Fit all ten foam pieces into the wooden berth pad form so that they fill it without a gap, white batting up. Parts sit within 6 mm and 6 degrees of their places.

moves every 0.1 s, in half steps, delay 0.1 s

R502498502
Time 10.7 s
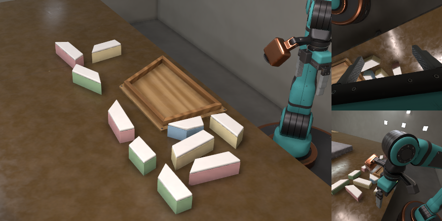C533 R618687584500600500532500405110

B505499500
B518497500
R498498504 B532494500
B538492500
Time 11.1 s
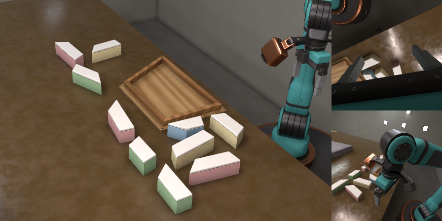C533 R614687583500600500532500405110

B533493500
B519496500
hold
hold
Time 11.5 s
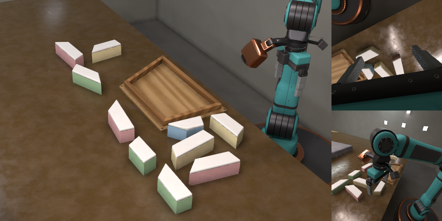C533 R601688582500600500532500405110

hold
hold
hold
hold
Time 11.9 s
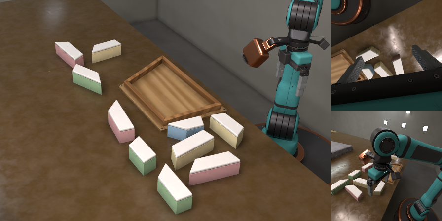C533 R602687582500600500532500405110

R500498504500500500466
R495498510
R487498519
R468500540500498500500
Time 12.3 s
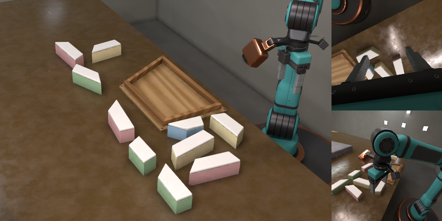C533 R601688582500600500532500405076

R449506561500496500500
R425512586500496500500
R410518603500494500500
R400520615498494502500
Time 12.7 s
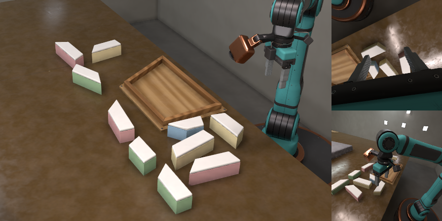C533 R591689594501600500534500406076

R396524619500494502500
R394524621500494502500
R394526621500494502500
R394526621500494502500
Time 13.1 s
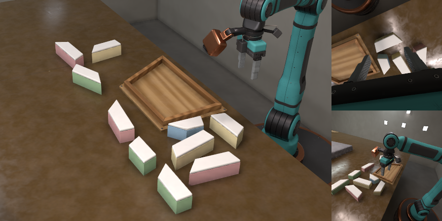C533 R572694615501600500538499407076

R394526621502494502500
R394526621502494502500
R394526621502494502500
R394526621502494504500
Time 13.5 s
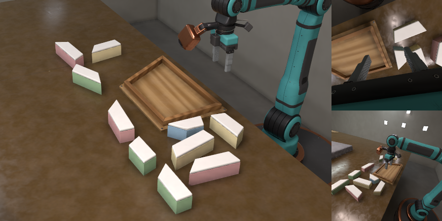C533 R550700638501600499542499409076

R392526620502494504500
R392526620502494502500
R392526620502494502500
R394526621502494502500
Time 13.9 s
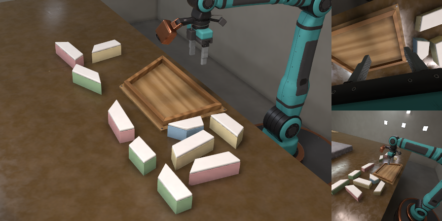C533 R530705660501600499545499411076

R394526619502492502500
R394526619
R392526620502494502500
R392526620502494502500
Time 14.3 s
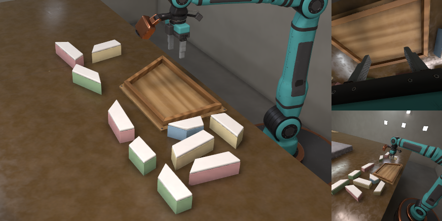C533 R513709678501600499548499412076

R392526620502492502500
R394528619
R394528619502494502500
R394528619502494500500
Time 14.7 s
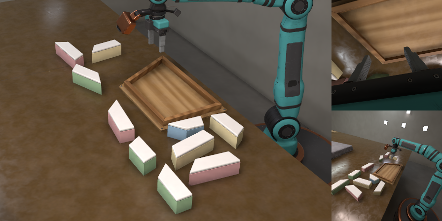C533 R494714700500600499552499414076

R392526618502492500500
R392526618
R392526618502494502500
R392528618502494502500
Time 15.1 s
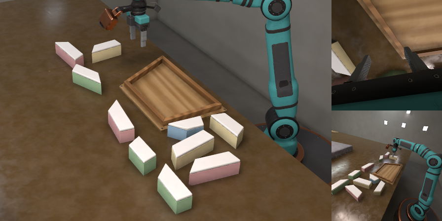C533 R474719721501600499555499416076

R392528618502492502500
R392528616
R394526615502494500500
R402526609502494500500
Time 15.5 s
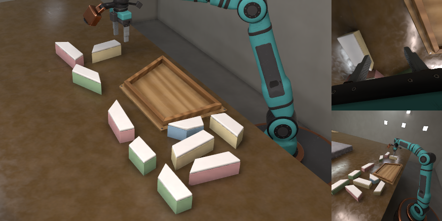C533 R452725745500600499558499419076

R413526598500494500500
R432522575500496502500
R453518554
R474510529502498502500
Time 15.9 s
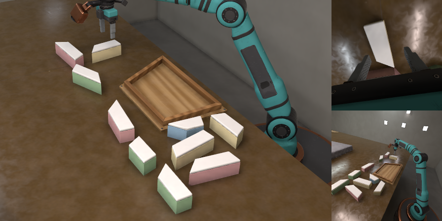C533 R439730759501600499561499420076

R489504513
hold
hold
hold
hold
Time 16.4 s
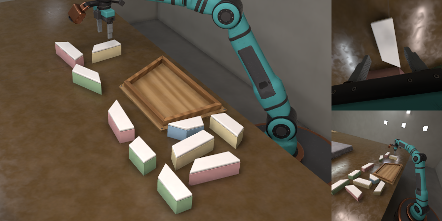C533 R436731762500600500561500421076

hold
R504496498
R506494496
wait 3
R502508500
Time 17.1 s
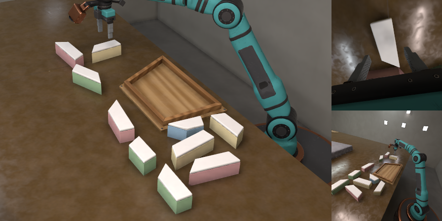C533 R437731761500600500561500421076

R502522500
R502546498
R502562498
R502564498
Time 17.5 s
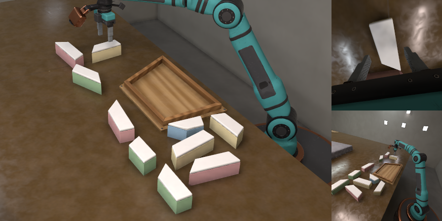C533 R437736761500600500561500421076

R502554498
R502536498
R502520498
R502508500
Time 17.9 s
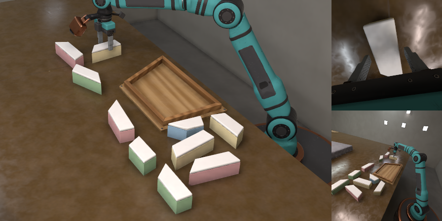C533 R437746761500600500561500421076

hold
hold
R502496498500500500470
hold
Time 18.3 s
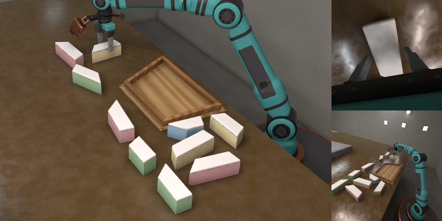C533 R437747761500600500561500421076

hold
hold
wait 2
R504488498
R504474498
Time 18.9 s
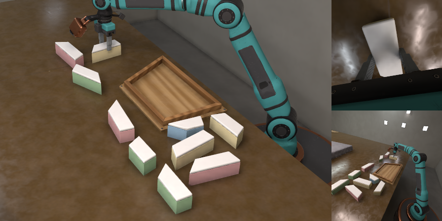C533 R437747761500600500561500421055

R506444496500502500500
R510416493500504500500
R527398475500512500500
R546396456500520500500
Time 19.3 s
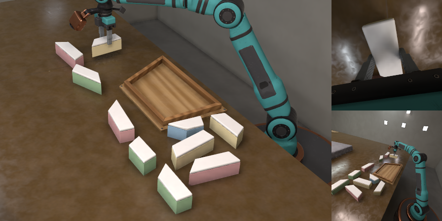C533 R438737761500600500560500420055

R574414432502534500500
R595442413500544500500
R610470398500550500500
R616486392500552500500
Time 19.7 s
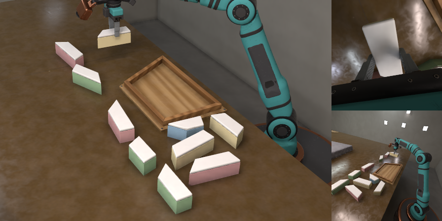C533 R451723748500600500541500409055

R620494388500554500500
R622496386500556500500
R622496386498556500500
R622496388498556498500
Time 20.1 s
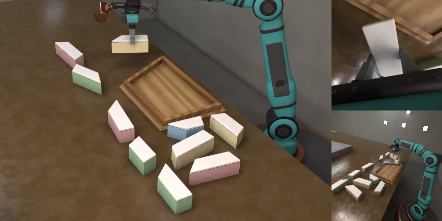C533 R472723728500600500507500400055

R620496388498556498500
R620496388500556498500
R620496386500554500500
R622496386500554500500
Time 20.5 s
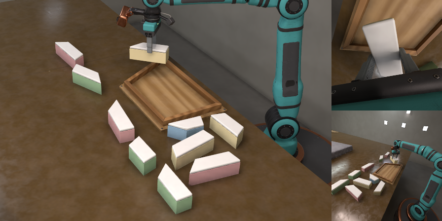C533 R494722708500600500472500404055

R622496386498554500500
R620496388498556498500
R620496388498556498500
R618496390500554498500
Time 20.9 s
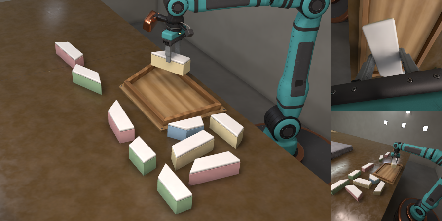C533 R516722688500600500440500420055

R612498396500552498500
R601504407498546498500
R578512426498536498500
R557516447498524500500
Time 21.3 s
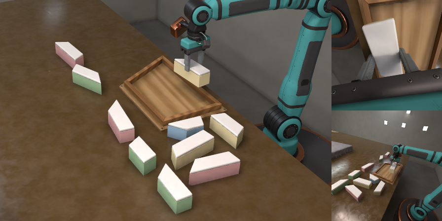C533 R535723670500600500418500442055

R532516470498514500500
R515510487
hold
hold
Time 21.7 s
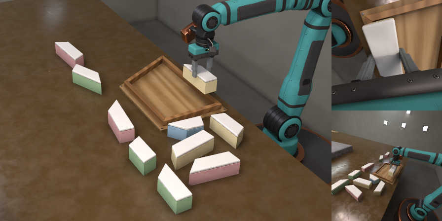C533 R541726665500600500413500450055

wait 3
R500498502
R500500502
hold
R502498502
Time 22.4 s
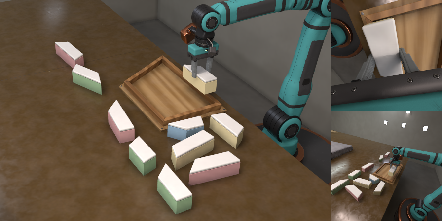C533 R540726665500600499414500450055

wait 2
R502506500502502500500
R500514500
R500534500
R502548500
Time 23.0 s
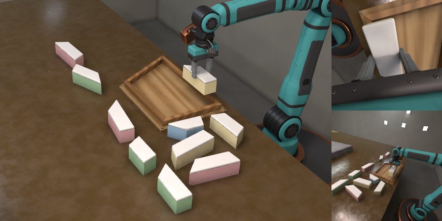C533 R540727665500600500413500450055

R502560500
R504562500
R504554500
R506544500
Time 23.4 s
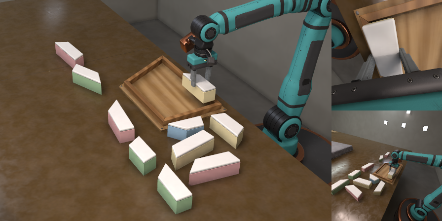C533 R540738665500600500413500450055

R506528500
R506516500500500500514
R504506500500500500511
hold
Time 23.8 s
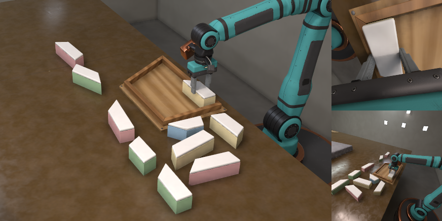C533 R541744664500600500413500450060

hold
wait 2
R502488500
R502474500
R502446496
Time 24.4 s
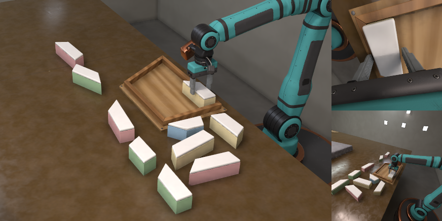C533 R541744664500600500413500450066

R503424490500496500510
R502416468500488500500
R503428442498478500500
R503454406498464500500
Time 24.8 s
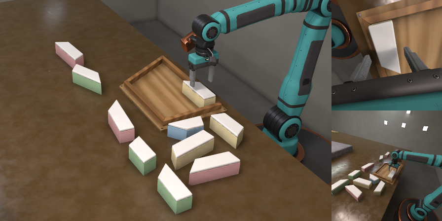C533 R541733662500600500414500448076

R506476378500454500500
R506492356500446500500
R508496346498442500500
R508498342498440500500
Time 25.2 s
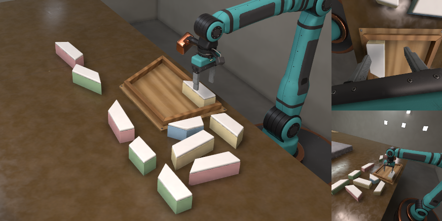C533 R542727642500600501431500428076

R508498342498440500500
R506500342498440500500
R506500342498440498500
R506500340498440498500
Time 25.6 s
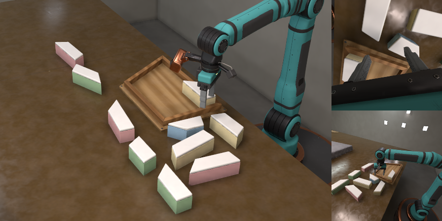C533 R543726610500600501467501406076

R508500340498440500500
R506500342496440500500
R506500344496442500500
R506502354498446500500
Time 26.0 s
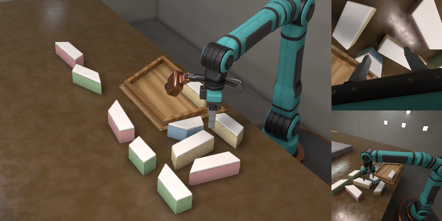C533 R544726581500600501504501400076

R507504368498450500500
R505510398498460500500
R504516430498472498500
R502514462
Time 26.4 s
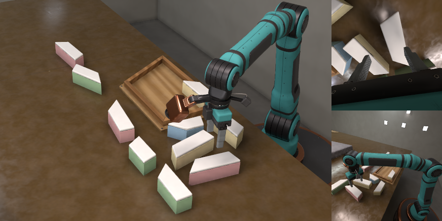C533 R545728561500600501531501405076

R501510484498494500500
R500502496
hold
hold
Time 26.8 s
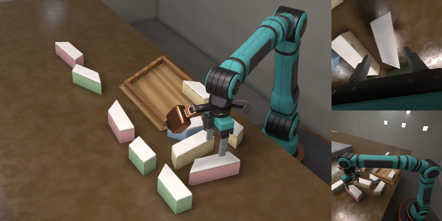C533 R545730555500600500537500407076

R500510502
R500526504
R500550504
R502566504
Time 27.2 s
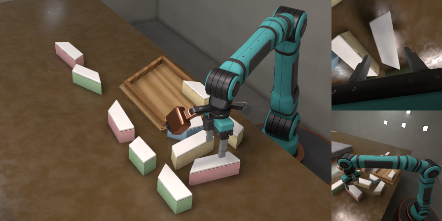C533 R545732555500600500537500407076

R502568502
R502558502
R500538502
R502522502
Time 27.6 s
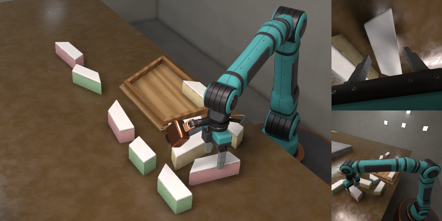C533 R545744555500600500537500407076

hold
hold
hold
R500496502500500500470
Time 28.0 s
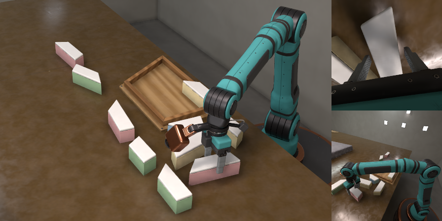C533 R545747555500600500537500407076

hold
hold
hold
hold
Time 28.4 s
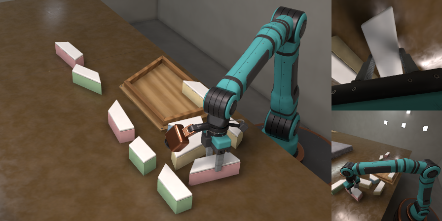C533 R545747555500600500537500407055

hold
hold
hold
R502496504
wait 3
R500488504
R500472504
R500444508498498500500
R499416514498496500500
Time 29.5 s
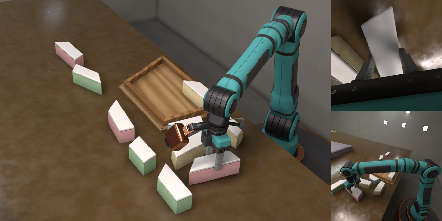C533 R545746556500600500537500407055

R496398536500488500500
R493394562500480500500
R485416599500468500500
R481442629500456500500
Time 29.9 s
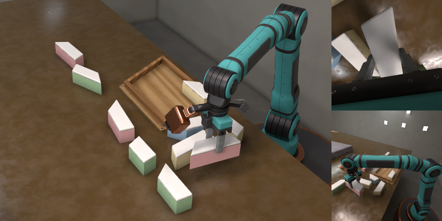C533 R544730561500600500543500410055

R478470649500450500500
R478486657500446500500
R476496661500444500500
R475498665500444502500
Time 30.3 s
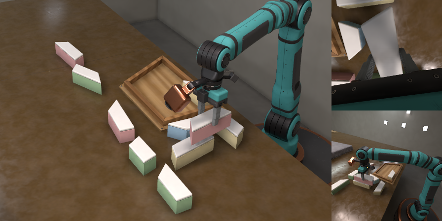C533 R540723586501600499568499426055

R475498665502444502500
R475496665502444502500
R475496663502444500500
R475496663500444500500
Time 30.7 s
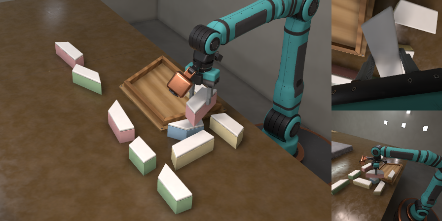C533 R535723615500600499589499455055

R475498663500444500500
R475498665502444502500
R475498665502444502500
R475498665502444502500
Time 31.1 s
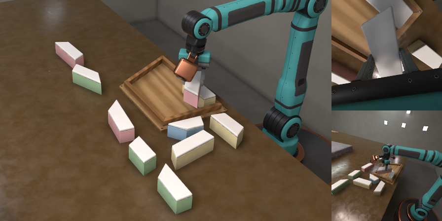C533 R531723644501600499599499489055

R475498663502444500500
R474498661502446500500
R476502651502448500500
R479506637502454502500
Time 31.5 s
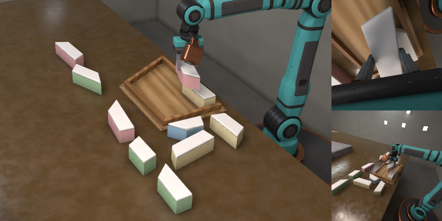C533 R526723673500600498597500524055

R484512607504464502500
R488516575504474500500
R492516542
R497512520502494500500
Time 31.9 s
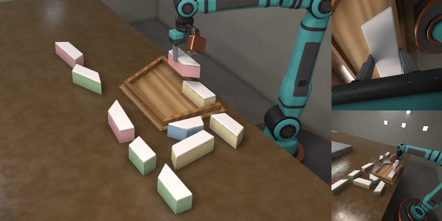C533 R523725694500600499588500548055

R500506506
hold
hold
hold
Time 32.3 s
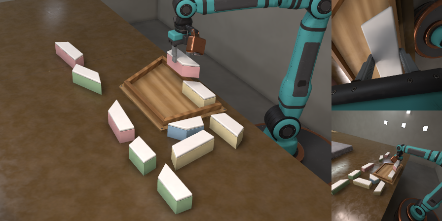C533 R522727697500600500587500550055

hold
R502498498
hold
R502498498
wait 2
R504504500
R504514498
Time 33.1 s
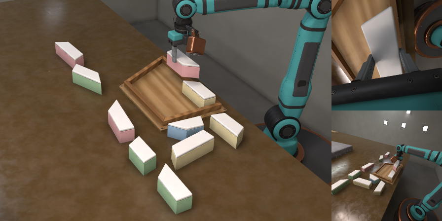C533 R522727696500600500587500550055

R504532498
R502550498
R502562500
R502562500
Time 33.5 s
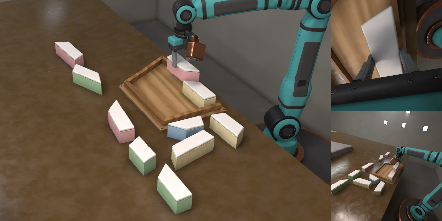C533 R522734696500600500587500550055

R506554498
R508542496
R508526496
R506516498500500500514
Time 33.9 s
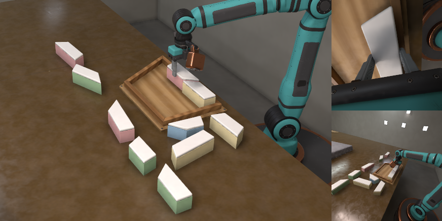C533 R523743696500600500587500550055

R504506498500500500511
hold
hold
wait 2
R502488502
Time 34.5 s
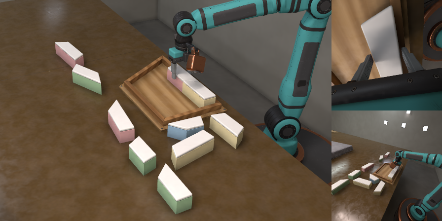C533 R523745695500600500587500550066

R502472500
R500446498
R499424490500500500510
R494418470
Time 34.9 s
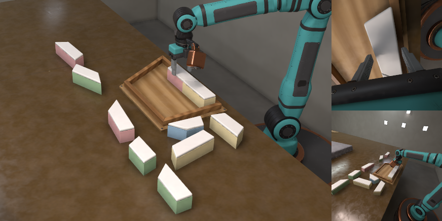C533 R523739695500600500587500550066

R487428445
R477454413
R468476388500498500500
R463490368
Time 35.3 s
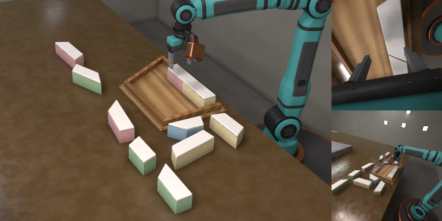C533 R520728684500600500587500550076

R461496358
R460498354
R460500354
R460500354
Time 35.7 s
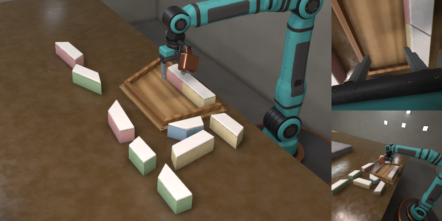C533 R511727655500600501586499550076

R460500354
R460498352498498500500
R460498352
R460498354
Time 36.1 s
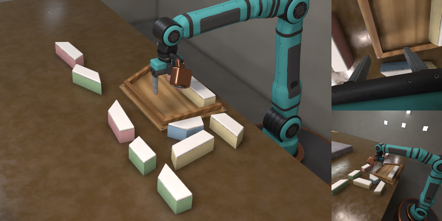C533 R505727632500600501586499551076

R460500354
R460500354
R458500354
R458498356
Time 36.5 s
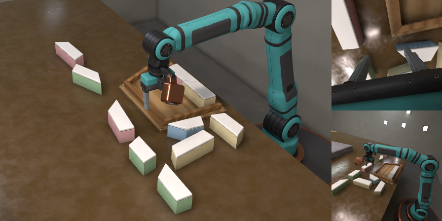C533 R498727605500600501586499551076

R459498358498498500500
R463502366
R466506380
R473510406
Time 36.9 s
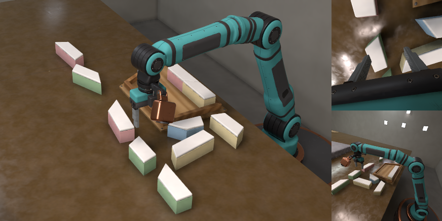C533 R490727580501600501586499552076

R479514435
R490512465
R497510486
hold
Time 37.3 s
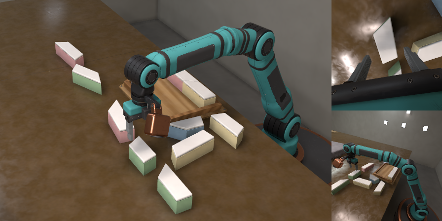C533 R487730568501600500586499552076

hold
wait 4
R500496504
hold
hold
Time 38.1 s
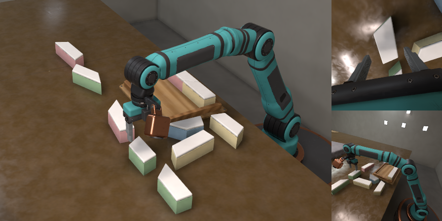C533 R487731568500600500586500552076

R502496504
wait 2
R502508502
R502524502
R502548502
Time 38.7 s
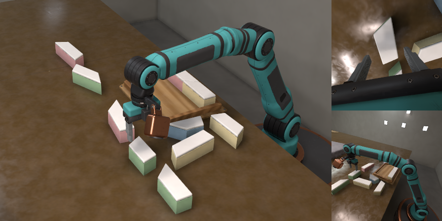C533 R487731568500600500586500552076

R502562502500500502500
R502566504
R502556502
R502536502
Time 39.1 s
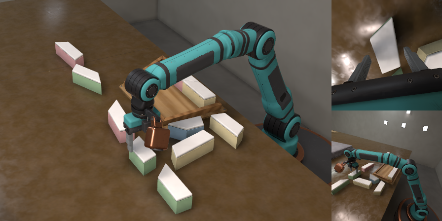C533 R487743568500600500586500552076

R502520502
R502508502
hold
hold
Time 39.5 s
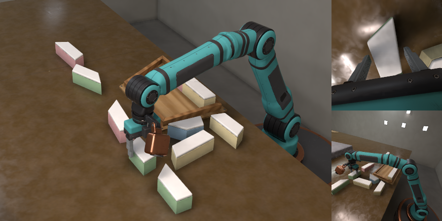C533 R487747568500600500586500552076

R500496502498500500470
hold
hold
hold
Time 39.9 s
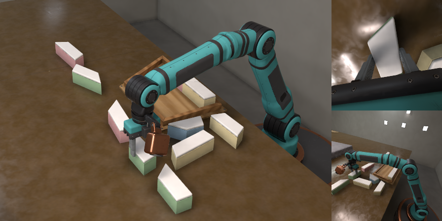C533 R487747568500600499586500552055

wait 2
R502488504
R502474504
R502444506
R503416514
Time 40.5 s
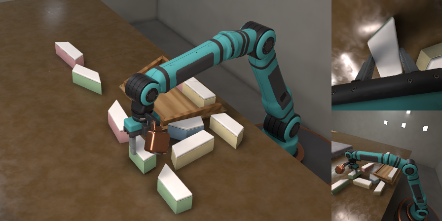C533 R487745568500600499586500552055

R506396536
R509394565
R513416599
R517442627
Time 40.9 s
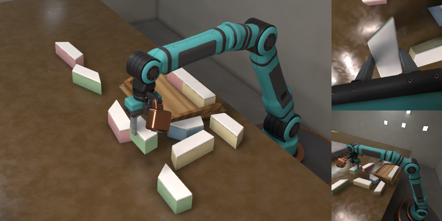C533 R488727576500600499586501552055

R520470649
R522486659
R521494663
R521498665502502500500
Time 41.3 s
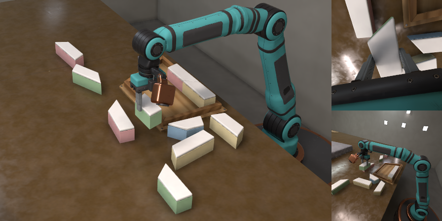C533 R491722602500600499585501552055

R521498663
R521498665
R521496663
R521498665
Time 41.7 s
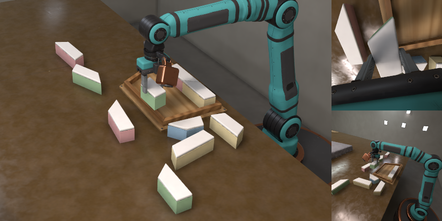C533 R494723632500600499586501551055

R521498663
R521498663
R521498663
R521498665502502500500
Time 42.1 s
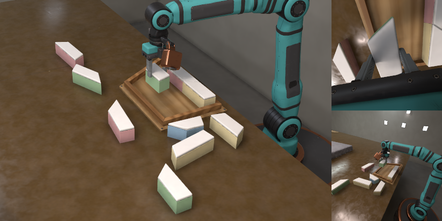C533 R498723661500600499586501551055

R521498665
R521498663
R521498663
R522498661
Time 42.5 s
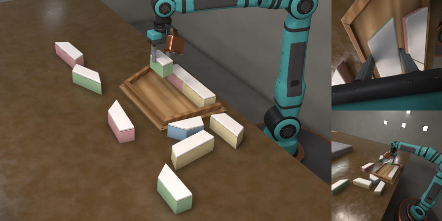C533 R502723694500600499586501551055

R520500651
R517506637502502498500
R512514607
R510518577
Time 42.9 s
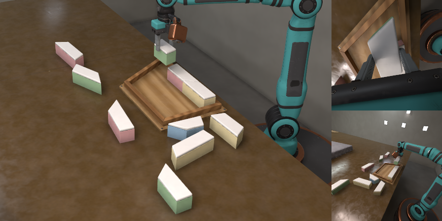C533 R505724719501600498586500550055

R506514542
R503510518
hold
hold
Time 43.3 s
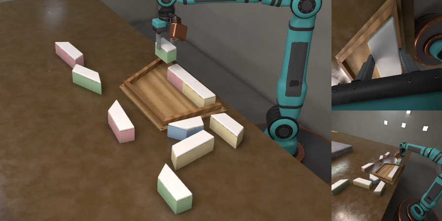C533 R506727725501600499587500550055

R502498500
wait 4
R504498496
R504498494
hold
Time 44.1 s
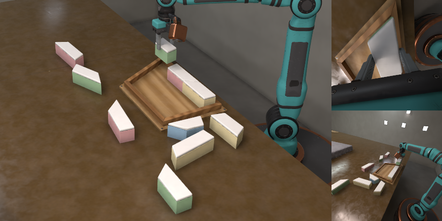C533 R506727725501600499587500550055

hold
hold
R502504500502500502500
R502512502
R502530500502500502500
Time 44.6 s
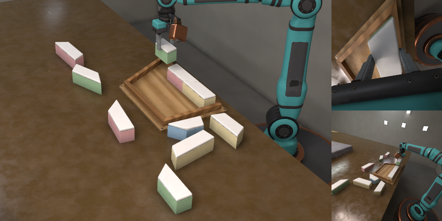C533 R506727724500600500587500550055

R502548500
R502560498
R502562498500500502500
R504554500
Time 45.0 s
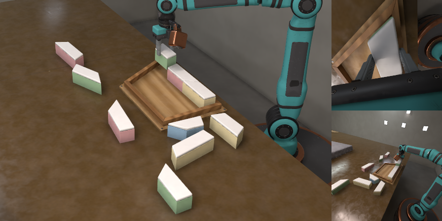C533 R506735724500600501587500550055

R506542502
R504526502
R504514502500500500514
R504506502500500500511
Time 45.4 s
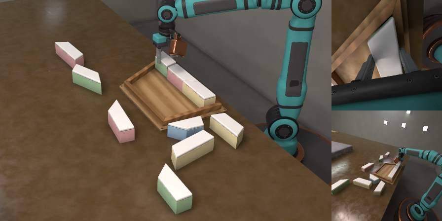C533 R506744725499600500587501550055

hold
R502498500
hold
hold
R502486498
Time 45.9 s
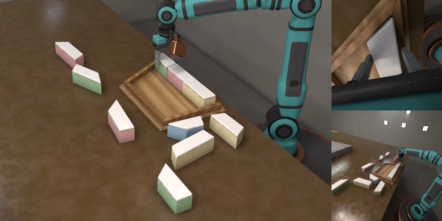C533 R506745725499600500587500550066

R502472498
R500446496
R499424490500500500510
R492418470500502500500
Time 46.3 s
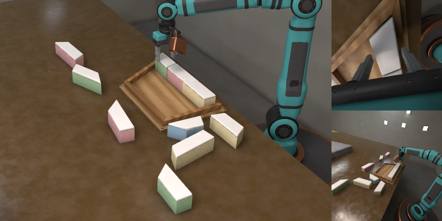C533 R506739725499600500587500550066

R483430447
R470456416
R460476392500502500500
R453490373500504500500
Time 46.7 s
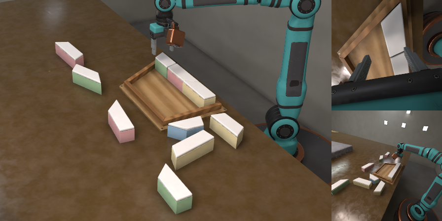C533 R502728714499600501587500549076

R449496363498504500500
R449498359498504500500
R449498359498504500500
R449498359498504500500
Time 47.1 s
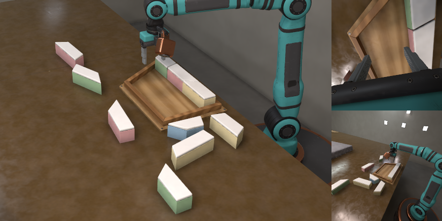C533 R493727690500600501588500547076

R447498359498504500500
R447500359
R447500359498504500500
R447500359
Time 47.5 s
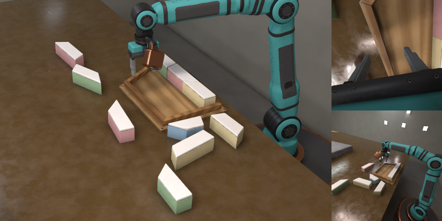C533 R483727664500600501590499544076

R447498359498504500500
R447498359
R449500361498504500500
R451502369
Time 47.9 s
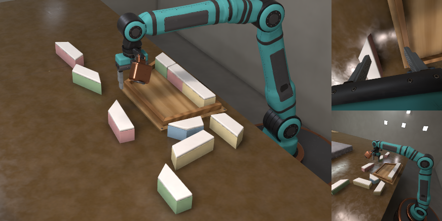C533 R473727638501600500591499542076

R456506384498504502500
R467512410
R477516437
R488514465498500500500
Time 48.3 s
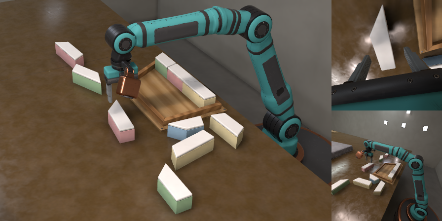C533 R466729618500600500592500540076

R495508486
hold
R500500502
hold
hold
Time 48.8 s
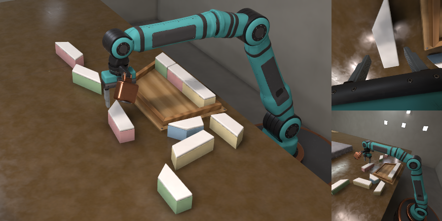C533 R465730615500600500591500540076

hold
hold
R500496506
hold
hold
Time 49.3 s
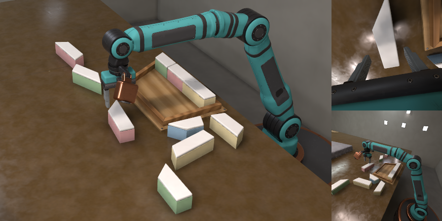C533 R464731616500600499591500540076

hold
hold
R502510502
R502524502
R502548500502502500500
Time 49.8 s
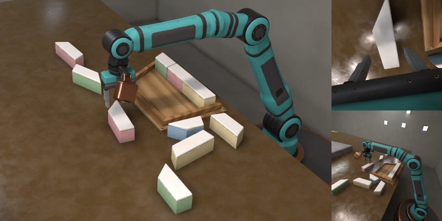C533 R464732616500600499591500540076

R504564500
R504566500
R502556502
R502538502
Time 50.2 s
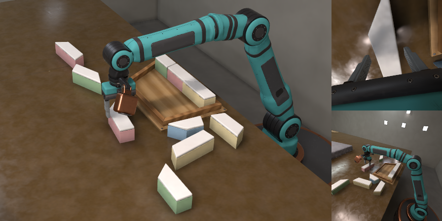C533 R465743615500600501592499540076

R502522502
hold
hold
hold
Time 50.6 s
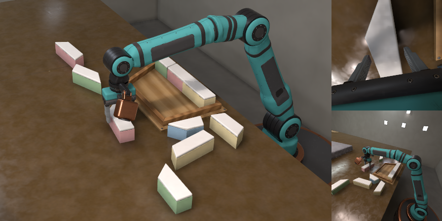C533 R465747615500600500592500540076

R500498502500500502470
hold
hold
hold
hold
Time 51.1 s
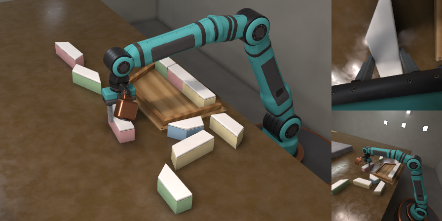C533 R465747616500600500592500540055

hold
R502488502
R502474502
R506444504
R510416509
R525398521498498500500
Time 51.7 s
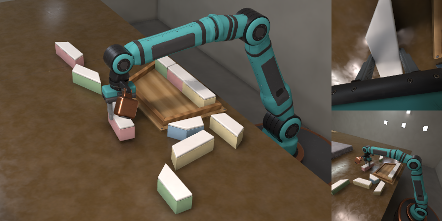C533 R465741616499600500592500540055

R544396536498496498500
R571416560500494498500
R590442575500492500500
R606470588500490500500
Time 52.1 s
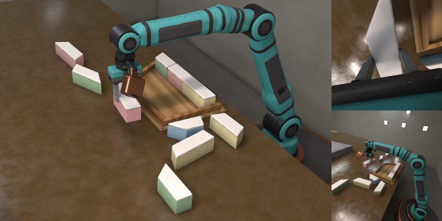C533 R474725623500600500591500542055

R611486592500490500500
R606498588500492498500
R596504579500492498500
R575514562
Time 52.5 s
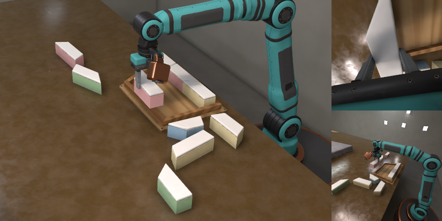C533 R493723639500600499588501547055

R556518545500496500500
R531516526
R515510513
R506504504
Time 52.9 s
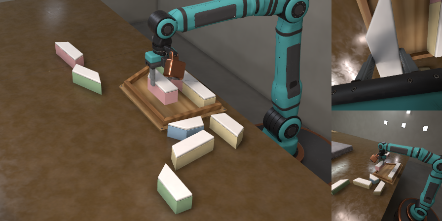C533 R501726646500600499587501550055

hold
hold
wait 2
R500504502502500500500
R500514502
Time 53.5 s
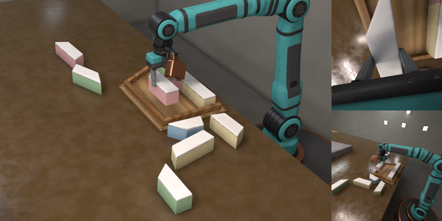C533 R502727647500600499587500550055

R502532500502498500500
R502548500
R502558500
R502562500
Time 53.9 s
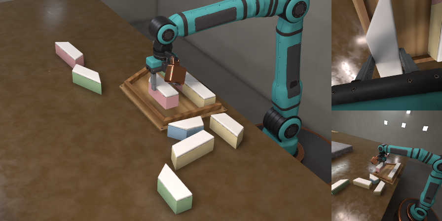C533 R502732647500600501586500550055

R502554498
R500542498
R500528498
R500516498500500500514
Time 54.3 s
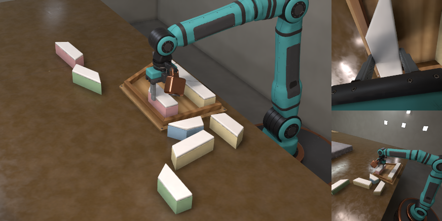C533 R502743646500600501586500550055

R500506498500500500511
hold
R502498500
hold
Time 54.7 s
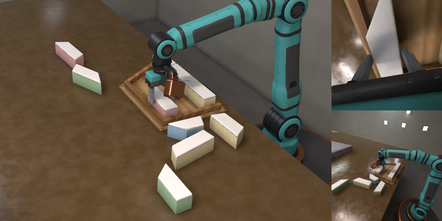C533 R501745646500600501586500550066

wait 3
R502498500
hold
hold
R502488500
R502472500
R498444502
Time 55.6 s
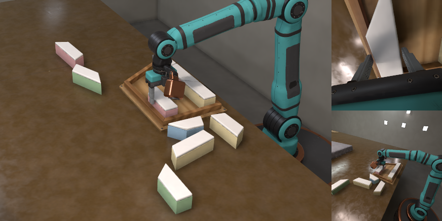C533 R502744646500600501586499550066

R492422508500500500510
R475418519500496500500
R454428534500492500500
R423452552500488500500
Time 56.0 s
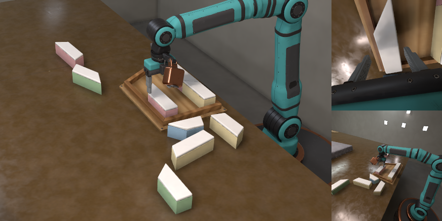C533 R499731647500600501586500552076

R400474565500484500500
R384492576500482500500
R376498582500480500500
R373500585500480502500
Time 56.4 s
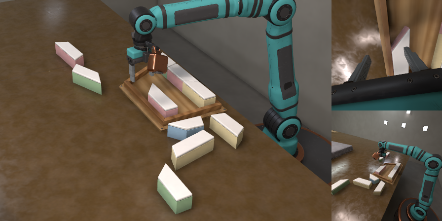C533 R481727659501600500580500560076

R373498585500480502500
R373498585500480502500
R373500585502480500500
R371500583502480500500
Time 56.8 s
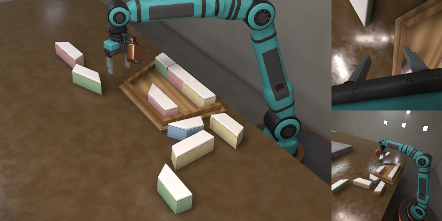C533 R457727674500600499572500570076

R374500581502480502500
R382502578500482502500
R394506571500484502500
R419512554500486500500
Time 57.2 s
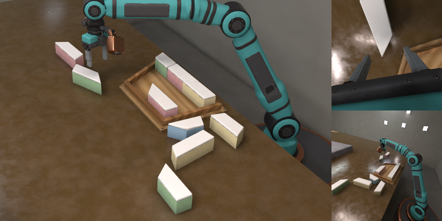C533 R435727688501600499563500578076

R444516537502490502500
R471514520
R487508509
R498504502500500500500
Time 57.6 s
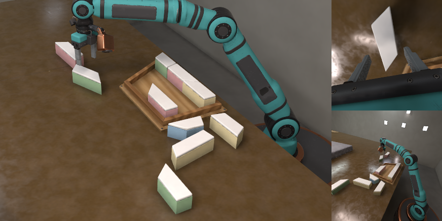C533 R425730695500600499558500581076

hold
hold
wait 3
R502496496
hold
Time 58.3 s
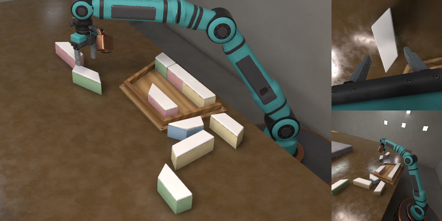C533 R424731695500600499558500581076

R504496496
hold
hold
hold
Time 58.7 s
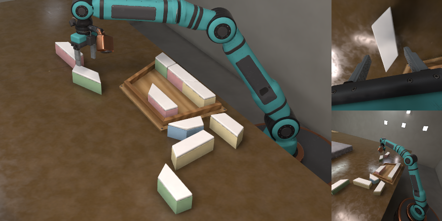C533 R424731695500600499558500581076

R502508500
R502524500502500500500
R502546502
R500562502
R502564502
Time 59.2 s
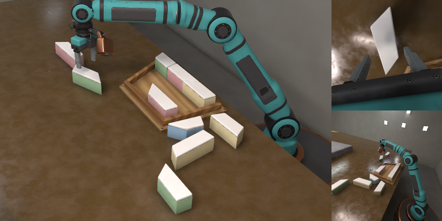C533 R424735695500600500558500581076

R502554500
R504536498500500502500
R502520498
R502508498
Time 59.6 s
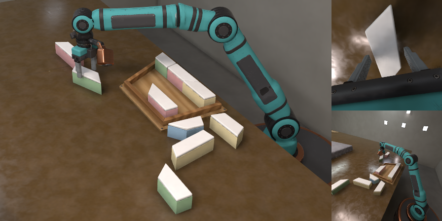C533 R424746695500600500558500581076

hold
hold
R502496500502500500470
hold
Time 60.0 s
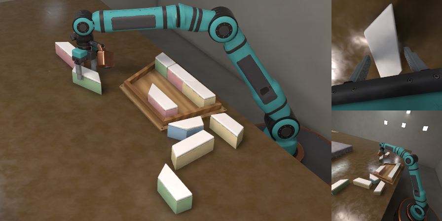C533 R424747695500600500558500581076

hold
hold
hold
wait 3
R504488498
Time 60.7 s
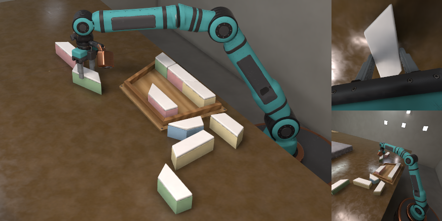C533 R424747695500600501558499581055

R504474498
R506444498498502500500
R512416497
R530398492500506500500
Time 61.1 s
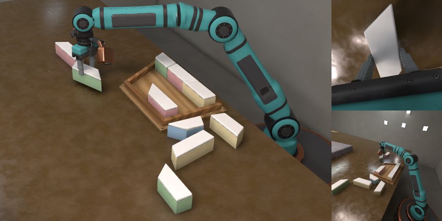C533 R424741695500600500559500581055

R555396485500510500500
R585418476500518500500
R610444470500522500500
R626470465500526500500
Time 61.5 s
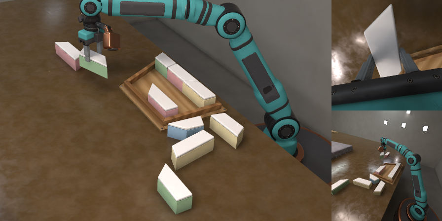C533 R435725692500600500565500576055

R634484461500528500500
R638494461498528500500
R638498463498528500500
R632500465498526498500
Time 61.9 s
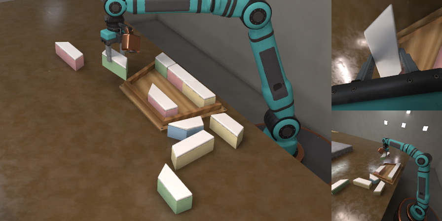C533 R459723686500600500577500564055

R618504468500524498500
R591510475500518498500
R565516481498514500500
R537516490498508500500
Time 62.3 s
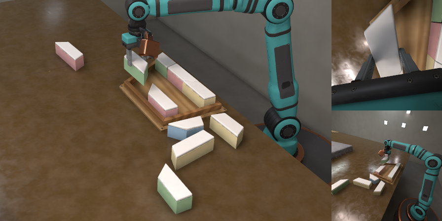C533 R478724681500600500585500552055

R518512495
hold
hold
hold
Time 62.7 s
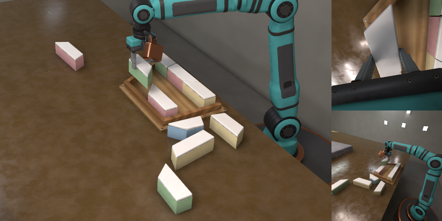C533 R482727680500600499586500550055

hold
hold
R502498502
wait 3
R500502502502500500500
R500508502504500500500
R500522502
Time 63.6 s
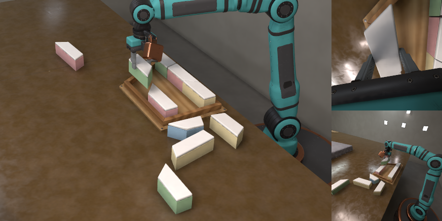C533 R481727680500600500586500550055

R502534500
R506546500
R506548498
R506550498
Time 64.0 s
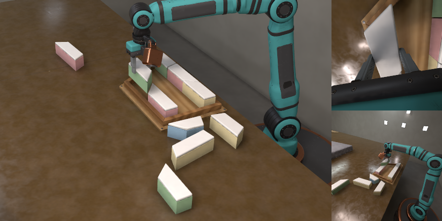C533 R481733680500600501586499550055

R504546498
R502540500
R500528500
R500518500
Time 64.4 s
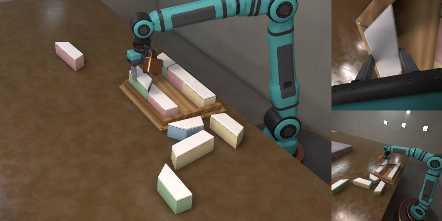C533 R482742680500600501586499550055

R502510500500500500514
R502504498500500500511
hold
hold
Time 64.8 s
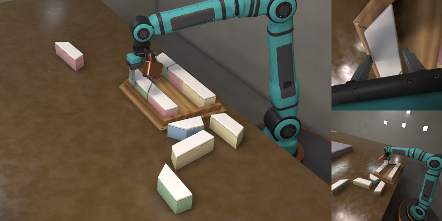C533 R482745680500600501587499550065

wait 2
R502486502
R502472500
R502444496
R503424488500500500510
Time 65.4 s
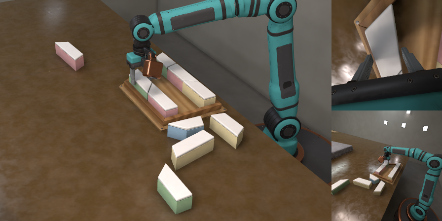C533 R482743680500600501586499550066

R508418468
R513430443
R521454405
R527476375
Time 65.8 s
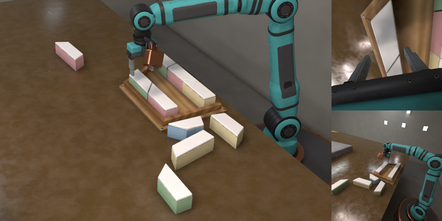C533 R483730675500600501587499550076

R530490355
R532496347498500500500
R532498343
R534498342
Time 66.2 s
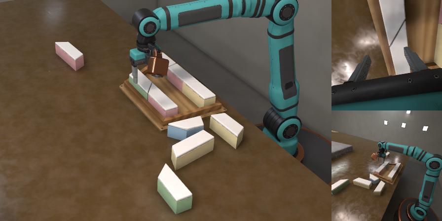C533 R488727647500600502587499550076

R532498339
R532498341
R532500341
R532498341
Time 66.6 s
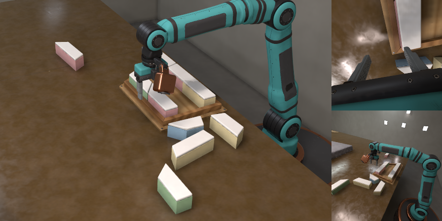C533 R493727622500600502587499550076

R532498341
R532498341
R532498341496502500500
R532498341
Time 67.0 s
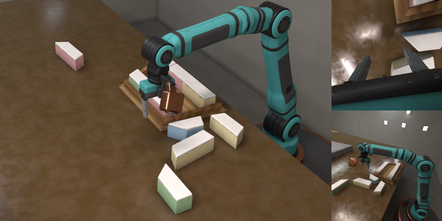C533 R499727593500600502587499550076

R532498343
R532498343
R532498343
R530498345
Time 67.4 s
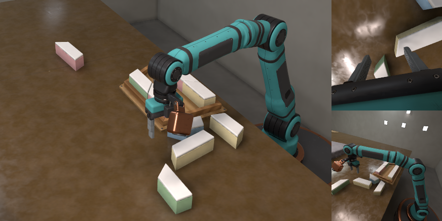C533 R505727561500600500587500549076

R530500353
R527504369
R521510399
R516516431
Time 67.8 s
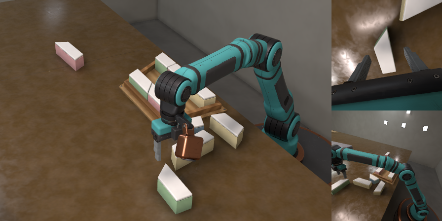C533 R510727537500600500587500549076

R508514462
R503510484
R502502496
R502498500
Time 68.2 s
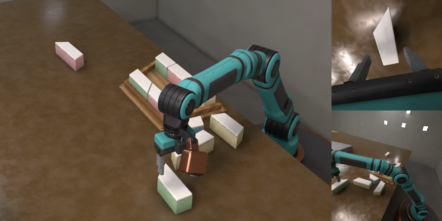C533 R512730528500600500587500549076

hold
hold
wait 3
R500496506
hold
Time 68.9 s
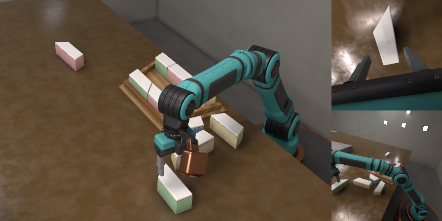C533 R512730527500600500587500549076

hold
hold
hold
R502506502
R502520502
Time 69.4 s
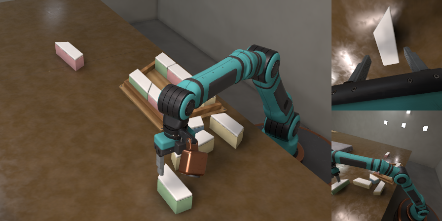C533 R512730528500600500587500549076

R504540502
R504554502
R502556502
R502548502
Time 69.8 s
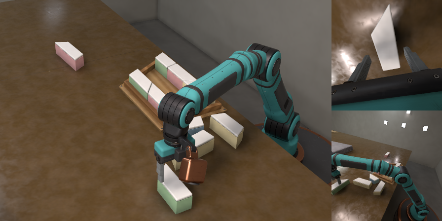C533 R512738528500600500587500549076

R502532504500502502500
R502516504
R502504502
hold
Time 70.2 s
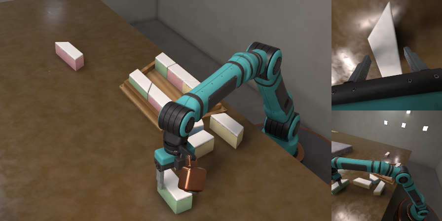C533 R512744528500600500588500548076

hold
R502498502500500500470
hold
hold
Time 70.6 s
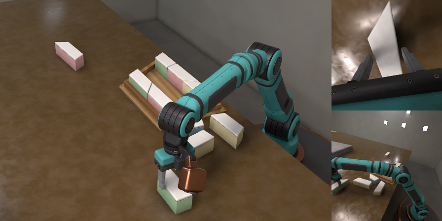C533 R512745528500600500588500548056

hold
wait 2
R500486504
R500472504
R502442506
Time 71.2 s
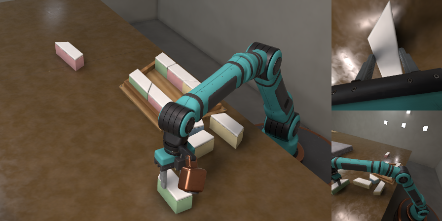C533 R512744528500600500588500548055

R503416514
R506398534
R509394559
R511412591
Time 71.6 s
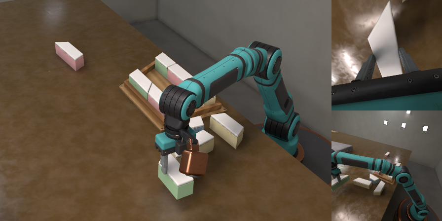C533 R512730531500600500587500548055

R516440619
R517468639500498498500
R520484647
R520494649
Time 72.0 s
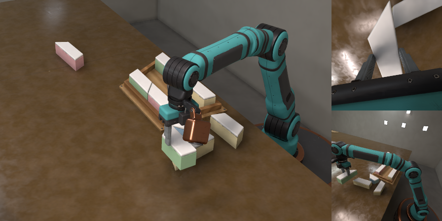C533 R515720556500600500587500549055

R522498649
R520498651
R520496651
R520496651
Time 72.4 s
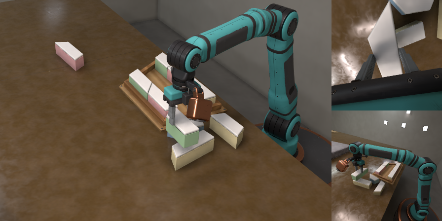C533 R518720579500600500587500549055

R522496651
R522496651
R520496649
R520498651
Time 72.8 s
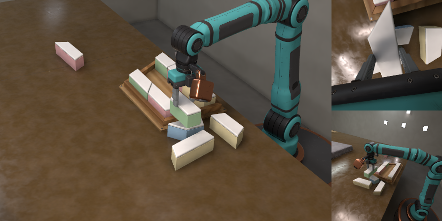C533 R522720606500600499587500549055

R520498651
R520496651
R520496649
R519500639
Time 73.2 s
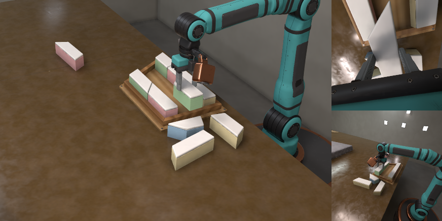C533 R525720633501600499587500549055

R515504625
R513512597
R508516569
R506516538
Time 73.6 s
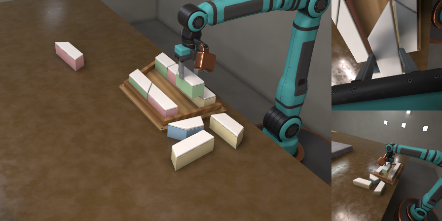C533 R528722654500600499587500549055

R503512518
R502504506
hold
hold
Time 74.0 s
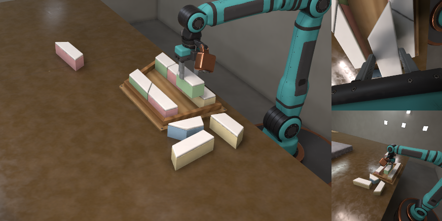C533 R528724658501600500587499549055

hold
hold
hold
R502498498
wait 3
R502504502498498502500
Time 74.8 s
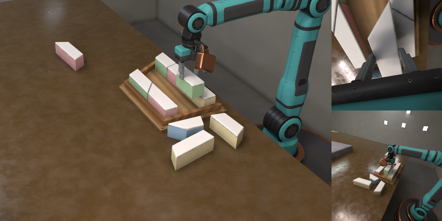C533 R528724657501600500587499549055

R502514502
R504530504
R504546502
R502554502
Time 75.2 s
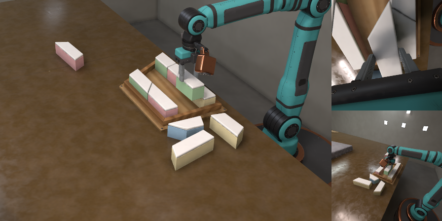C533 R528728658500600499587500550055

R502558500
R504550500
R506540500
R506524500
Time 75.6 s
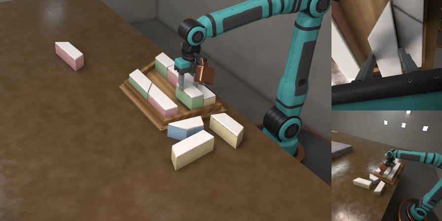C533 R528738657500600499587500550055

R506514500500500500514
R504504500500500500511
hold
R502498500
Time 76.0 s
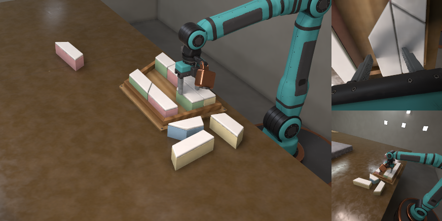C533 R529741657500600499587500550066

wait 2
R502488500
R502476500
R502454500
R502440502
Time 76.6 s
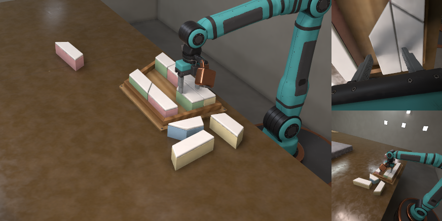C533 R529737657500600499587500550066

R502444502
R502458502
hold
R502490500
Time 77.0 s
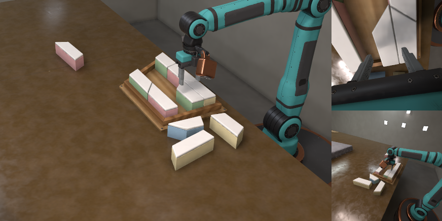C533 R529730657500600499587501550066

hold
hold
hold
B501496500
B503484500
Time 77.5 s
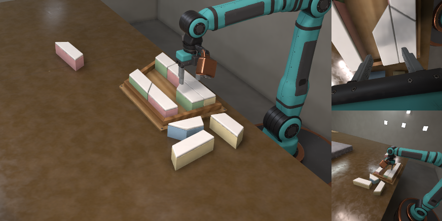C533 R529729657500600499587500550066

B506469500
B509456500
B511450500
B510450500
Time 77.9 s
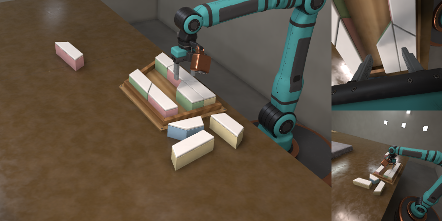C533 R523729668500600500587500550066

B508457500
B506470500
B503487499
hold
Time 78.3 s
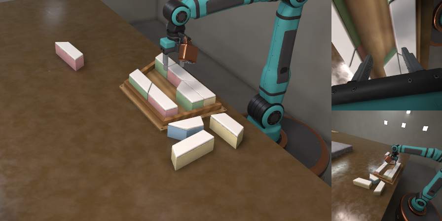C533 R513729685500600499587500550066

hold
hold
hold
hold
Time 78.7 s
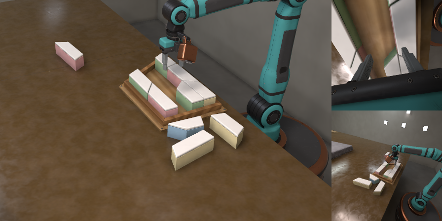C533 R513729684500600499587500550066

hold
R504492492500506500510
R505486480500512500500
R510486456500528500500
R514490431500544500500
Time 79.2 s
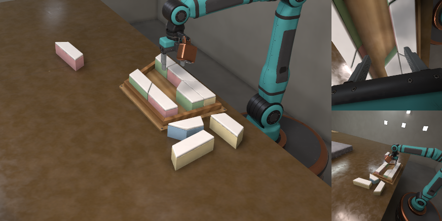C533 R514728683500600500588500547076

R519494399500562500500
R524496377500576500500
R527498363500584500500
R530498357500586500500
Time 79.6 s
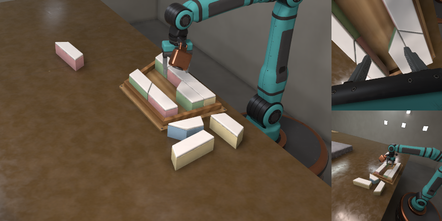C533 R517727667500600500599500514076

R530498357498588500500
R530498357498588502500
R530498357498588500500
R530498357498588500500
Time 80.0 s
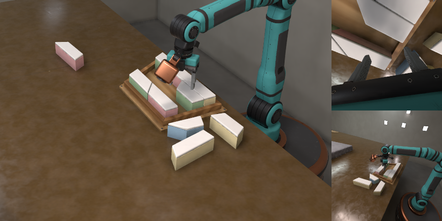C533 R521727641500600501591500460076

R525502365498582500500
R524504381498574500500
R519510409498558500500
R513514437498542500500
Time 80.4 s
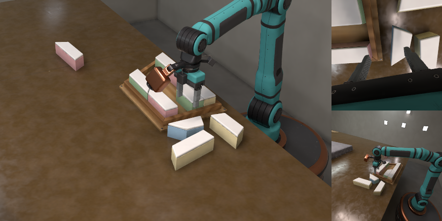C533 R526728616500600500559501419076

R508514466500522500500
R505508486500510500500
R502502496
hold
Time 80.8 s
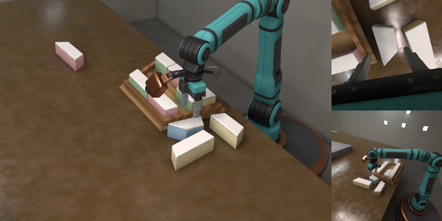C533 R528731607500600501542501409076

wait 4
R502498504
R502496506
hold
R500496504
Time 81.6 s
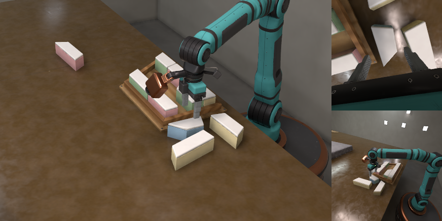C533 R528731607500600500542500409076

hold
hold
hold
R502506502
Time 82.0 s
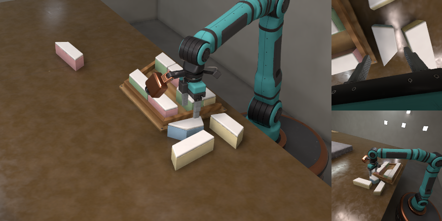C533 R528731608500600500542500409076

R502520502
R504540502
R504554502
R504554502
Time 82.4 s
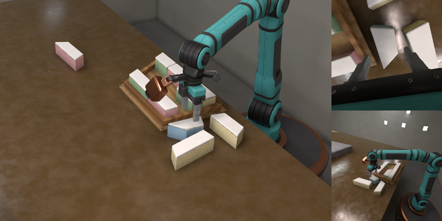C533 R528736608500600500542500409076

R502546502498500500500
R500530502
R500518504
hold
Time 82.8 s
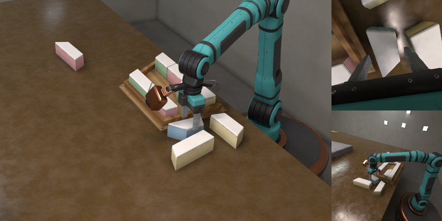C533 R528744607500600500542500409076

R502500502
hold
R502496502500500500470
hold
hold
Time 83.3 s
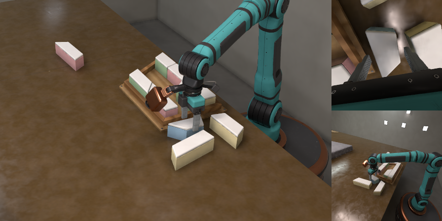C533 R528745607500600500542500409076

hold
hold
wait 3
R502488502
R502474502
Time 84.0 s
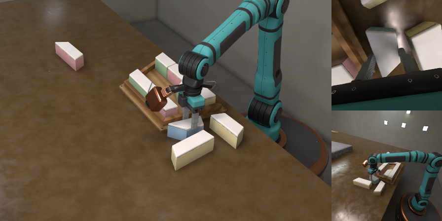C533 R528744607500600500542500409055

R500444506500498500500
R499418514500494500500
R494398534500480500500
R491396558500464500500
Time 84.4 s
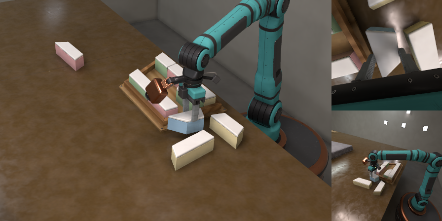C533 R528732610500600500546500411055

R483418591500444500500
R478444619500430500500
R475470639500418500500
R474486647500410500500
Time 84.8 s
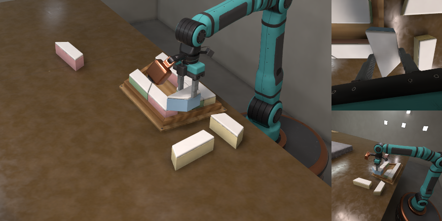C533 R524721625500600499573499432055

R472496651500406500500
R472498651502406502500
R472498653502408502500
R474498651502408502500
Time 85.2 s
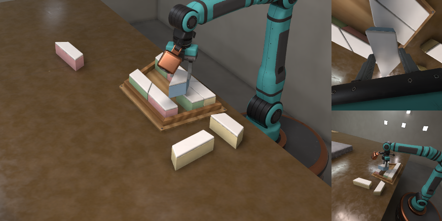C533 R519720652500600499599500484055

R475502641500414500500
R477506627502422500500
R481512599502440500500
R486518571502458500500
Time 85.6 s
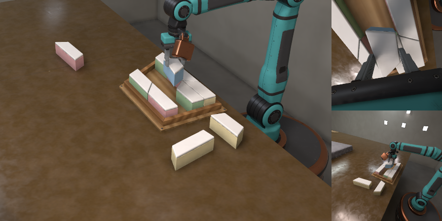C533 R514721677500600499593500536055

R494518540502476500500
R497512518
R500504506
hold
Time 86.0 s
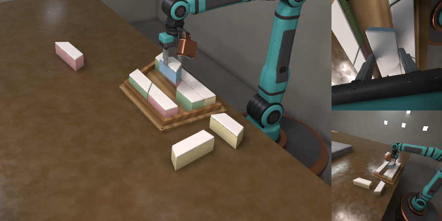C533 R513724684500600500587500550055

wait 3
R502498500
R502498498
hold
hold
R502498500
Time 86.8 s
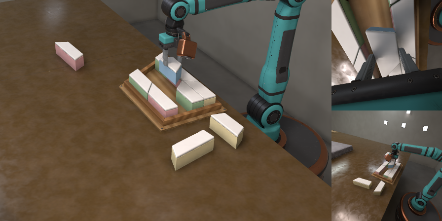C533 R513724683500600500587500550055

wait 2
R504504502500498500500
R504514502502498502500
R504530502
R504544502
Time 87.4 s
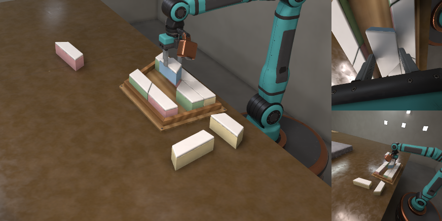C533 R513725683500600500586500550055

R504554502
R504556502
R504550500
R504540500
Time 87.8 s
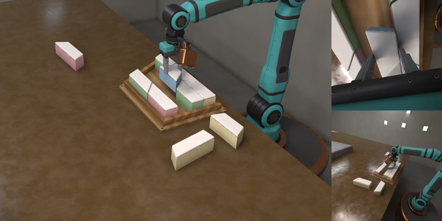C533 R513734683499600501586500550055

R504526500
R504514502500500500514
R504504502500500500511
hold
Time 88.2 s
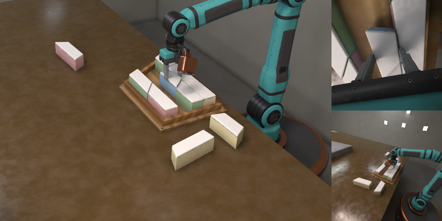C533 R514741683499600501586500550056

hold
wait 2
R502488500
R502474500
R504448498
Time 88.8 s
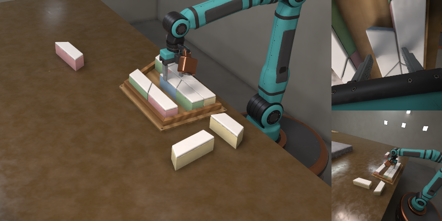C533 R514740683499600501586500550066

R506430492498500500510
R519434475
R532452456
R550474427500498500500
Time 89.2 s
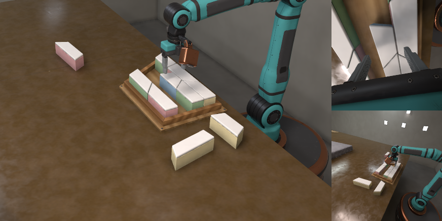C533 R515730682499600500586500550076

R565488405
R576496390500496498500
R582498382
R585498378
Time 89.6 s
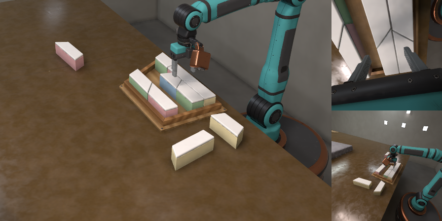C533 R526727666499600501586500551076

R585498376498498500500
R585498378498496500500
R585498378
R585500378498496498500
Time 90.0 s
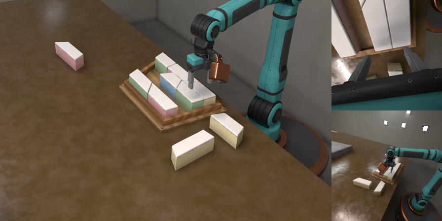C533 R540727644499600501585500553076

R585500378
R580502386
R571504398498498498500
R556510421
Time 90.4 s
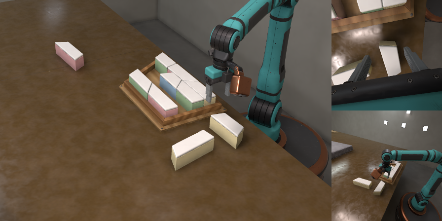C533 R555727622499600501584500554076

R539516446
R524514471
R511510489
R504504496498498500500
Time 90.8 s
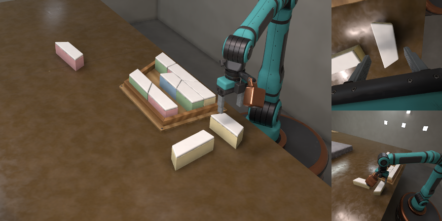C533 R563730611500600501584499555076

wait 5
R502496504
hold
hold
R500508504
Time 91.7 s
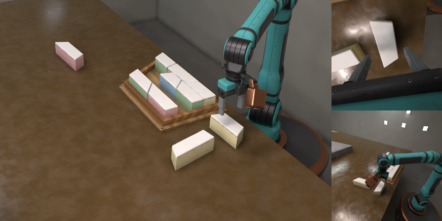C533 R564731610500600500583500556076

R500520504500502500500
R500540506
R502552506
R502554504498502502500
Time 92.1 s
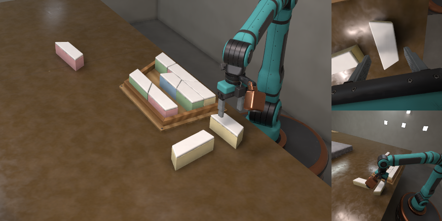C533 R563734610500600500584500555076

R502546502
R502530502
R502518502
hold
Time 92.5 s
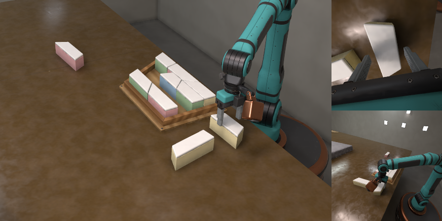C533 R564743611500600500584501554076

hold
hold
R500498502500500500470
hold
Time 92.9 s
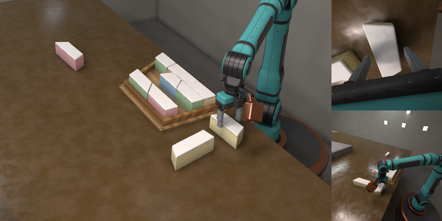C533 R564744611499600500584501554076

hold
hold
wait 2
R502488504
R502474504
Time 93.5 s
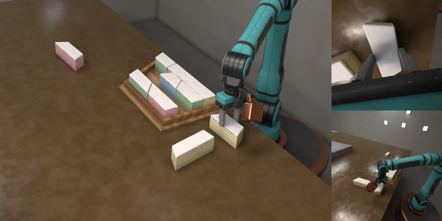C533 R563744611500600500584500554055

R500444506500502500500
R495416512500508500500
R484398529500524500500
R469396550500544500500
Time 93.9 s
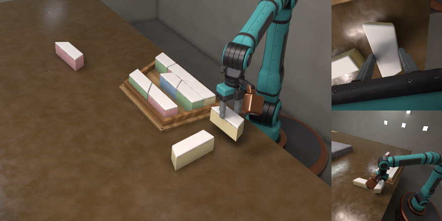C533 R563734612500600500586500552055

R450418577500570500500
R437446599500590500500
R426472616500606500500
R421488626502612500500
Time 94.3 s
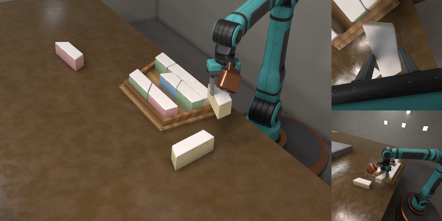C533 R553721625500600499600500508055

R417496630502616502500
R417498630502616502500
R417498630502618502500
R417498630504618502500
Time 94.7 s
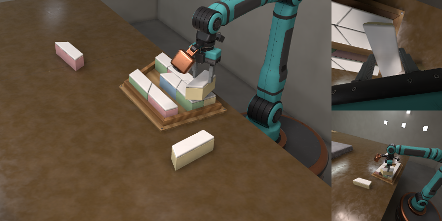C533 R538720648501600499580499440055

R417500630504618500500
R417502630504616500500
R417500630502616502500
R417500630504616502500
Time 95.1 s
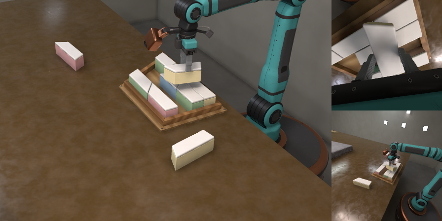C533 R523720671501600499518499402055

R417498630504618502500
R417500628504616500500
R422504620502610500500
R430508608502598500500
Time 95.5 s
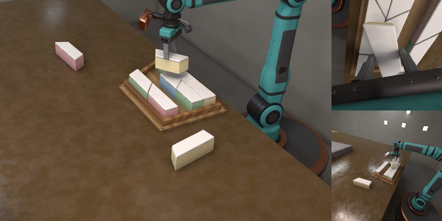C533 R508720694501600499447499415055

R445514585502576500500
R463518560504554500500
R478518533504530500500
R491514516502514500500
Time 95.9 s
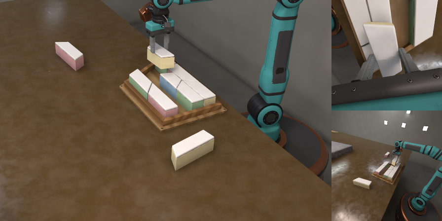C533 R499723708501600499415500447055

hold
hold
R502498500500500502500
hold
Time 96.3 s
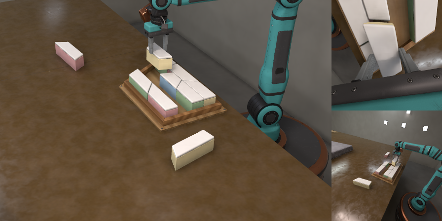C533 R498724709500600500413500450055

hold
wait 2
R502498498
hold
R502498498
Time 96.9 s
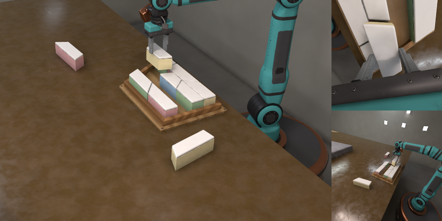C533 R498724709500600500413500450055

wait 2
R502502500
R502508502
R504520502
R504532500
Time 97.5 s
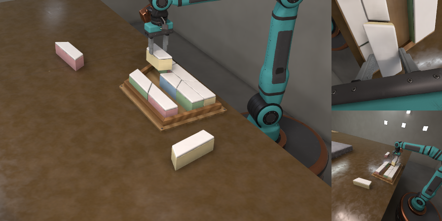C533 R498725709500600500413500450055

R506542498
R504546498
R506546500
R504542500
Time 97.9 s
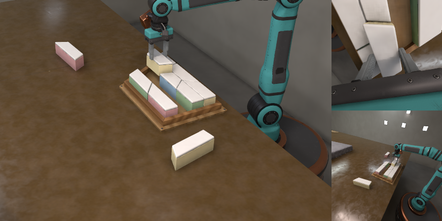C533 R498732709500600500413500450055

R504534500
R502526502
R504516502
R504510502500502500514
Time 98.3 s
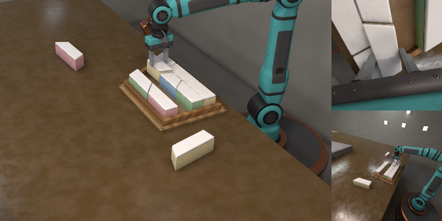C533 R499739709500600500413500450055

R502502500500502500511
R502500500
hold
hold
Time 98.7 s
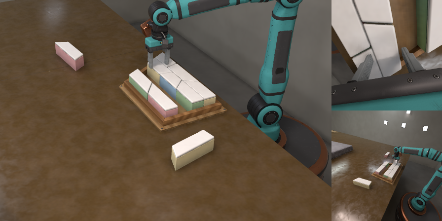C533 R499741709500600500413500451066

hold
R502486500
R502472500
R502448498500498500500
R505432490500494500510
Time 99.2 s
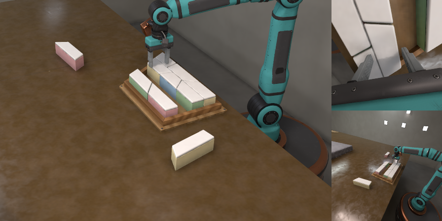C533 R499739709500600500413500451066

R508436468500488500500
R515452445500478500500
R521474411500466500500
R528488385500454500500
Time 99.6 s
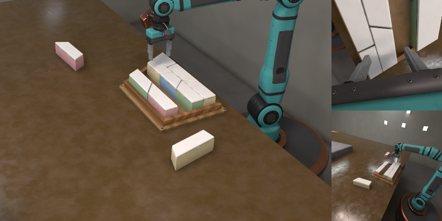C533 R500728704500600500416500445076

R533496366500448500500
R536498356498444500500
R536498352498442500500
R536498350498442500500
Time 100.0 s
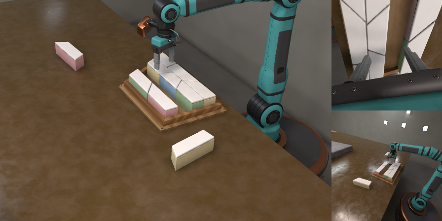C533 R505727682500600501437501422076

R536498350498442500500
R536498352498442498500
R536500352498442498500
R536500352498442500500
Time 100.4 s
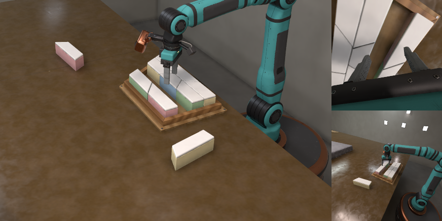C533 R511727655500600501469501405076

R536498350498442500500
R536498352498442500500
R536498352498442498500
R536500352496442498500
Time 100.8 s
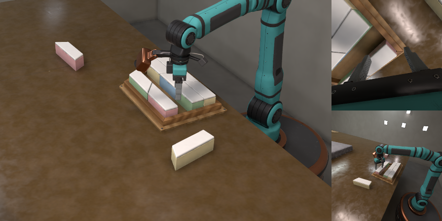C533 R518727628500600501506501400076

R534500352496442498500
R534500354498442500500
R533502364498446500500
R530504377498450500500
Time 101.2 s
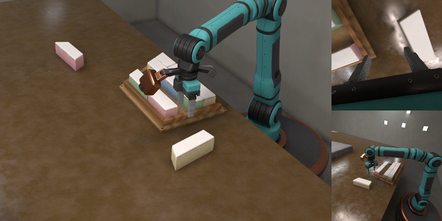C533 R524727601500600501541501409076

R523510405498462498500
R516514433498474500500
R508514462498486500500
R505510484
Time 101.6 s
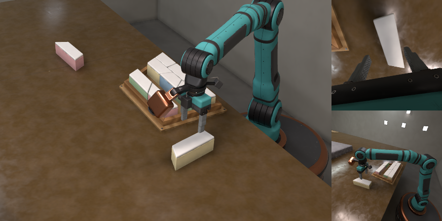C533 R528729582500600501563501422076

hold
hold
hold
hold
hold
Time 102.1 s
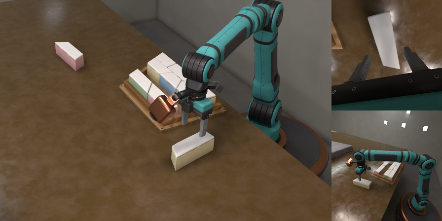C533 R529731579500600500565500424076

R500496504
R500496506
hold
hold
hold
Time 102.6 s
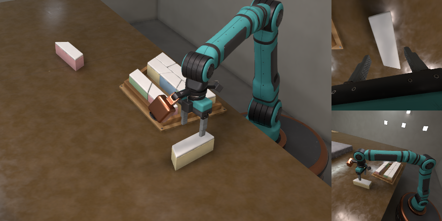C533 R529731580500600500565500424076

R502506502
R502518502500498500500
R502538502
R500552500
R500554502
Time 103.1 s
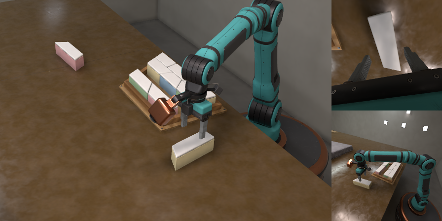C533 R529734580500600500566500425076

R500546502
R502530504498500500500
R502518502
hold
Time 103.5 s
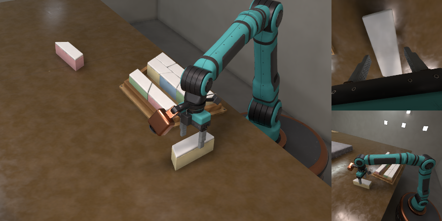C533 R529744580500600500566500425076

hold
hold
R502496502500500500470
hold
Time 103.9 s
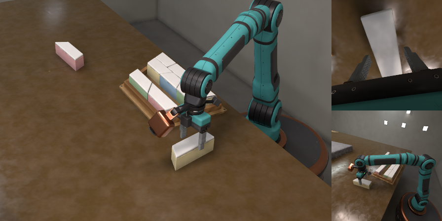C533 R529744580500600500566500425074

hold
hold
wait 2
R500488502
R500474504
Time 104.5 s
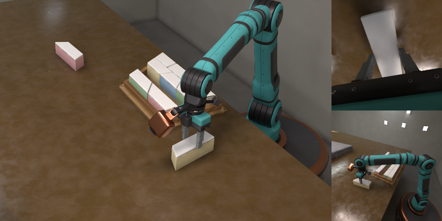C533 R529744579500600500566500425055

R500444506500502500500
R499416514500508500500
R496396532500520500500
R491396556500536500500
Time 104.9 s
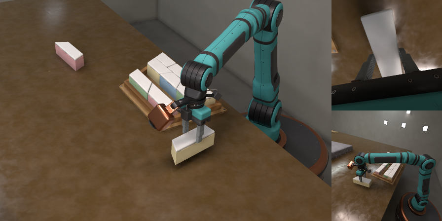C533 R529736580500600500565500424055

R483418589500558500500
R478444615500576500500
R477470635502590500500
R474486643502596500500
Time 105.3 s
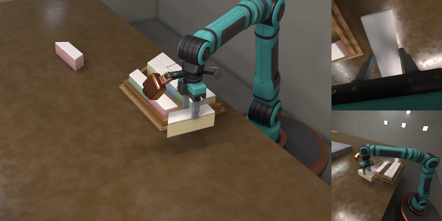C533 R525721597500600499530499405055

R474494647502598500500
R474498649502598500500
R474498651502600500500
R472500649502598500500
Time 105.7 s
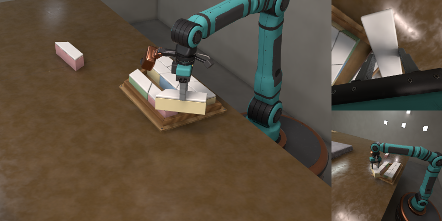C533 R521720619501600499477499403055

R475502639504592500500
R477506625504582500500
R483514597504566500500
R488518569502546500500
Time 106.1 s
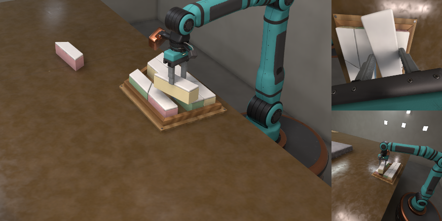C533 R516720644501600499427500432055

R492518540502526500500
R497512520
R500506508
hold
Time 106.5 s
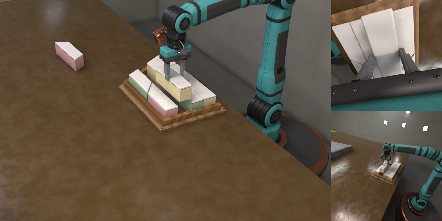C533 R514724653501600500414501449055

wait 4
R502498500
hold
hold
hold
R502502502500502502500
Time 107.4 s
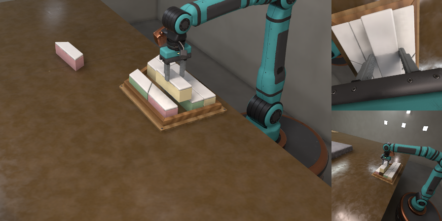C533 R514724653500600500414500449055

R502508504
R502520504
R502530502
R502540502
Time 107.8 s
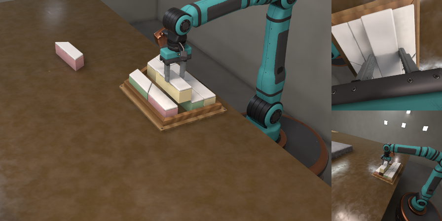C533 R514726654500600500413500450055

R502544502
R502546502
R502542502
R502536500
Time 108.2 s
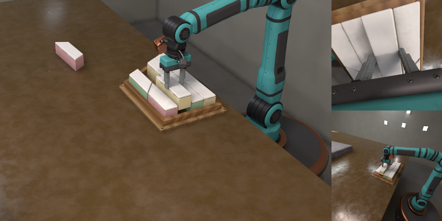C533 R514734654500600500413500450055

R504528498
R504518498
R504510498498500500514
R502502500498500500511
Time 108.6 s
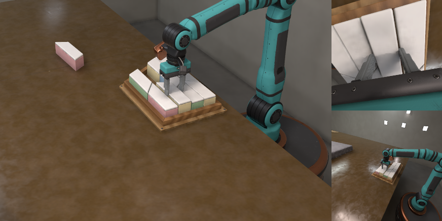C533 R515740653500600500413500450055

hold
hold
hold
hold
R502486502
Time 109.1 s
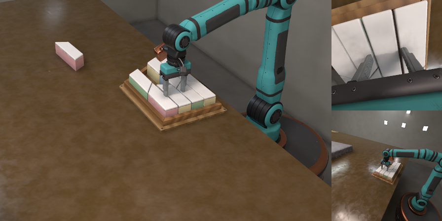C533 R515741653500600500413500450066

R500472502
R498448504
R493432510500500500510
R477436523
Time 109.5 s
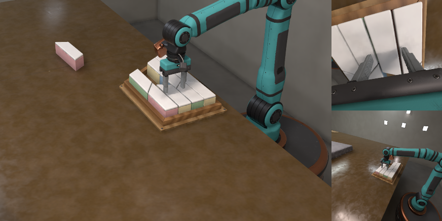C533 R514735653500600500413500450066

R456452538
R429474560500498500500
R408488577
R393496593500496500500
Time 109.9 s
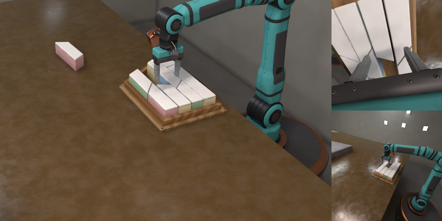C533 R505727661500600499414500450076

R385498598
R380498602
R380498602502498502500
R380498602502496502500
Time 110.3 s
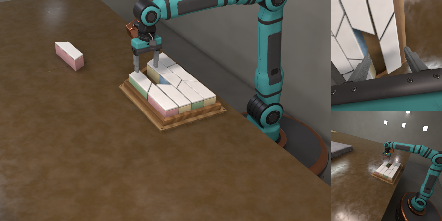C533 R481727680500600499415500448076

R380500602
R380500602
R378500602502498502500
R380498602502496502500
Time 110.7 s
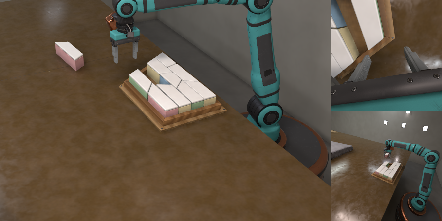C533 R462727696500600499415500447076

R381498600
R381498600
R379500600502498500500
R379500600502496500500
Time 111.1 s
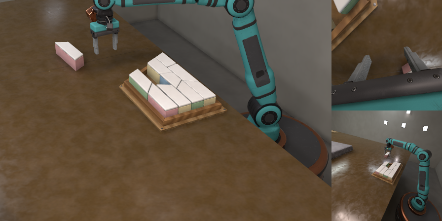C533 R440727714500600500416500445076

R381500600
R381498600500498502500
R383498598500498502500
R389502592
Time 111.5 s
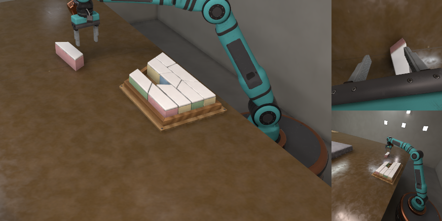C533 R418727732500600500418500443076

R402506581502498500500
R423512562
R446514543500498502500
R471514522500498502500
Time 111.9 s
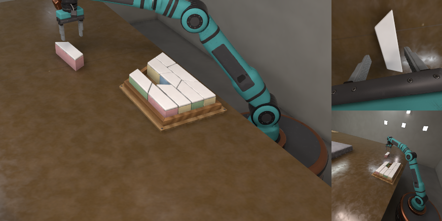C533 R401729746501600500418501442076

R489508509
hold
hold
hold
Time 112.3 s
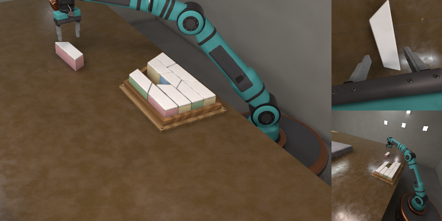C533 R398731748500600500419500442076

hold
hold
R502496496
hold
R504496496
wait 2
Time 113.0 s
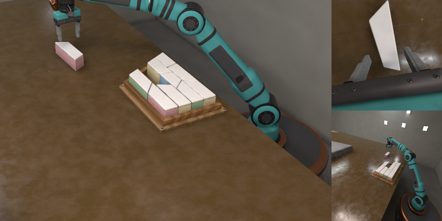C533 R398731748500600500419500442076

hold
R502498498
R502502498
R502512498
R502528500
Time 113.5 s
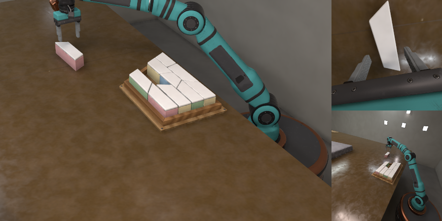C533 R398731748500600500419500442076

R502546500
R502554500
R502552498
R502540498
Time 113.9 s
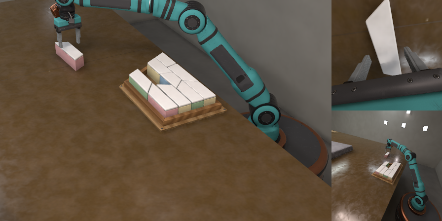C533 R398741748500600500419500442076

R502524498
R504510500
hold
hold
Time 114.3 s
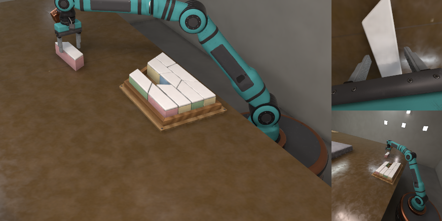C533 R398745748500600500419500442076

R502496498
R502496498500500500470
hold
hold
hold
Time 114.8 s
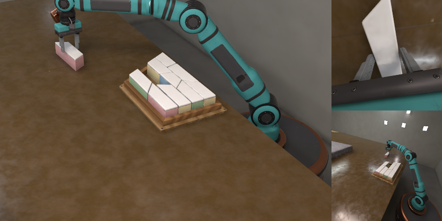C533 R398745748500600500419500442055

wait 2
R502488498
R502474498
R506444496500498500500
R512418495500492500500
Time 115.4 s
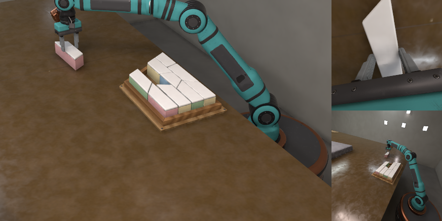C533 R398743748500600500419500442055

R529398483500476500500
R548396470500458500500
R575416454500434500500
R597442441500416500500
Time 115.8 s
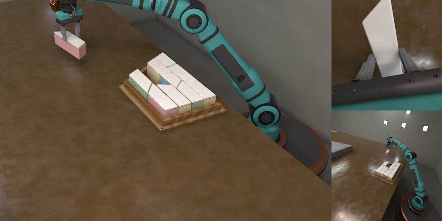C533 R402727745500600500427500431055

R612470432500400500500
R620484428500394502500
R622494424498390502500
R624496426498390500500
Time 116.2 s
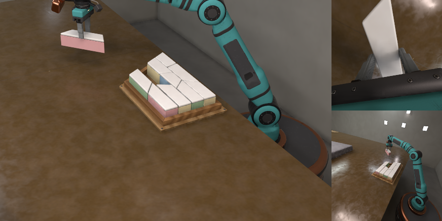C533 R420720734500600500478501403055

R624496424498388500500
R622496426500388500500
R624496424500390500500
R622496424500390500500
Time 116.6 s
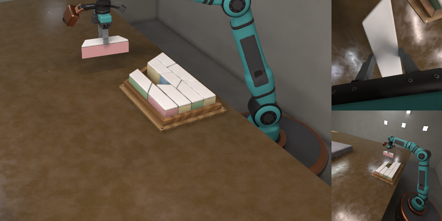C533 R442720721500600500547501411055

R622496424498390498500
R622496426498388498500
R624498426498388498500
R622498426498390498500
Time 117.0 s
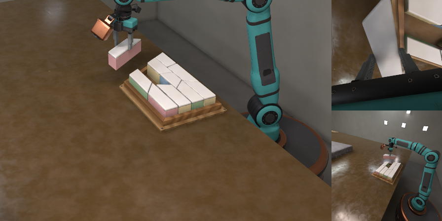C533 R464720708500600501593501463055

R614500430498398498500
R601504437498408498500
R579510452498428498500
R556516467500448500500
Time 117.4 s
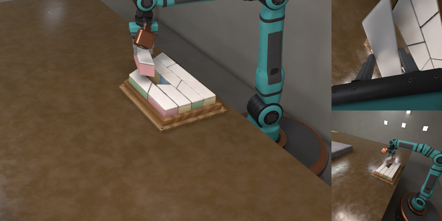C533 R485721695500600500596500527055

R531516482500472500500
R515512491500488500500
hold
hold
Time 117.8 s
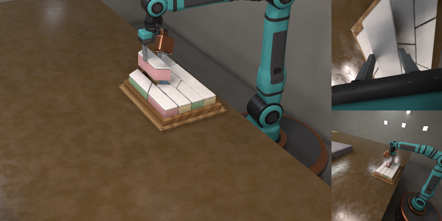C533 R492724691500600500587500549055

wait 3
R502498502
hold
hold
R502502504500498500500
R502508506
R502520506
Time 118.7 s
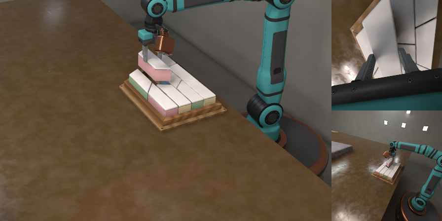C533 R492725691500600500587500550055

R502530502
R504540500
R504546498
R504546498
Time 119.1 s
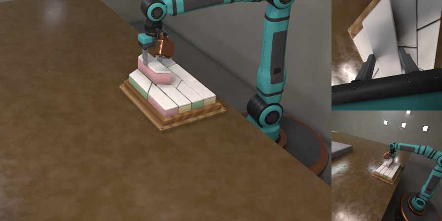C533 R493731691500600500586500550055

R504544500
R502534500
R500528500
R500516500
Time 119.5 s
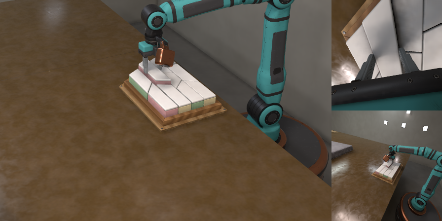C533 R493738691500600500586500550055

R500510500500500500514
R502502500500500500511
R502500500
hold
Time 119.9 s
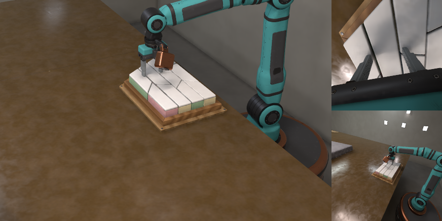C533 R493741691500600500586500550066

hold
hold
R502488502
R502474502
R504446502
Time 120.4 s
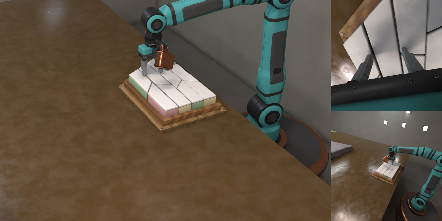C533 R493740691500600500586500550066

R508418502500500500540
R520388507500500500540
R535374512500500500540
R555382519500500500522
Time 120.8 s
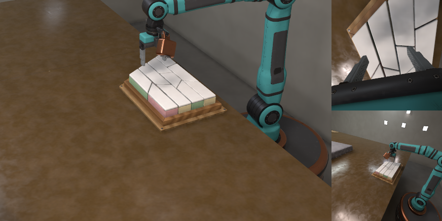C533 R495722692500600500586500550107

R571404526
R581438530
R585466530
R577486528
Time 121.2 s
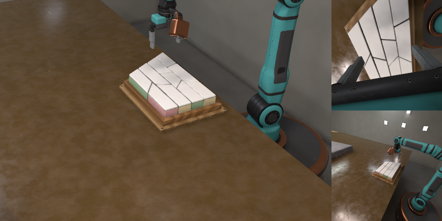C533 R507709696500600500586500550110

R565496523
R545498516
R528498509
hold
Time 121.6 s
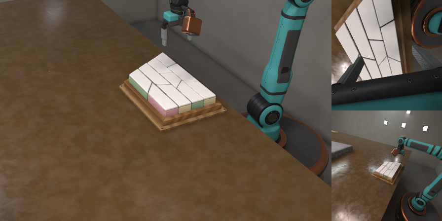C533 R518708700500600500586500550110

R506498502
hold
hold
hold
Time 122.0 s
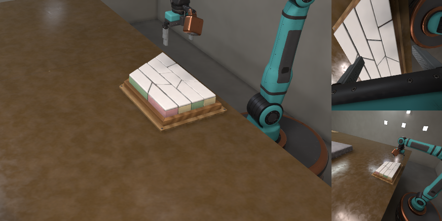C533 R518708700500600500586500550110

R502498500
hold
hold
hold
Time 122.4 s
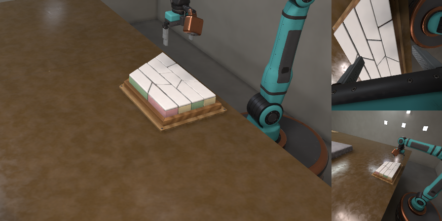C533 R518708700500600500586500550110

hold
hold
hold
hold
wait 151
done
